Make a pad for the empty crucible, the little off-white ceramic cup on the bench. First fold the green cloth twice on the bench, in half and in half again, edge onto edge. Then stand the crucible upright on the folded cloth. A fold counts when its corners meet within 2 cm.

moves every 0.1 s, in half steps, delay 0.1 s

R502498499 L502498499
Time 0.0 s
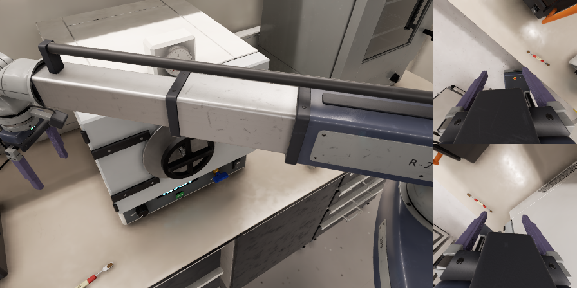C546 R409630351501600500522500598080e434567346 L390630269500600500522500597080e415567263

R511498477502502499500 L504498494
R526496445505508496500 L510498486
R541496416509512495500 L517496475
R554494404513514494496 L524496464
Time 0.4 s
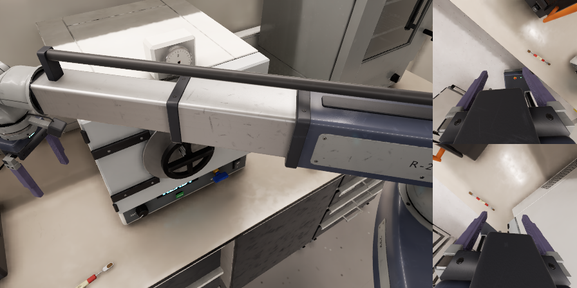C546 R413630342503600503527496596080e437567336 L391630266500600500522500597080e416567261

R568494401512514492500 L526496459
R581494407510516492497 L528498457
R593496426506516494500 L528498457
R609496448500516494497 L528498459
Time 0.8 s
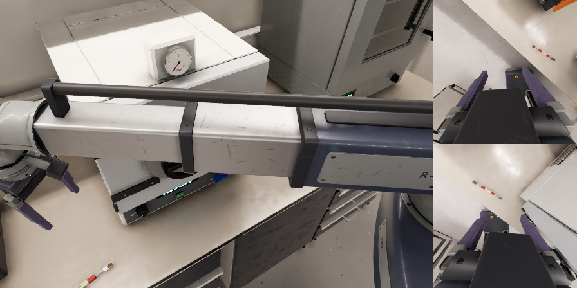C546 R429630324508599510536487592073e449567317 L397630258500600500522500597080e421567253

R618496475497516492500 L526498459
R625496496497516491497 L526498459
R624496511497516491500 L524498464
R622496522497516491497 L518498473
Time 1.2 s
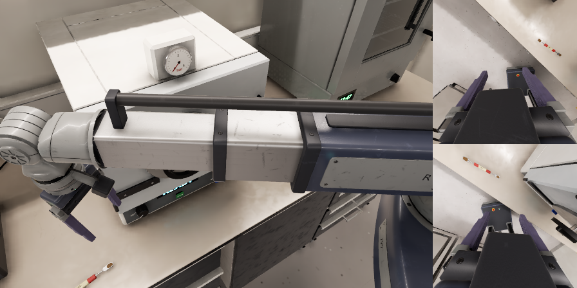C546 R450629321514599508545486588067e464567315 L401630251500600500522500597080e425567248

R620494531496516489500 L511498484
R618494538496514489500 L506498494
R617494541496514489500
R616494543495514491496
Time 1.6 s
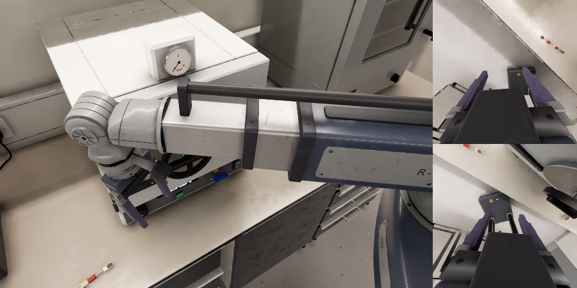C546 R477629329522597503554485583064e488567324 L403630248500600500522500597080e428567244

R615494548495514491500
R612492551493514492497
R607492555490514491500
R604492558489512491497
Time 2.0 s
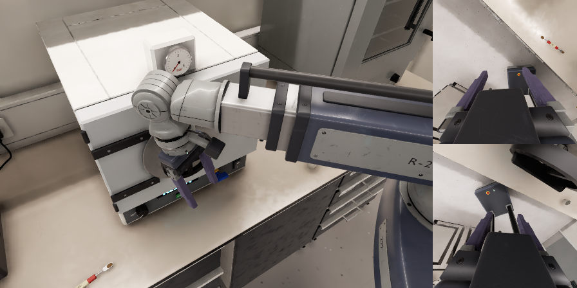C546 R500628339528596495561486578057e507567335 L403630248500600500522500597080e428567244

R601492563489510493500
R598492566488510496497
R594492572485510499500
R591492575484508501497
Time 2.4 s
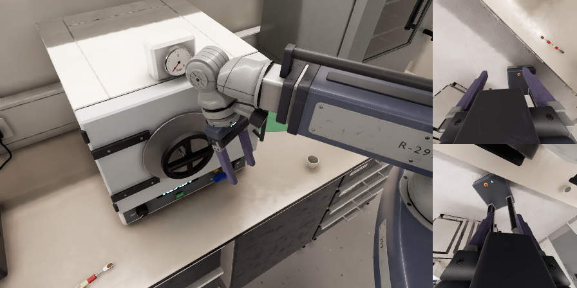C546 R517627351530594485566491574051e519567346 L403630248500600500522500597080e428567244

R588492578482506504500
R586494579484504508497
R588496578485502511500
R589496575486498515496
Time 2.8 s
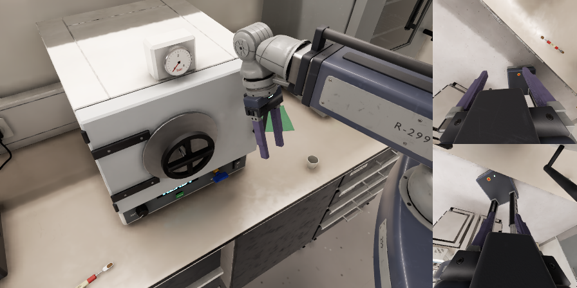C546 R535626366524593471570504572045e536567364 L403630248500600500522500597080e428567244

R589498575489492518500
R585502581494488521496
R569506593501484521500
R552508609506480519496
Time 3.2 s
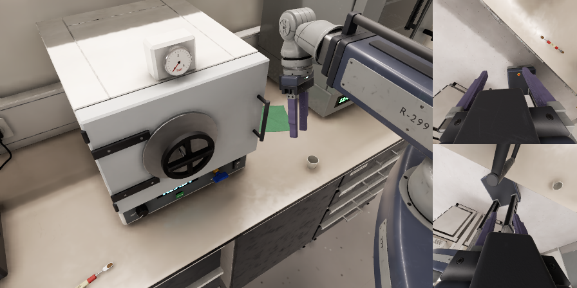C546 R554626384511593465563520575037e558567383 L403630248500600500522500597080e428567244

R532508620511476515500
R517508625513476513500
R506508625512476511500
R502506626513476508496
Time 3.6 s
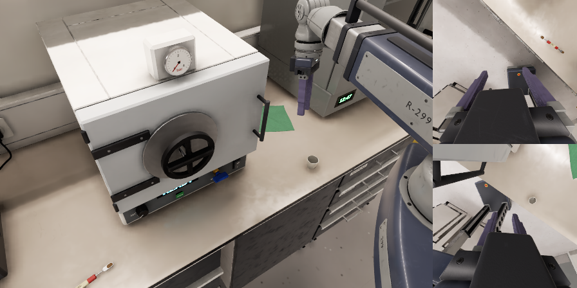C546 R559628409506596473548521585033e563567401 L403630248500600500522500597080e428567245

R499506627513476506500
R496504626513476506500
R493504623511476507500
R490502621511476507500
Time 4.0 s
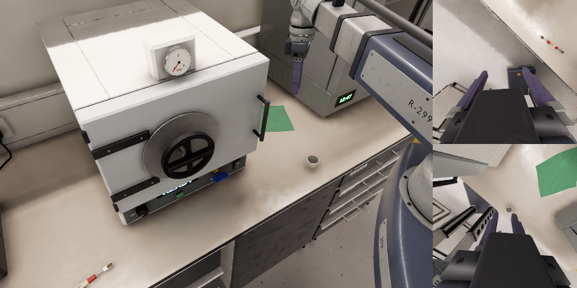C546 R558629435505598481532516593029e562567422 L403630248500600500522500597080e428567245

R489502622511476507500
R490502620511476507497
R490502621513474506500
R490500621513474506500
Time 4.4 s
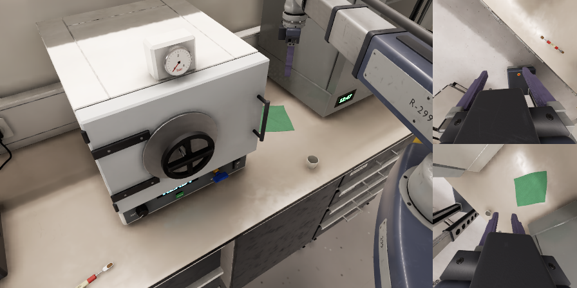C546 R556630457503599488517511598029e560567437 L403630248500600500522500597080e428567245

R492500621512476504500
R492498621512476504500
R493498616510478505500
R495498603510480503500
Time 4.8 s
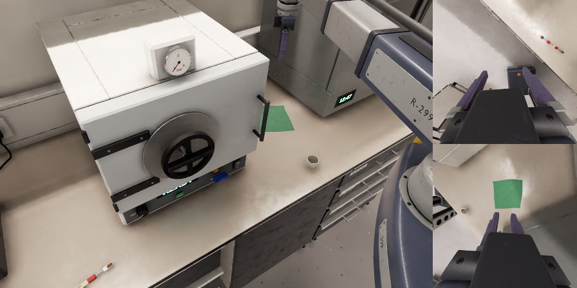C546 R554630485501600497497503600026e559567462 L403630248500600500522500597080e428567244

R497498573507486502500
R498496532
R499496504
R501496496502500499500
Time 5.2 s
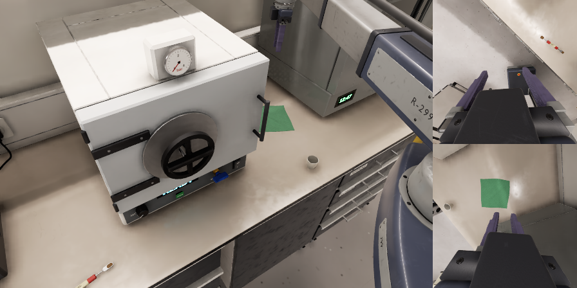C546 R553630495500600499490501600026e559567470 L403630248500600500522500597080e428567245

hold
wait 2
L501498496
R501496496
hold
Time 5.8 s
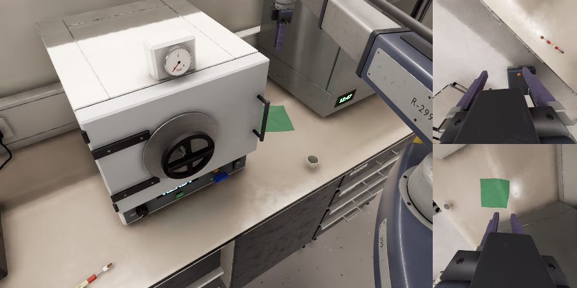C546 R554630494500600500490500600026e559567469 L403630248500600500522500597080e428567244

hold
hold
R501498497 L499500498
R501502497 L499504498
R499512498e500514500 L499514498e500514500
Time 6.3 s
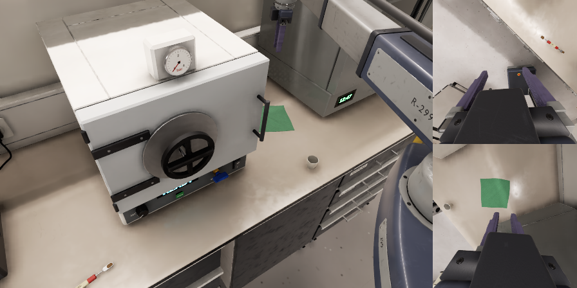C546 R554630494500600500490500600026e559568469 L403630248500600500522500597080e428568244

R499522498e500526500 L501524497e500526500
R499532498e500536500 L501534497e502536499
R499542498e502540499 L499544498e500540500
R501552497e500546500 L499552498e500546500
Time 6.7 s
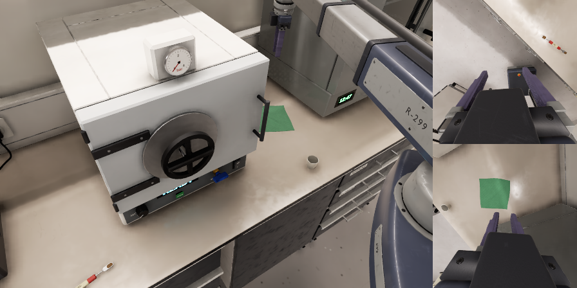C546 R554637494500600500490500600026e559574469 L403637248500600500522500597080e428574244

R501560497e500548500 L499562498e500548500
R501558497e500546500 L501560497e502546499
R499556498e500548500 L501558497e500548500
R499558498e500546500 L501560497e500546500
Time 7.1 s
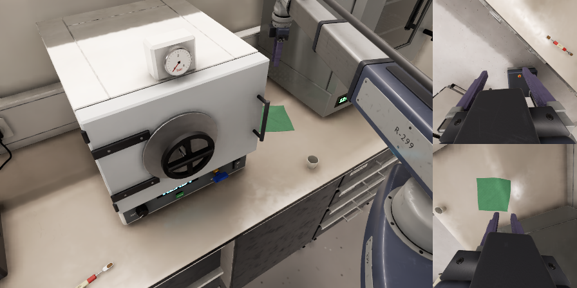C546 R554646494500600500490500600026e559582469 L403646248500600500522500597080e428582244

R499556498e500546500 L499558498e500546500
R499556498e500546500 L499558498e500546500
R499556498e500548500 L499558498e500548500
R499556498e500546500 L499558498e500546500
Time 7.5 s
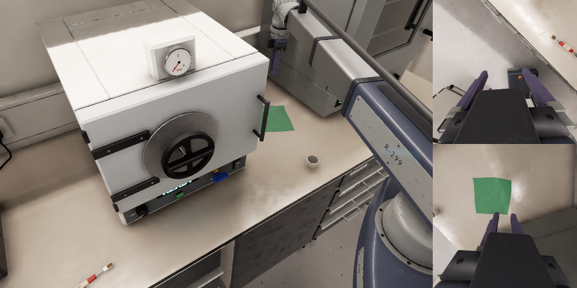C546 R554656494500600500490500600026e559592469 L403656248500600500522500597080e428592244

R501558497e502546499 L499560498e500546500
R501558497e502546499 L501560497e500546500
R501558497e502546499 L501558497e502546499
R500556500e500546500 L501558497e500546500
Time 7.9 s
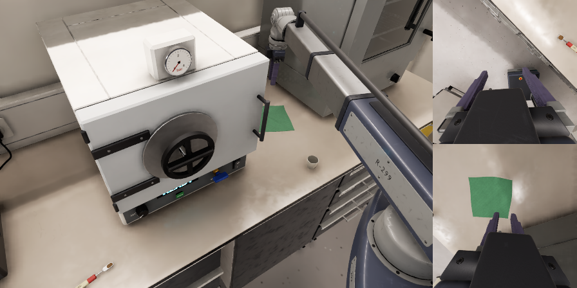C546 R554667494500600500490500600026e559604469 L403667248500600500522500597080e428604244

R500556500e500546500 L499558498e500546500
R499556498e500546500 L499558498e500546500
R501558497e501546497 L499560498e500546500
R501558497e502548499 L500560500e500548500
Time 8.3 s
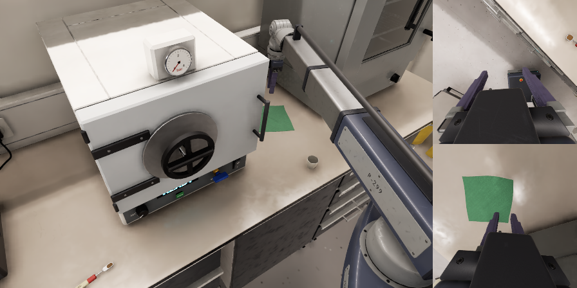C546 R554677494500600500490500600026e559614469 L403677248500600500522500597080e428614244

R499558498e500548500 L500558500e500548500
R499556498e500548500 L502558499e500548500
R499550498e500548500 L501552497e502548499
R501540497e502542499 L499542498e500542500
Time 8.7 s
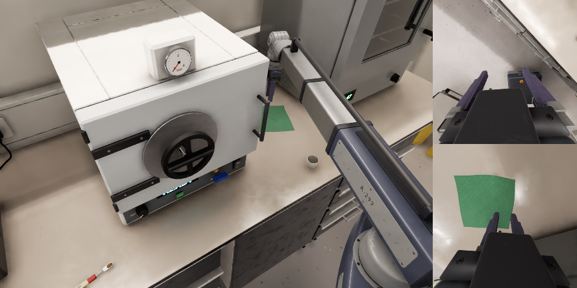C546 R554687494500600500490500600026e559624469 L403687248500600500522500597080e428624244

R501526497e502530499 L499528498e500530500
R499510498e500514500 L499512498e500514500
hold
hold
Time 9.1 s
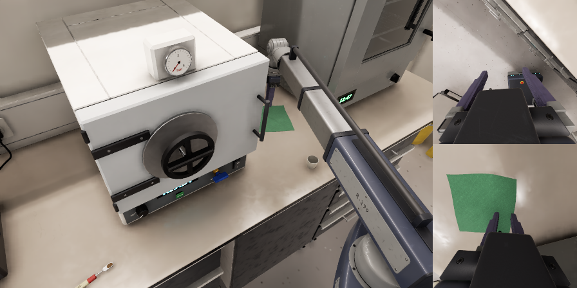C546 R554691494500600500490500600026e559628469 L403691248500600500522500597080e428628244

R500496500
R499496504
R499496509500498500500
hold
hold
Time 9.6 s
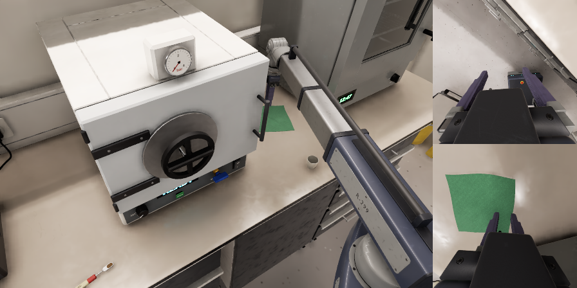C546 R553691495500600500490500599026e559628470 L403691248500600500522500597080e428628244

R499496498
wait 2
R499502498 L501504497
R501514497e502518499 L501516497e502518499
R501530497e502532499 L499532498e500532500
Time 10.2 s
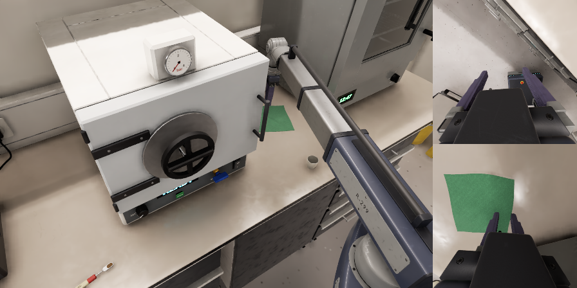C546 R553692495500600500490500599026e558630471 L403692248500600500522500597080e428630244

R500538500e502542499 L499540498e500542500
R500534500e500538500 L500536500e500538500
R499520498e500522500 L502522499e500522500
hold
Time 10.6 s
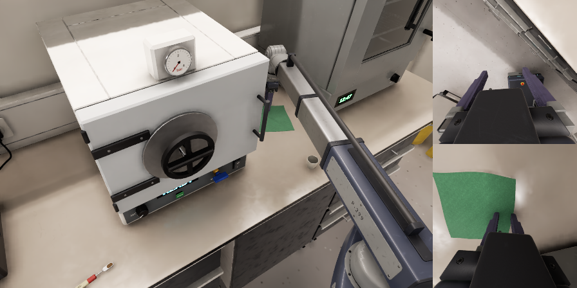C546 R553699496500600500490500599026e559636471 L403699248500600500522500597080e428636244

L499498498
hold
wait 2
R500498500500500500490
hold
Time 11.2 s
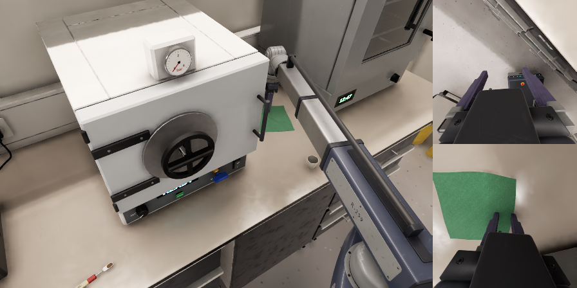C546 R553699495500600500490500599026e558637471 L403699247500600500522500597080e428637244

hold
hold
R499498498500500500497
hold
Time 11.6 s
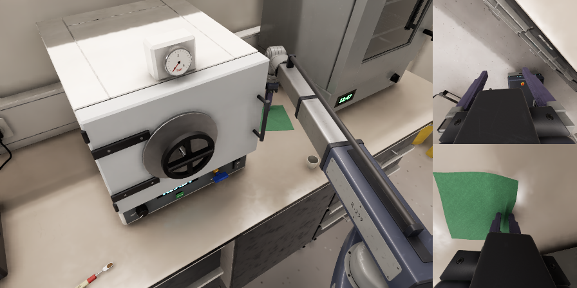C546 R553699495500600500490500599015e558637471 L403699247500600500522500597080e428637244

R499498498500500500493
hold
hold
hold
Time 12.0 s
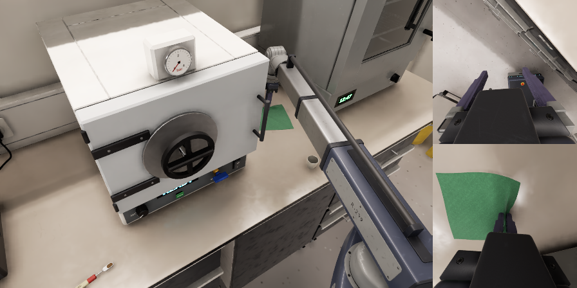C546 R553699495500600500490500599006e558637470 L403699247500600500522500597080e428637244

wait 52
R501498497503500501500
R499498498509500501500
R500496500518500502500
R500492500528500503495
R500486500537500504500
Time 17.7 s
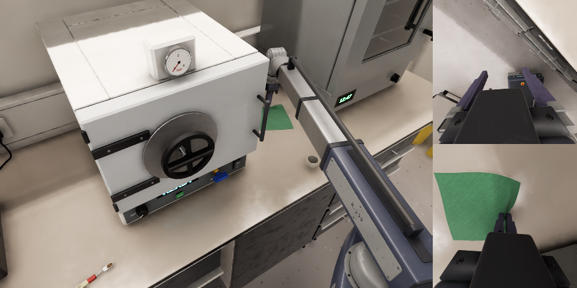C546 R553699495499600506490494599005e559637467 L403699247500600500522500597080e428637244

R501480496541500503500
R501472489542500505500
R502464482542500505500
R503460472539500504500
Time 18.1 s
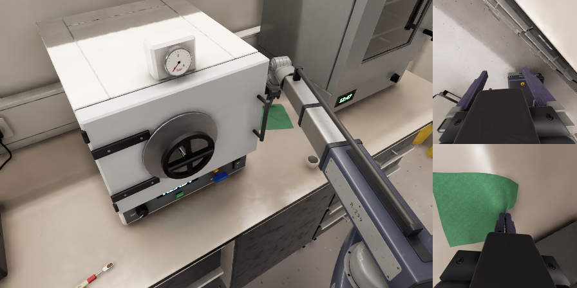C546 R553696495497595532490468594002e561637450 L403699248500600500522500597080e428637244

R504458454537500504500
R504462444530500502500
R507476445520500502500
R505488458
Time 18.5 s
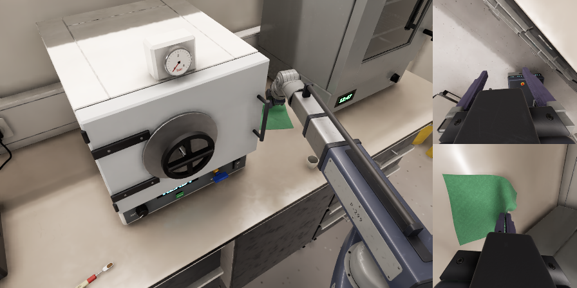C546 R554688485494583556491444582002e564637424 L403699248500600500522500597080e428637244

R503496478
hold
hold
hold
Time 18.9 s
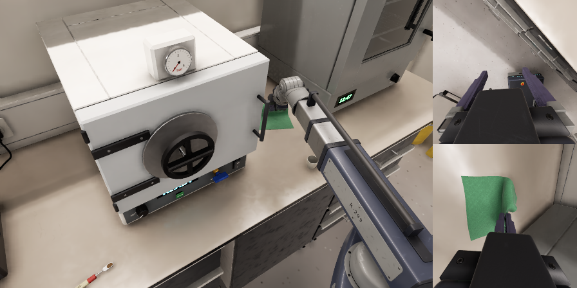C546 R555688481494582558491442581002e565637420 L403699248500600500522500597080e428637244

hold
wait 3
R502498489
R504502475497500499500
R507510459491500499500
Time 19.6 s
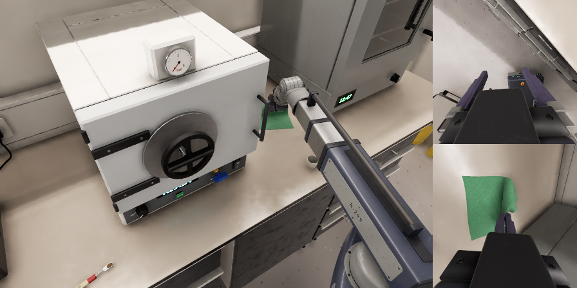C546 R555688480494582557491442581002e565637420 L403699248500600500522500597080e428637244

R509518453483500499500
R507524459477500499500
R505526471473500496500
R502526482472500497500
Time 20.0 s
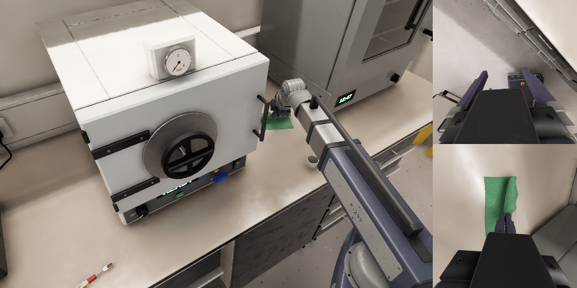C546 R557693471495589544491455589002e566637419 L403699248500600500522500597080e428637244

R502524489472500497500
R502518493476500498500
R499510496482500498530
R499504498
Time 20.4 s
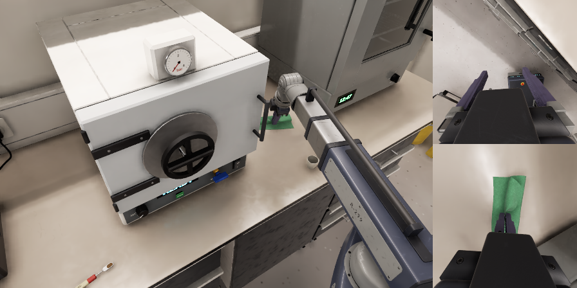C546 R557697470497596529490471595002e565637427 L403699248500600500522500597080e428637244

R499500498
hold
hold
hold
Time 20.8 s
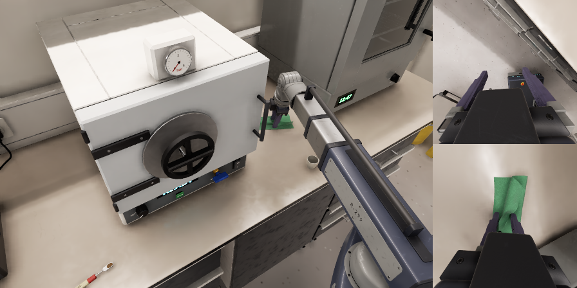C546 R557697470497596528490472596031e565637428 L403699248500600500522500597080e428637244

R499498498
R501496491504500501500
R501492485509500501500
R503492478511500501500
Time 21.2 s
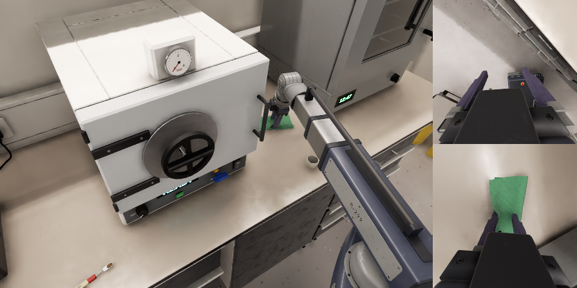C546 R557696468497595530490470595032e565637425 L403699248500600500522500597080e428637244

R501490478511500501500
R502490480511500501500
R502490482511500501500
R502494487
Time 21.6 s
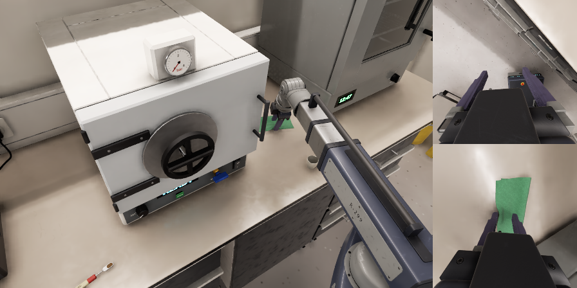C546 R557695465496593536490464593032e565637418 L403699248500600500522500597080e428637244

R502496493503500501500
hold
hold
hold
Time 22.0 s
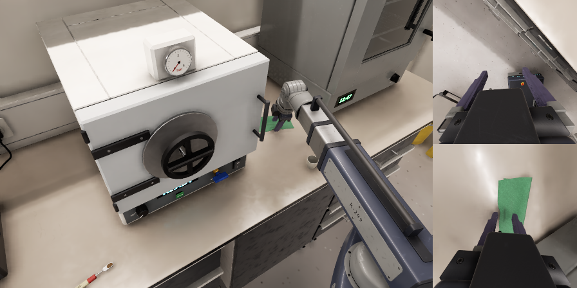C546 R558695464496592538491462592032e566637415 L403699248500600500522500597080e428637244

R500496500503506503500
R498492501506514506500
R496490499510524511500
R494488500510530516503
R492490503506534519500
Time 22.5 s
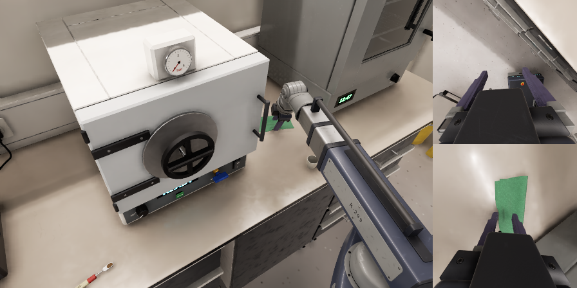C546 R557694464496591542500458591032e566637413 L403699248500600500522500597080e428637244

R491496503502536518500
R487498504498536518500
R483500506498536518500
R481498506498536518500
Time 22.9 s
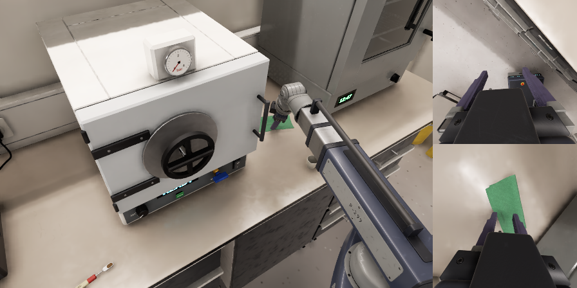C546 R555693465495589544531459586035e564637413 L403699248500600500522500597080e428637244

R481498506498536518500
R481498506498536520503
R479498507498536520500
R479498507498536518500
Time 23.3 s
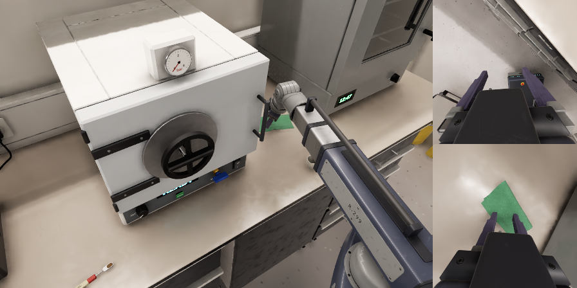C546 R551693466495589544557466575035e561637414 L403699248500600500522500597080e428637244

R479500507498536518504
R479498507498536518500
R479498507498536518500
R480498505498536518500
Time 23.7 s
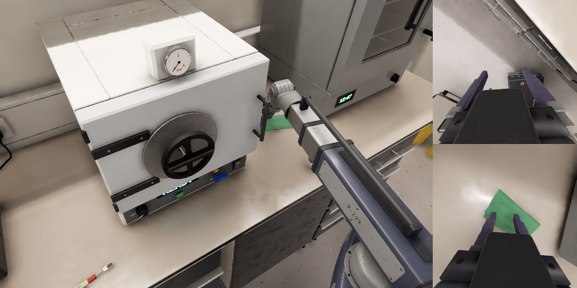C546 R547693468495590544576475560039e558637416 L403699248500600500522500597080e428637244

R482498504498536518500
R485498505498536518500
R487498504498536518503
R491498503498536518500
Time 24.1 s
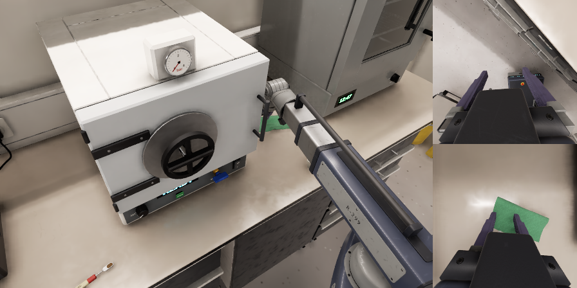C546 R543693469495590544592487536039e554637418 L403699248500600500522500597080e428637244

R492498501498536518504
R496498501499530515500
R498498501499522511500
hold
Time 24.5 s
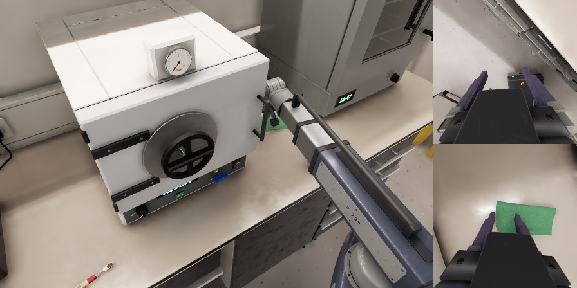C546 R542693470495590544599498515043e553637419 L403699248500600500522500597080e428637244

hold
R499498498500500500500
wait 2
R501504496495498497500
R500510494488496496500
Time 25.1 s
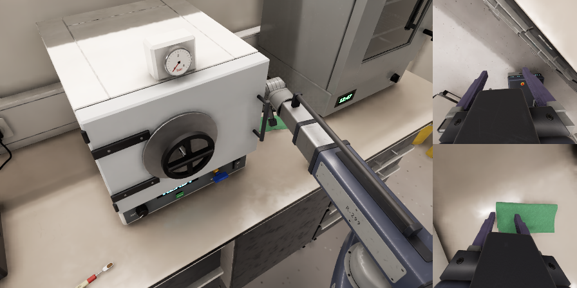C546 R542693470496590543599500511043e553637419 L403699248500600500522500597080e428637244

R499516490479494494500
R498520488474492492500
R498518488470492491500
R499516492470494491500
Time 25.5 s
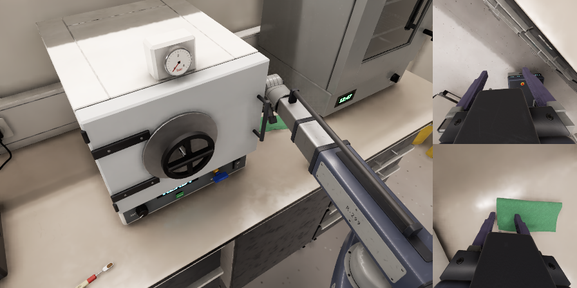C546 R541697468499596529599497515043e550637427 L403699248500600500522500597080e428637244

R501512496468498494500
R499508498468500494500
R499504498473500496500
R501500497480500496500
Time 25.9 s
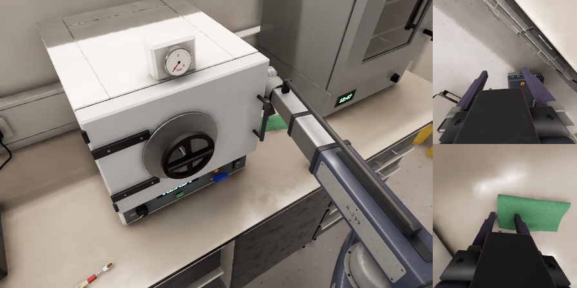C546 R541699467502599510598496518043e548637437 L403699248500600500522500597080e428637244

hold
hold
hold
R500498500
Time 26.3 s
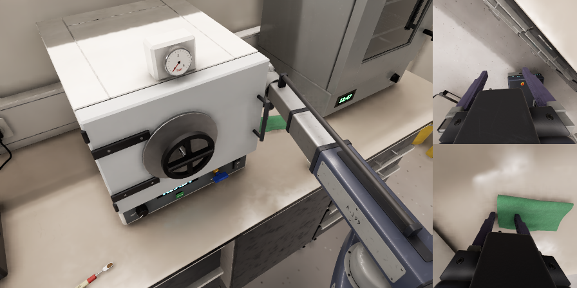C546 R541699467504600501598496518043e547637442 L403699248500600500522500597080e428637244

R500500500 L501502497
hold
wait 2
R502500499500500500494
R504500501499500498489
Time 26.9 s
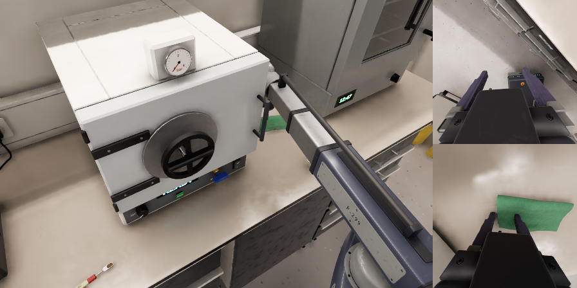C546 R541699467504600501598496518043e547637443 L403700247500600500522500597080e428637244

R508500499
R509500501499500498488
R511500502501500497500
R509500501501500497490
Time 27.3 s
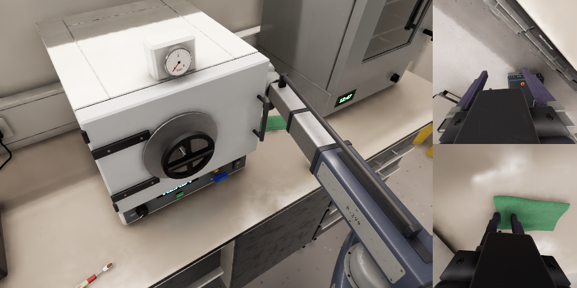C546 R542699467505600501598495518027e547637443 L403700247500600500522500597080e428637244

R509498501501500497490
R509498501501500497494
R507498502501500497500
R507498502501500497495
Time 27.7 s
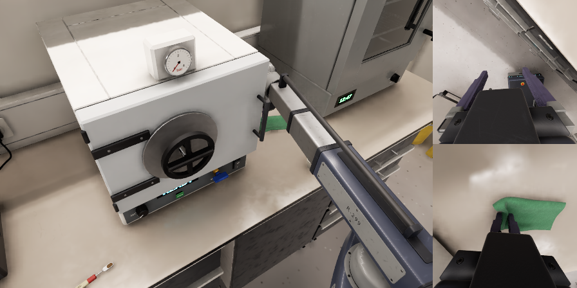C546 R544699467507600501598493518014e547637443 L403700247500600500522500597080e428637244

R510498503501500496500
R509498501501500497496
R510498503501500497500
hold
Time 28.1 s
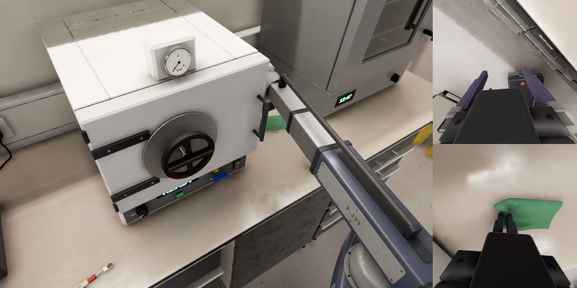C546 R545699467509600502598490518006e548637442 L403700247500600500522500597080e428637244

R505498503 L501498502
R505498503499500498500
hold
R503498501500498500490
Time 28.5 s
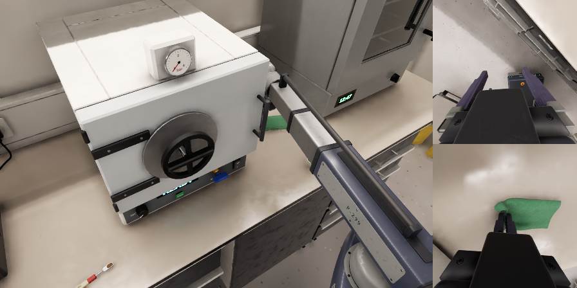C546 R546699468510599501598490518005e548637443 L403700247500600500522500597080e428637244

hold
R502498499503500501500
R500500500504500507500
R500500500505500515500
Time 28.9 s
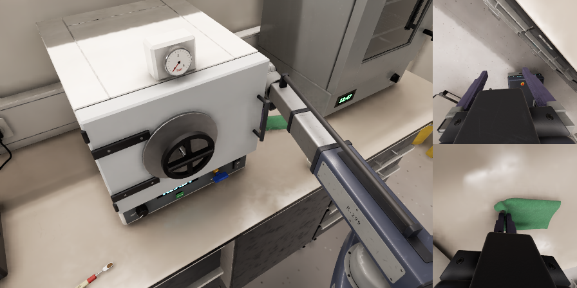C546 R546699468509600503598491518004e549637442 L403700247500600500522500597080e428637244

R500500500508500525500
R500498500510500535500
R503492501511500539500
R503486501512500540500
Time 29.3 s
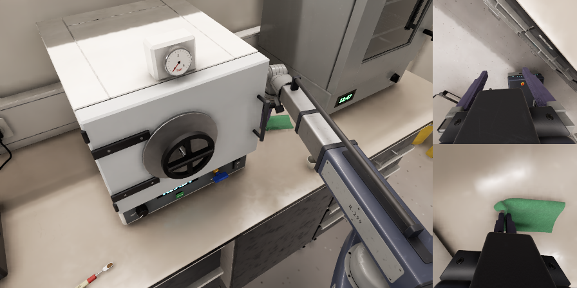C546 R546699468488599508598510518004e560637438 L403700247500600500522500597080e428637244

R505480503511498539500
R509472501511498539500
R517464501511500539500 L499498498
R524460502511500539500
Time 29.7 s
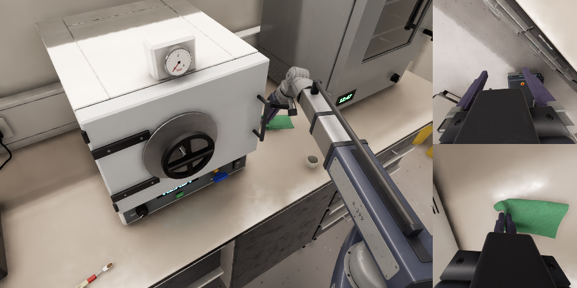C546 R548695468465593514593532520004e571637435 L403700248500600500522500597080e428637244

R540458506510498537500
R551458508511498532500
R551470508507500521500
R542484507503500509500
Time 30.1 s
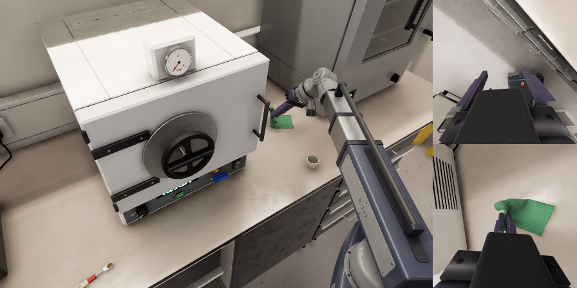C546 R556688470444581520583551524004e589637432 L403700248500600500522500597080e428637244

R525494504
hold
hold
hold
hold
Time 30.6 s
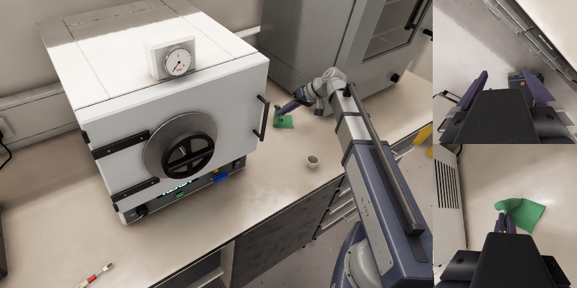C546 R560687471443579520581553524004e596637432 L403700248500600500522500597080e428637244

R513500500496506499500
R528506503490512497500
R540516506486514490500
R542528505481514481500
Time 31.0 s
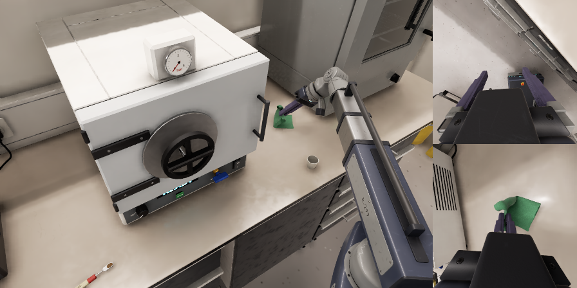C546 R565688471446582520584551516004e598637434 L403700248500600500522500597080e428637244

R533534504480512473500
R520534502483510470500
R508526499488504472500
R504516499493502479514
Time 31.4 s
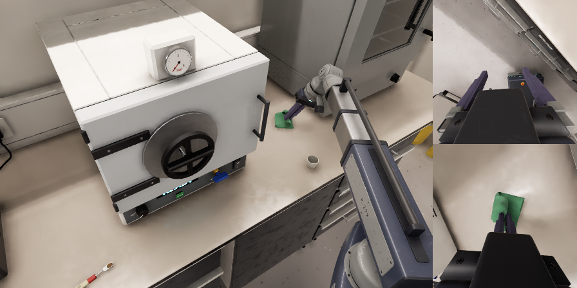C546 R570695472464592512593536505004e592637439 L403700248500600500522500597080e428637244

R502508499496500489500
hold
hold
hold
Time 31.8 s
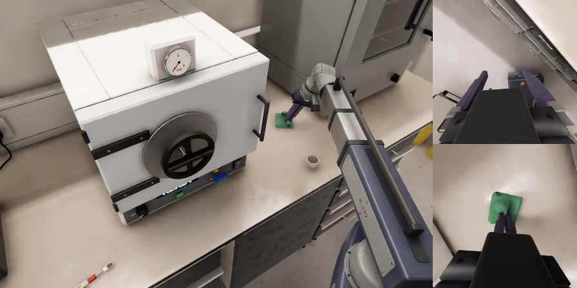C546 R570696472469594511595531505010e590637440 L403700248500600500522500597080e428637244

hold
R499496498502500499500
R501494497507502502500
R502490499515502506500
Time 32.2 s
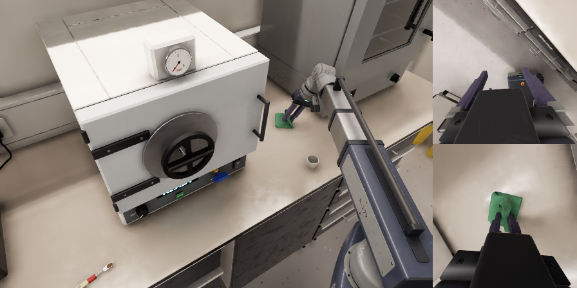C546 R570696472468594513595531505018e590637439 L403700248500600500522500597080e428637244

R504484499522504507500
R504478499530504507500
R505474496535506503500
R506472498536506500500
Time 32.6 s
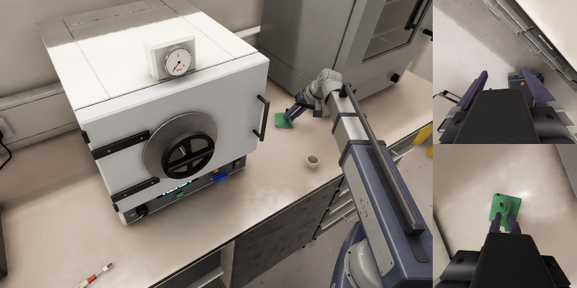C546 R571693472465589531594534508018e592637427 L403700248500600500522500597080e428637244

R504472499534508495500
R502474499532508489492
R493480498528508482500
R487488498519510477489
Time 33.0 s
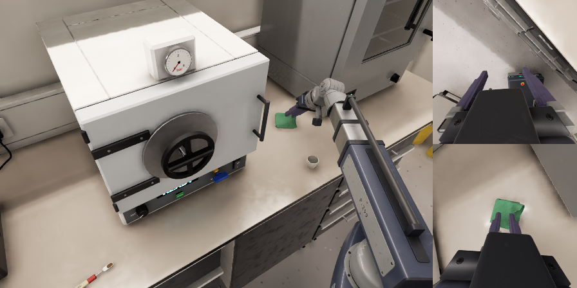C546 R571688472473582551596525510014e589637415 L403700247500600500522500597080e428637244

R478498499511510471500
R476502498504510469500
R477502499501508472500
R483500499500506481500
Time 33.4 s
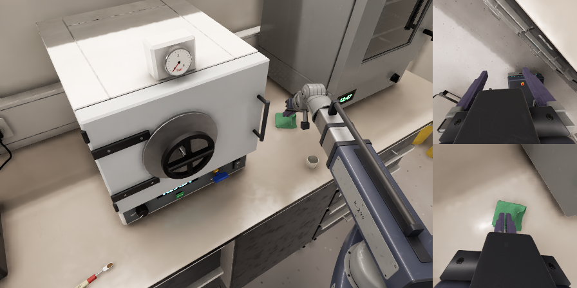C546 R567688472493582557600505505004e575637411 L403700248500600500522500597080e428637244

R491500499499504490500
hold
hold
R499498498500500500500
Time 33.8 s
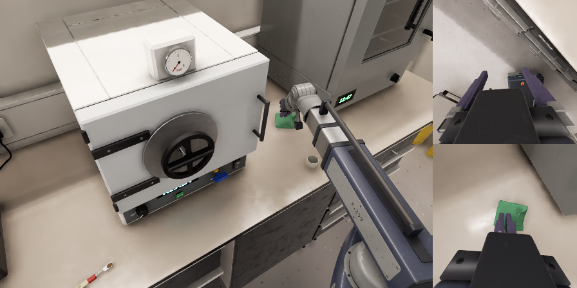C546 R566689472498582557600500503004e572637412 L403700247500600500522500597080e428637244

hold
R500502500497500499500
R500508500491500499500
R500518500483500499500
R499524498475500500500
R500528500470500500500
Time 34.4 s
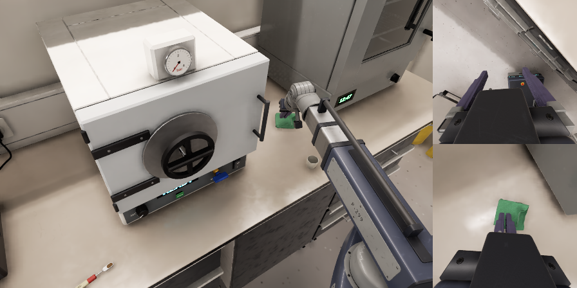C546 R566691472499586552600500503004e571637415 L403700247500600500522500597080e428637244

R500526500468500500500
R500522500468500500500
R501520497470500500500
R501514497472500499500
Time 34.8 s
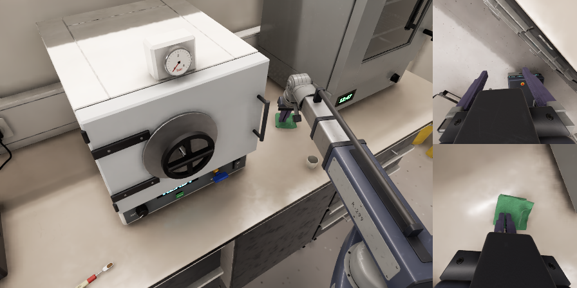C546 R565697472499595530600500503004e571637430 L403700248500600500522500597080e428637244

R501510497477500499500
R502504499487500498509
R506500500494500496500
R510500499500500494520
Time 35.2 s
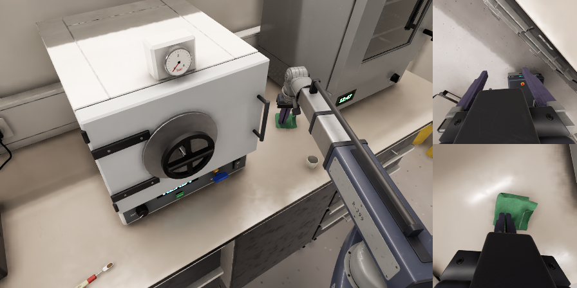C546 R566699472500599517600500503003e570637437 L403700247500600500522500597080e428637244

R515498499
R515498499501500497522
R513498500502500499500
R511500501502500499514
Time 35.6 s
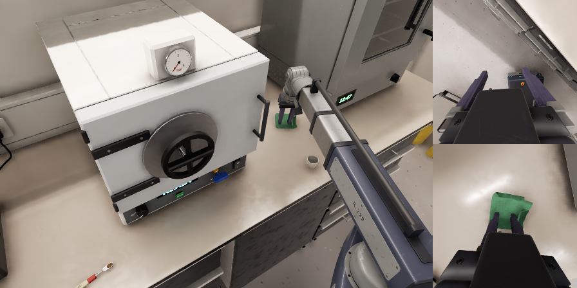C546 R569699472502598517600497502033e572637436 L403699247500600500522500597080e428637244

R511500501501500502500
R509500501
hold
R505498503506500498500
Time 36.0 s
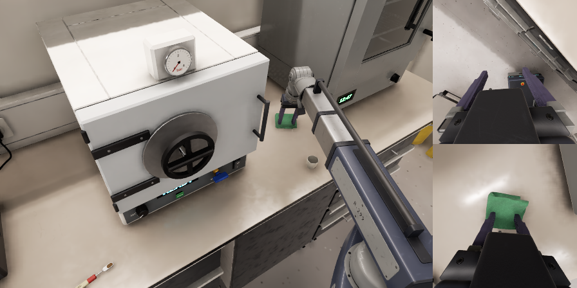C546 R570699472501598517600499503043e574637436 L403700247500600500522500597080e428637244

R502494506512500498500
R499488509523500501490
R496478512532500502490
R495468510539500502490
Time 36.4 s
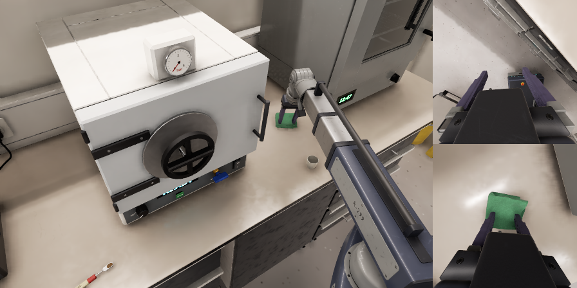C546 R570698473501597525600498502044e574637432 L403700248500600500522500597080e428637244

R493460511541500503500
R494466513532498502471
R492482515515498501500
R493502517494500502500
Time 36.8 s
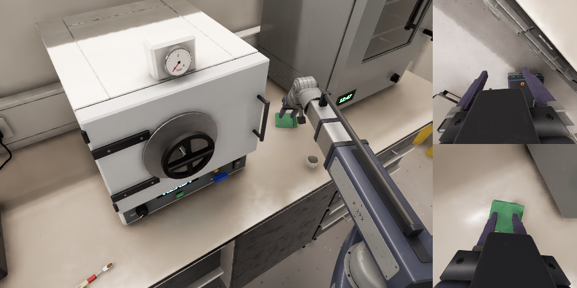C546 R569692476499587549600499503034e574637420 L403700247500600500522500597080e428637244

R494522513477500501500
R495530510464500500500
R494528508460500499500
R496522508464500500500
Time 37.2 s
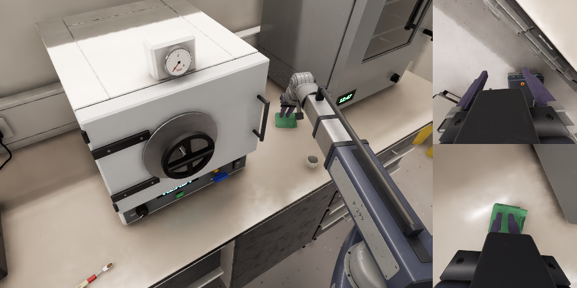C546 R568696479499594534600500503005e572637435 L403700247500600500522500597080e428637244

R497512503472500499500
R503506501480500498509
R506500500492500494500
R511498501500500494521
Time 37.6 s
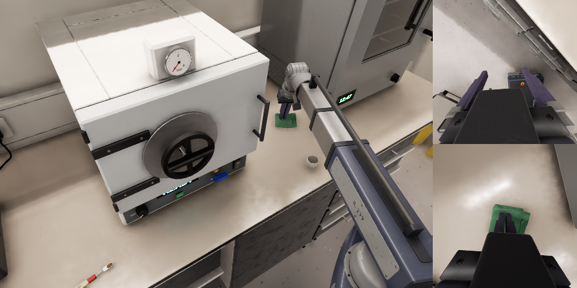C546 R568699480500599517600500503004e571637444 L403700247500600500522500597080e428637244

R515498499
R516498499502500499527
R515498499
R509498501
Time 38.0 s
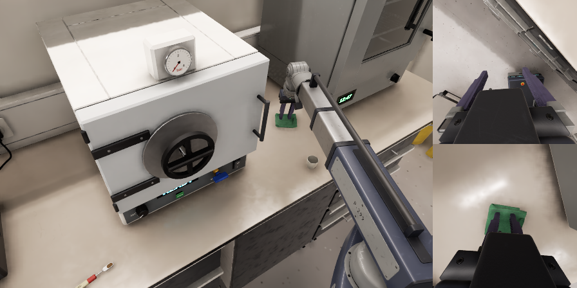C546 R571699479502598518600497503031e573637443 L403700247500600500522500597080e428637244

R504498501
hold
hold
R503496501506500500500
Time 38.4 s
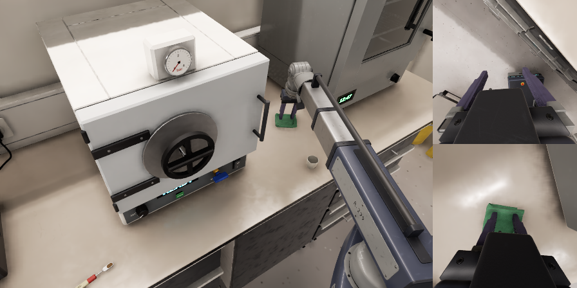C546 R571699479502598518600498503035e574637444 L403700247500600500522500597080e428637244

R502492499515500501500
R501486497526500502500
R500478494532500502526
R498470488534500501500
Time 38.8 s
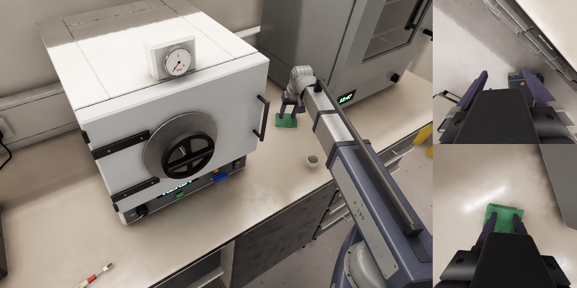C546 R572697479501595532600499502036e575637434 L403700248500600500522500597080e428637244

R497466484535500503500
R496462482535500503500
R495460480533500504500
R496464482528500501500
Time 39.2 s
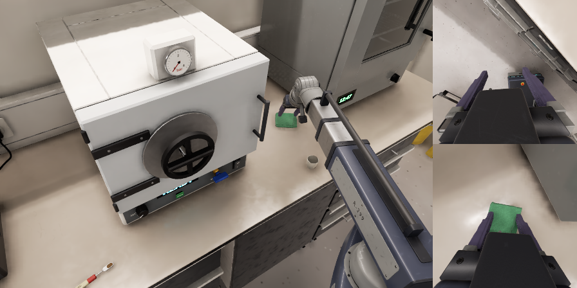C546 R571691477499586551600500502056e575637422 L403700248500600500522500597080e428637244

R497472484522500501500
R497482492
R499492496
hold
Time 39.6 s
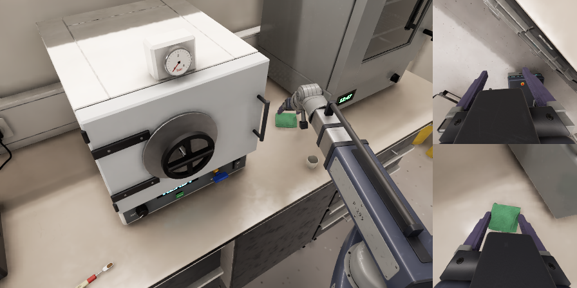C546 R570687474498579561600500502062e575637411 L403700247500600500522500597080e428637244

hold
R497504497496500499460
R493512492489502499460
R488522489481506500460
R485526486475508502460
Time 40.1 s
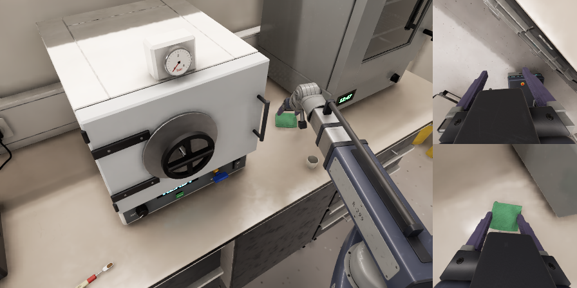C546 R569689473500583556600500501048e574637413 L403700247500600500522500597080e428637244

R485528486473510501460
R487526487470508500468
R491524492470504500500
R496522495471502501500
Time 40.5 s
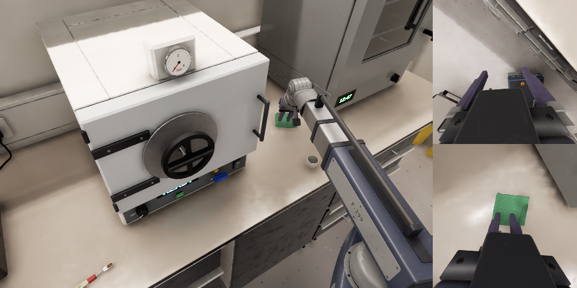C546 R567694471502591541600500495016e570637419 L403700247500600500522500597080e428637244

R499518498471500501500
R499514498471500501500
R500510500475500502500
R502504499484500501510
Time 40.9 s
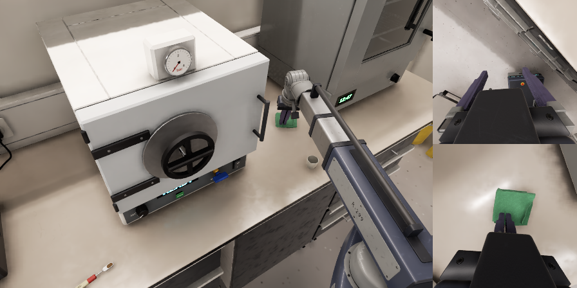C546 R566698471501598522600500495003e570637431 L403700248500600500522500597080e428637244

R506502498490500497500
R510500499498500494522
R515500499500500494500
R518500498501500496534
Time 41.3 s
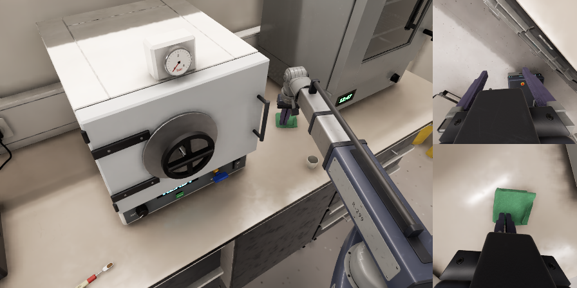C546 R567699470503599517600498495006e570637435 L403700247500600500522500597080e428637244

R518500498502500499500
R515500499
R508500499499500503500
R503502501497500503500
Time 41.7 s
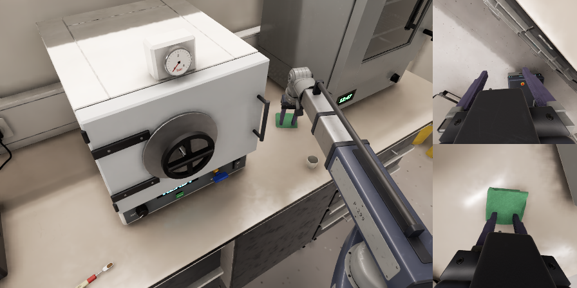C546 R571699470502599517600498495036e573637435 L403700247500600500522500597080e428637244

hold
hold
R500498500508500499500
R500494500515500499500
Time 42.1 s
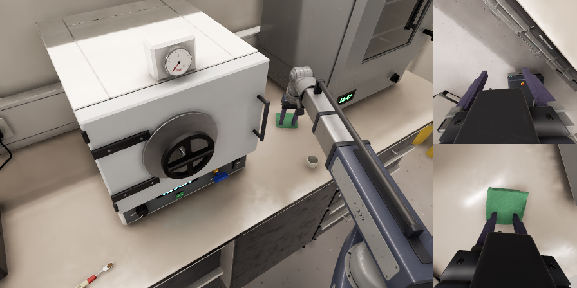C546 R571699470501599516600499495036e573637436 L403700247500600500522500597080e428637244

R499488498525500498500
R498480494531500498526
R498472488537500498500
R497466484537500498500
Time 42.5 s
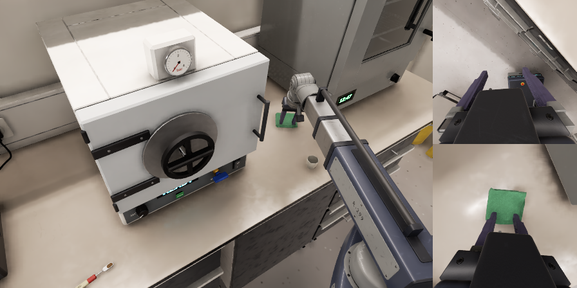C546 R570696470502594533600500495037e573637426 L403700248500600500522500597080e428637244

R496462482537500498500
R494460481535500499500
R494464483530500500500
R495472485521500499500
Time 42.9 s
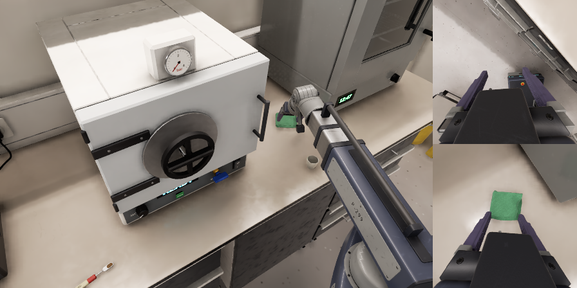C546 R569689466503582557600500495062e572637405 L403700247500600500522500597080e428637244

R497482492513500500500
hold
hold
hold
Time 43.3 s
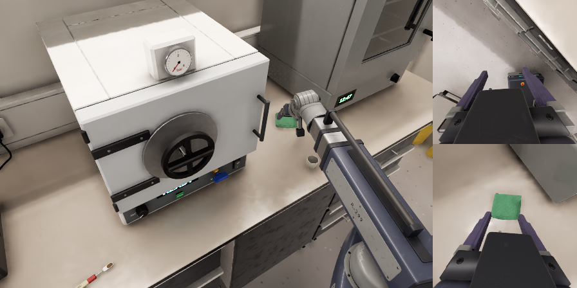C546 R569686465503579561600500495062e572637402 L403700247500600500522500597080e428637244

hold
R503498490500492500500
R506498481500482500500
R511498469500470500500
R511498463500464500500
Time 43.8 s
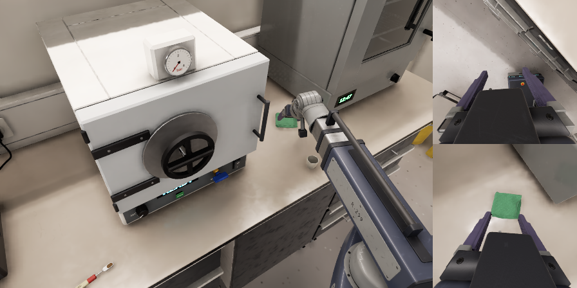C546 R570687463500579561600500500062e574637400 L403700248500600500522500597080e428637244

R514498459500460500500
R514498459502460499500
R514498459502458499500
R514498459500458500500
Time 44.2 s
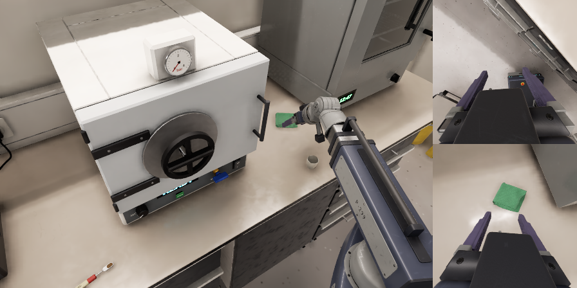C546 R572686455481579558595500530062e587637392 L403700247500600500522500597080e428637244

R514498459500458500500
R514498459500460500500
R513498458500460500500
R513498458500458500500
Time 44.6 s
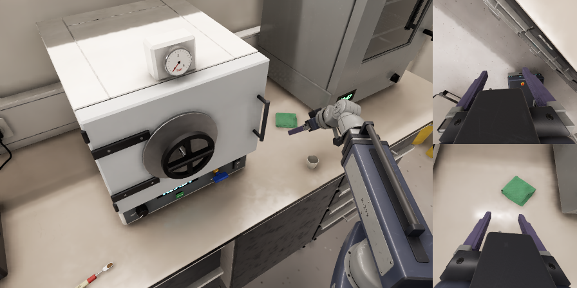C546 R575686447465579551583501556062e597637389 L403700247500600500522500597080e428637244

R514500459500458500500
R512500460499458498500
R512500460499460498500
R514498459500460500500
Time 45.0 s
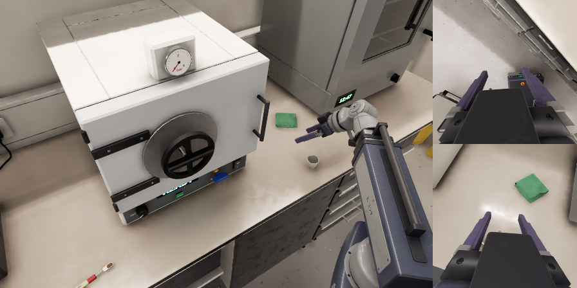C546 R578687438452579538563500578062e605637389 L403700247500600500522500597080e428637244

R514498459500458500500
R514498459500458500500
R514500459500460500500
R513500458500460500500
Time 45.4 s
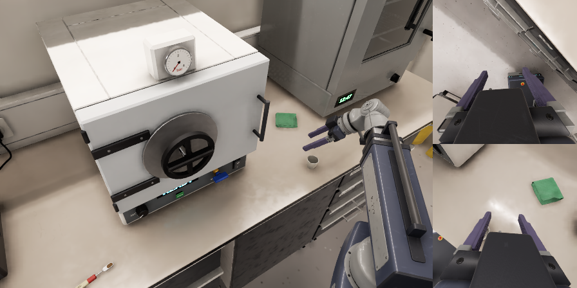C546 R581686430443579523538500593062e611637391 L403700247500600500522500597080e428637244

R513500458500458500500
R512500460500458500500
R514498459500460500500
R512498460500462500500
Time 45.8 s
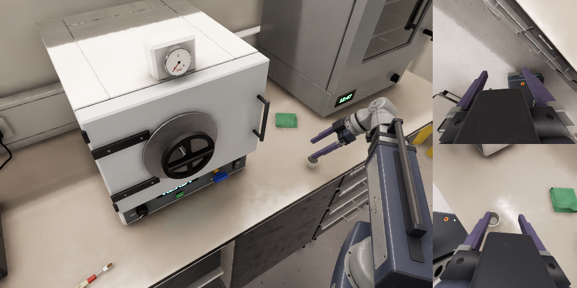C546 R584686422439579506509500600062e615637394 L403700247500600500522500597080e428637244

R510498467500468500500
R507500477499476498500
R504500486499486498500
hold
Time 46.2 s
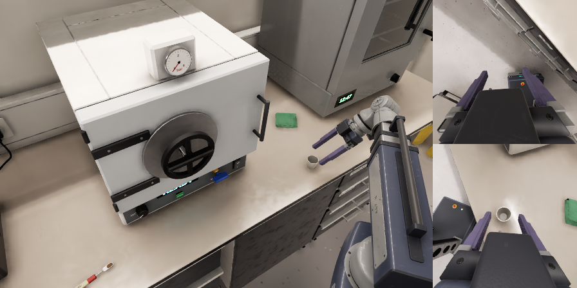C546 R586687416439579493489500599062e617637396 L403700247500600500522500597080e428637244

hold
hold
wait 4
R496504499501500496500
R492514501501500489500
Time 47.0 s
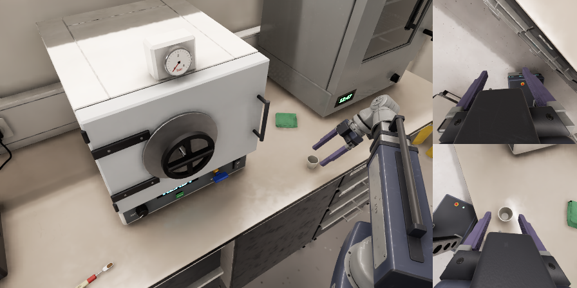C546 R586687416439579493488500599062e616637396 L403700247500600500522500597080e428637244

R489524499502500480500
R487528498504500475500
R484530497503500472500
R484526497503500472500
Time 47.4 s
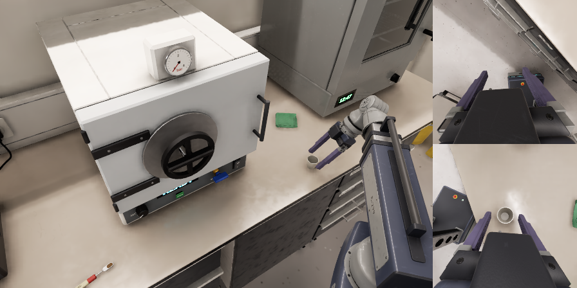C546 R583692415454588494488500599062e607637394 L403700247500600500522500597080e428637244

R487520498503500478500
R491512499503500484500
R496506499501500491500
hold
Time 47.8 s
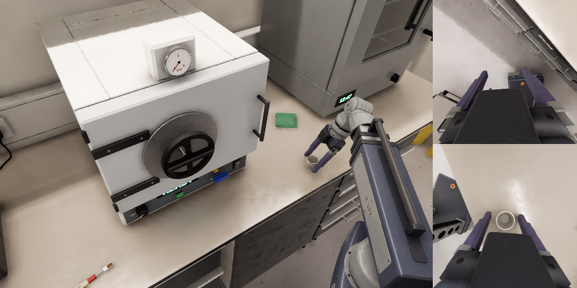C546 R581696415465593496488500599062e601637393 L403700247500600500522500597080e428637244

hold
hold
R500498500500500500470
hold
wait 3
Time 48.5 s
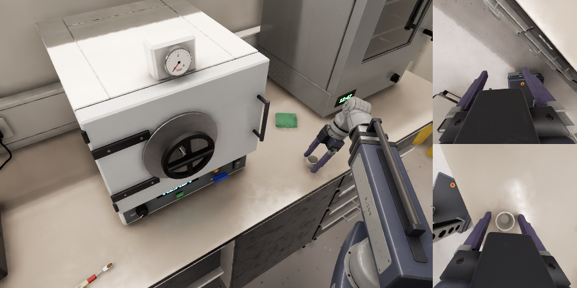C546 R581696415466594495488500599053e600637393 L403700247500600500522500597080e428637244

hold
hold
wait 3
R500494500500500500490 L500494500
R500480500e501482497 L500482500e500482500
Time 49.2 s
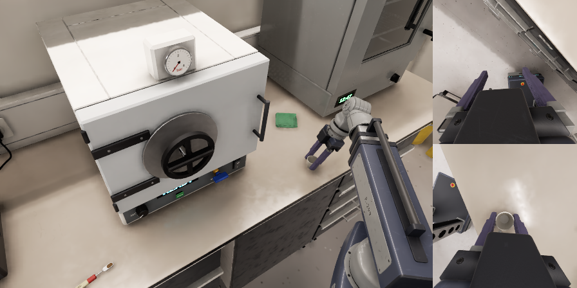C546 R581696415465594495488500599038e600637393 L403700247500600500522500597080e428637244

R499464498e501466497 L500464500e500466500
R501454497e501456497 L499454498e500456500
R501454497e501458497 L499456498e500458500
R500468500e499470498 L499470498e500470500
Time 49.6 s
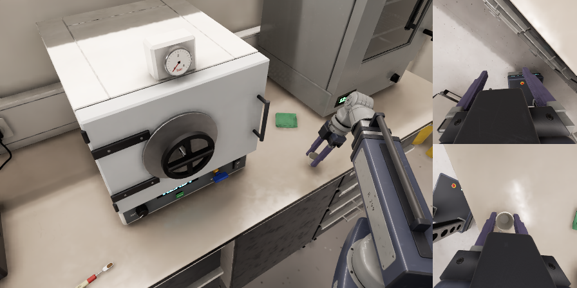C546 R581689415466594495488500599039e600629393 L403693247500600500522500597080e428629244

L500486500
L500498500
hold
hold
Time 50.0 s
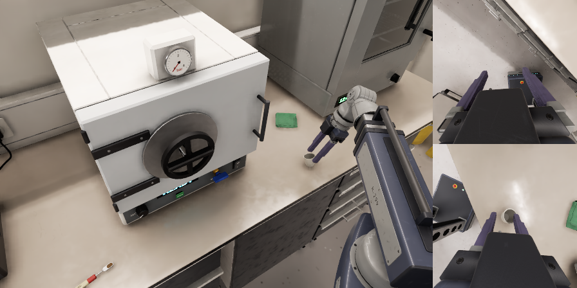C546 R581686415466594495488500599039e600627393 L403690248500600500522500597080e428627244

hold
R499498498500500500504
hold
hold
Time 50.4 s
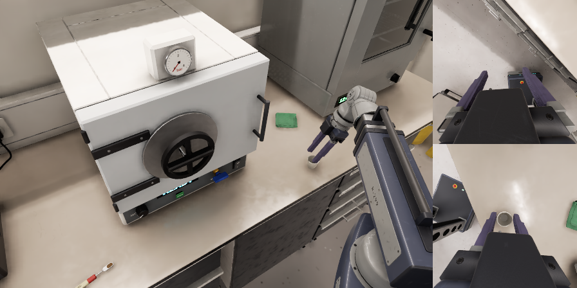C546 R581686415466594495488500599038e600627393 L403690248500600500522500597080e428627244

R500498500500500500524
hold
hold
hold
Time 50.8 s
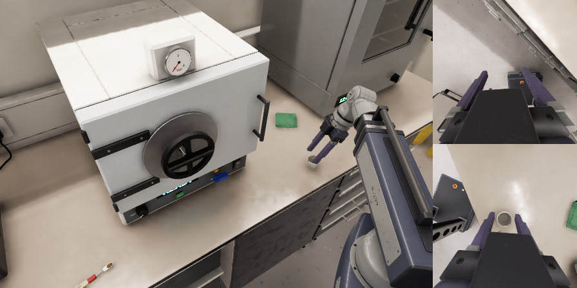C546 R581686415466594495488500599055e600627393 L403690248500600500522500597080e428627244

hold
hold
R499500498 L499502498
R499510498e501512497 L499512498e500512500
R499526498e501528497 L500528500e500528500
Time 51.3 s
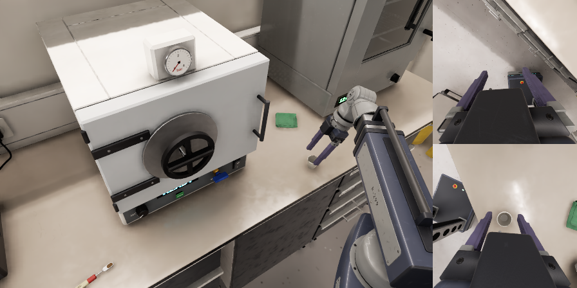C546 R581687415465594495488500599058e600628393 L403690247500600500522500597080e428628244

R500540500e499540498 L500540500e500540500
R500542500e499544498 L500544500e500544500
R500534500e499536498 L499534498e500536500
R499518498e501520497 L499518498e500520500
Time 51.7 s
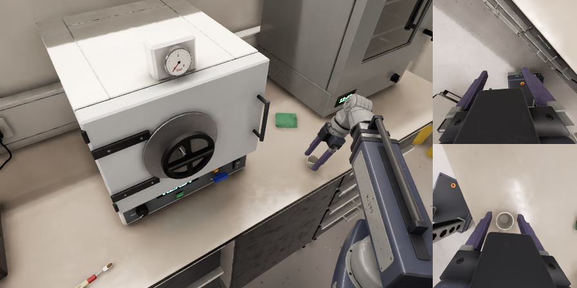C546 R581694415465594495488500599058e600635393 L403698248500600500522500597080e428635244

hold
hold
R500496500
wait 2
R500498500502500499472
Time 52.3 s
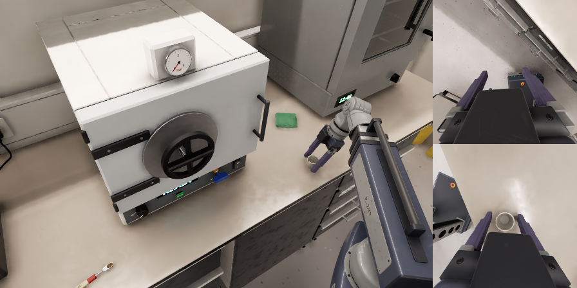C546 R581696415465594495488500599058e600637393 L403700247500600500522500597080e428637244

hold
hold
hold
hold
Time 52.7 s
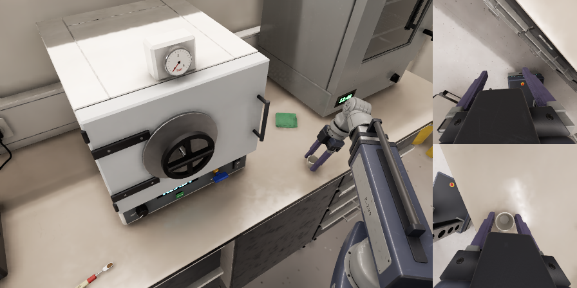C546 R581696415466594496488500599042e600637393 L403700247500600500522500597080e428637244

hold
hold
hold
R499498498500500500490
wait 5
R500494500 L500494500
R500482500e501484502 L500482500e500484500
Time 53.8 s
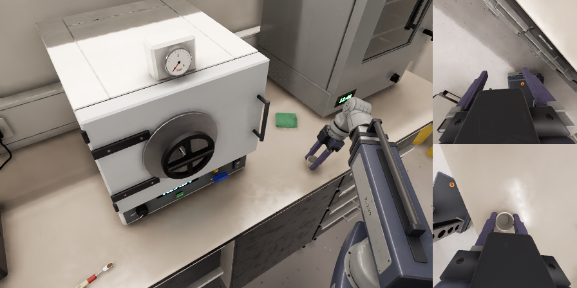C546 R581696415466594496488500599037e600637393 L403699247500600500522500597080e428637244

R499464498e501468502 L500466500e500468500
R499454498e500456500 L500454500e500456500
R499454498e501456502 L499456498e500456500
R500466500e501468502 L499468498e500468500
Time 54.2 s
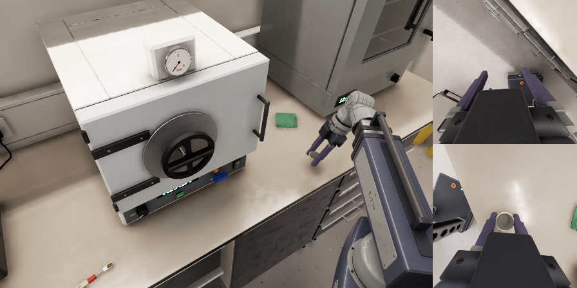C546 R581688415466594496488500599037e600629393 L403692248500600500522500597080e428629244

hold
hold
L500500500
hold
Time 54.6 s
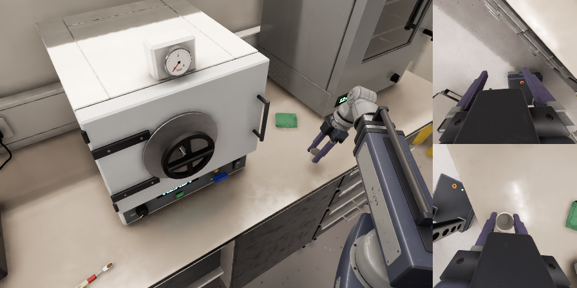C546 R581686415466594496488500599037e600627393 L403690248500600500522500597080e428627244

hold
R496498518500508500500
R491498543500516500500
R486498570500526500500
R481498589500532500500
R481498599500536500500
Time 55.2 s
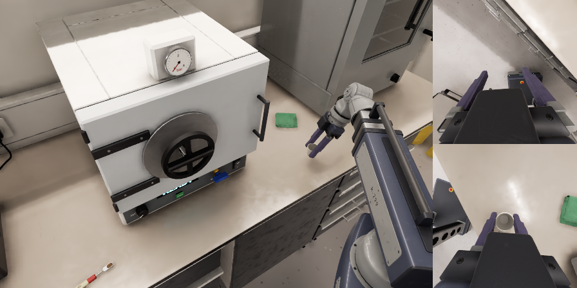C546 R579686426465594500501500600037e598627402 L403690248500600500522500597080e428627244

R482498601501536502500
R480498602501538502500
R479498600500536500500
R481498599500536500500
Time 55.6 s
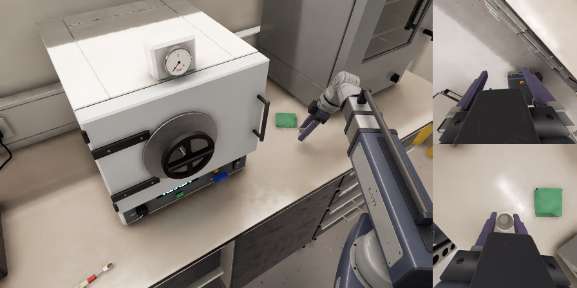C546 R575686444466594508523500597037e595627414 L403690248500600500522500597080e428627244

R480498597503536501500
R481498599503538501500
R481498595500536500500
R485498579500530500500
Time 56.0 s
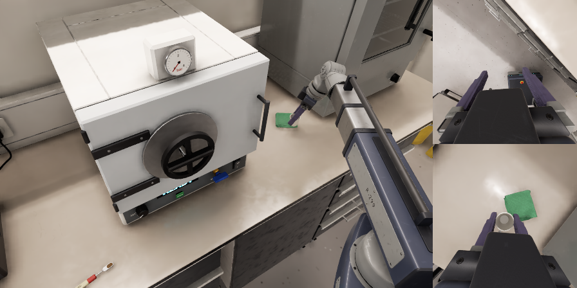C546 R571686464469594516547500588037e591627429 L403690248500600500522500597080e428627244

R490498558502522499500
R495496529502512499500
R497496510
hold
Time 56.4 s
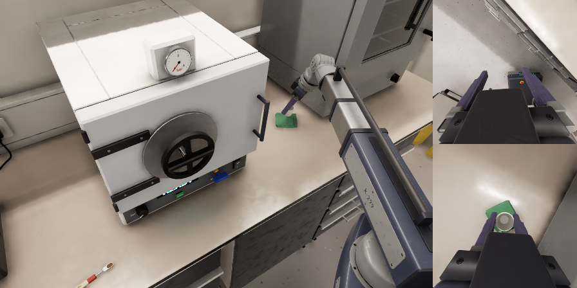C546 R569686477473594521561500579037e587627439 L403690248500600500522500597080e428627244

hold
hold
hold
R501498497
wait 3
R499502498 L499504498
R499516498e502518499 L499518498e500518500
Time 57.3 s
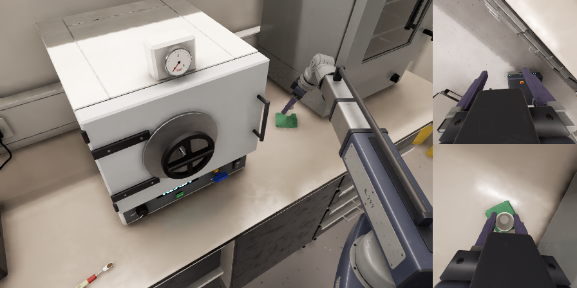C546 R569686477473594521561500579037e587628438 L403690248500600500522500597080e428628244

R499532498e502534499 L499534498e500534500
R499540498e502542499 L499542498e500542500
R499534498e502538499 L499536498e500538500
R499520498e502522499 L499522498e502522499
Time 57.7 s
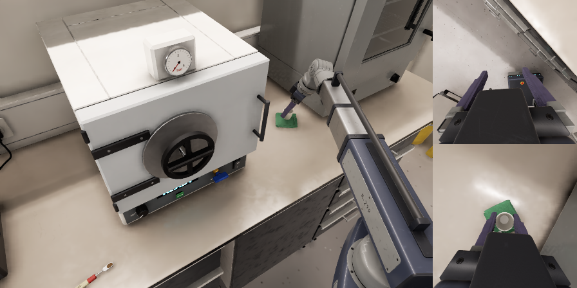C546 R569692477473594521561500579037e587633438 L403696248500600500522500597080e428633244

L502506499
hold
hold
hold
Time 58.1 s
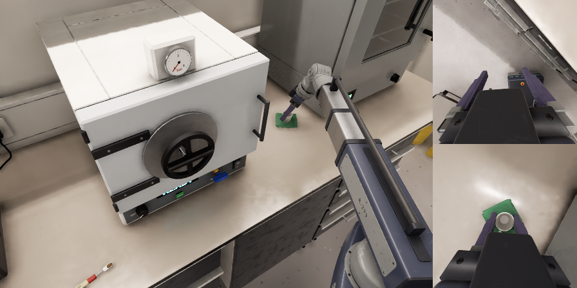C546 R569695477473594521561500579037e587636438 L403699248500600500522500597080e428636244

R500496500500500500525
L499498498
hold
R501498497
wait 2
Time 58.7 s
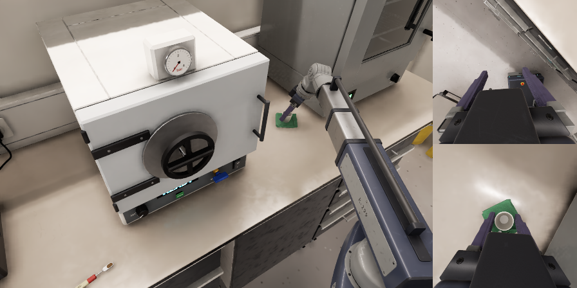C546 R569695477473594521561500579054e587636438 L403699248500600500522500597080e428636244

hold
hold
hold
R503494495504500505500
R509488490508500510500
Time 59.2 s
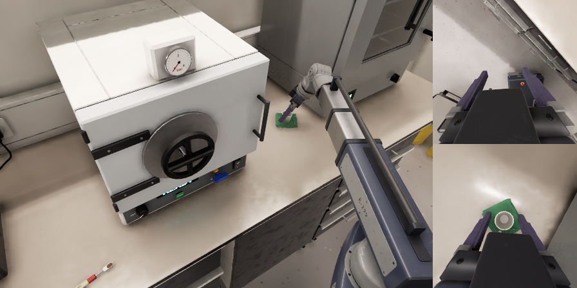C546 R569695477473594522561500579062e587636438 L403699248500600500522500597080e428636244

R521480482512500517500
R528470478518500521500
R532462475521500525500
R533458474522500526500
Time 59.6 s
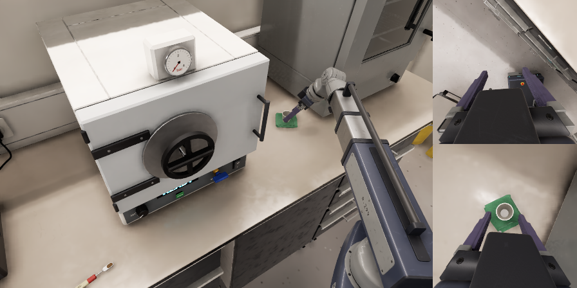C546 R574690473459586532561500579062e598636428 L403699248500600500522500597080e428636244

R528462478518500523500
R521468482515500518500
R511480490508500510500
R504490494
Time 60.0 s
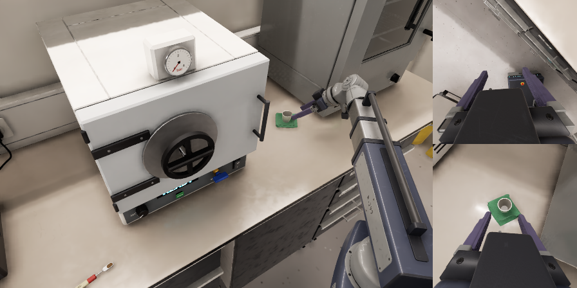C546 R579684469449576540561500579062e607636419 L403698247500600500522500597080e428636244

hold
R499498498500500500500
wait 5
R500496500 L499498498
R500484500e500488500 L499486498e500488500
R499468498e500470500 L499468498e500470500
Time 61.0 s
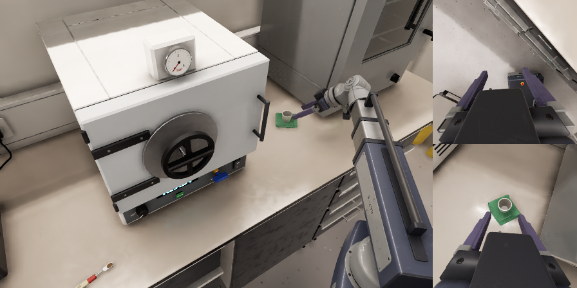C546 R579683470448576540561500579062e607635419 L403698248500600500522500597080e428635244

R499450498e499456498 L500452500e500456500
R499442498e501452497 L500444500e500452500
R500442500e503452497 L499444498e500452500
R499450498e500454500 L499448498e500454500
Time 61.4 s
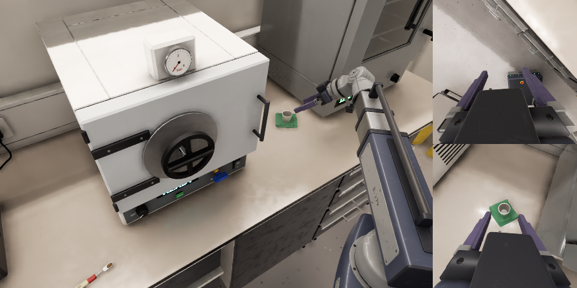C546 R579673469448575540561500579062e608626419 L403688248500600500522500597080e428626244

R499464498e496462501 L499462498e500462500
hold
R500496500
hold
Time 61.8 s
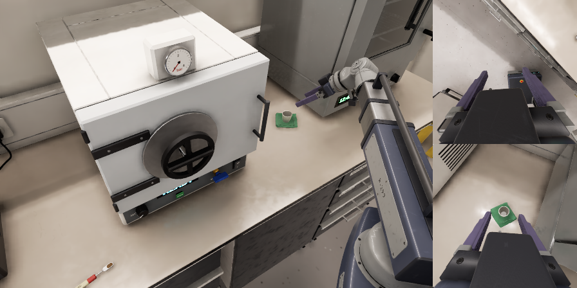C546 R579669469448576540561500579062e607621419 L403683247500600500522500597080e428621244

hold
hold
hold
hold
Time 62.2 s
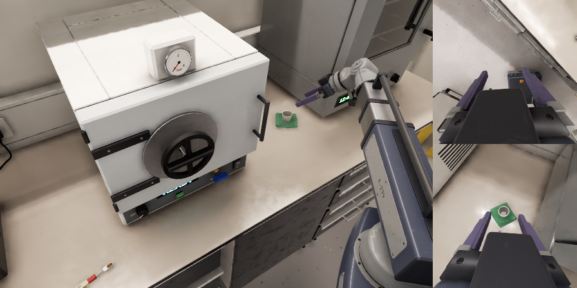C546 R579669469448576540561500579062e607621419 L403684248500600500522500597080e428621244

hold
hold
hold
hold
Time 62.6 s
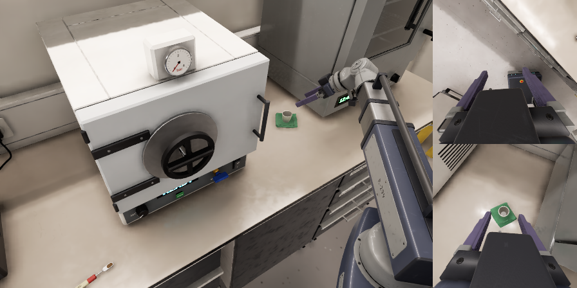C546 R579669469448576540561500579062e607621419 L403684248500600500522500597080e428621244

done
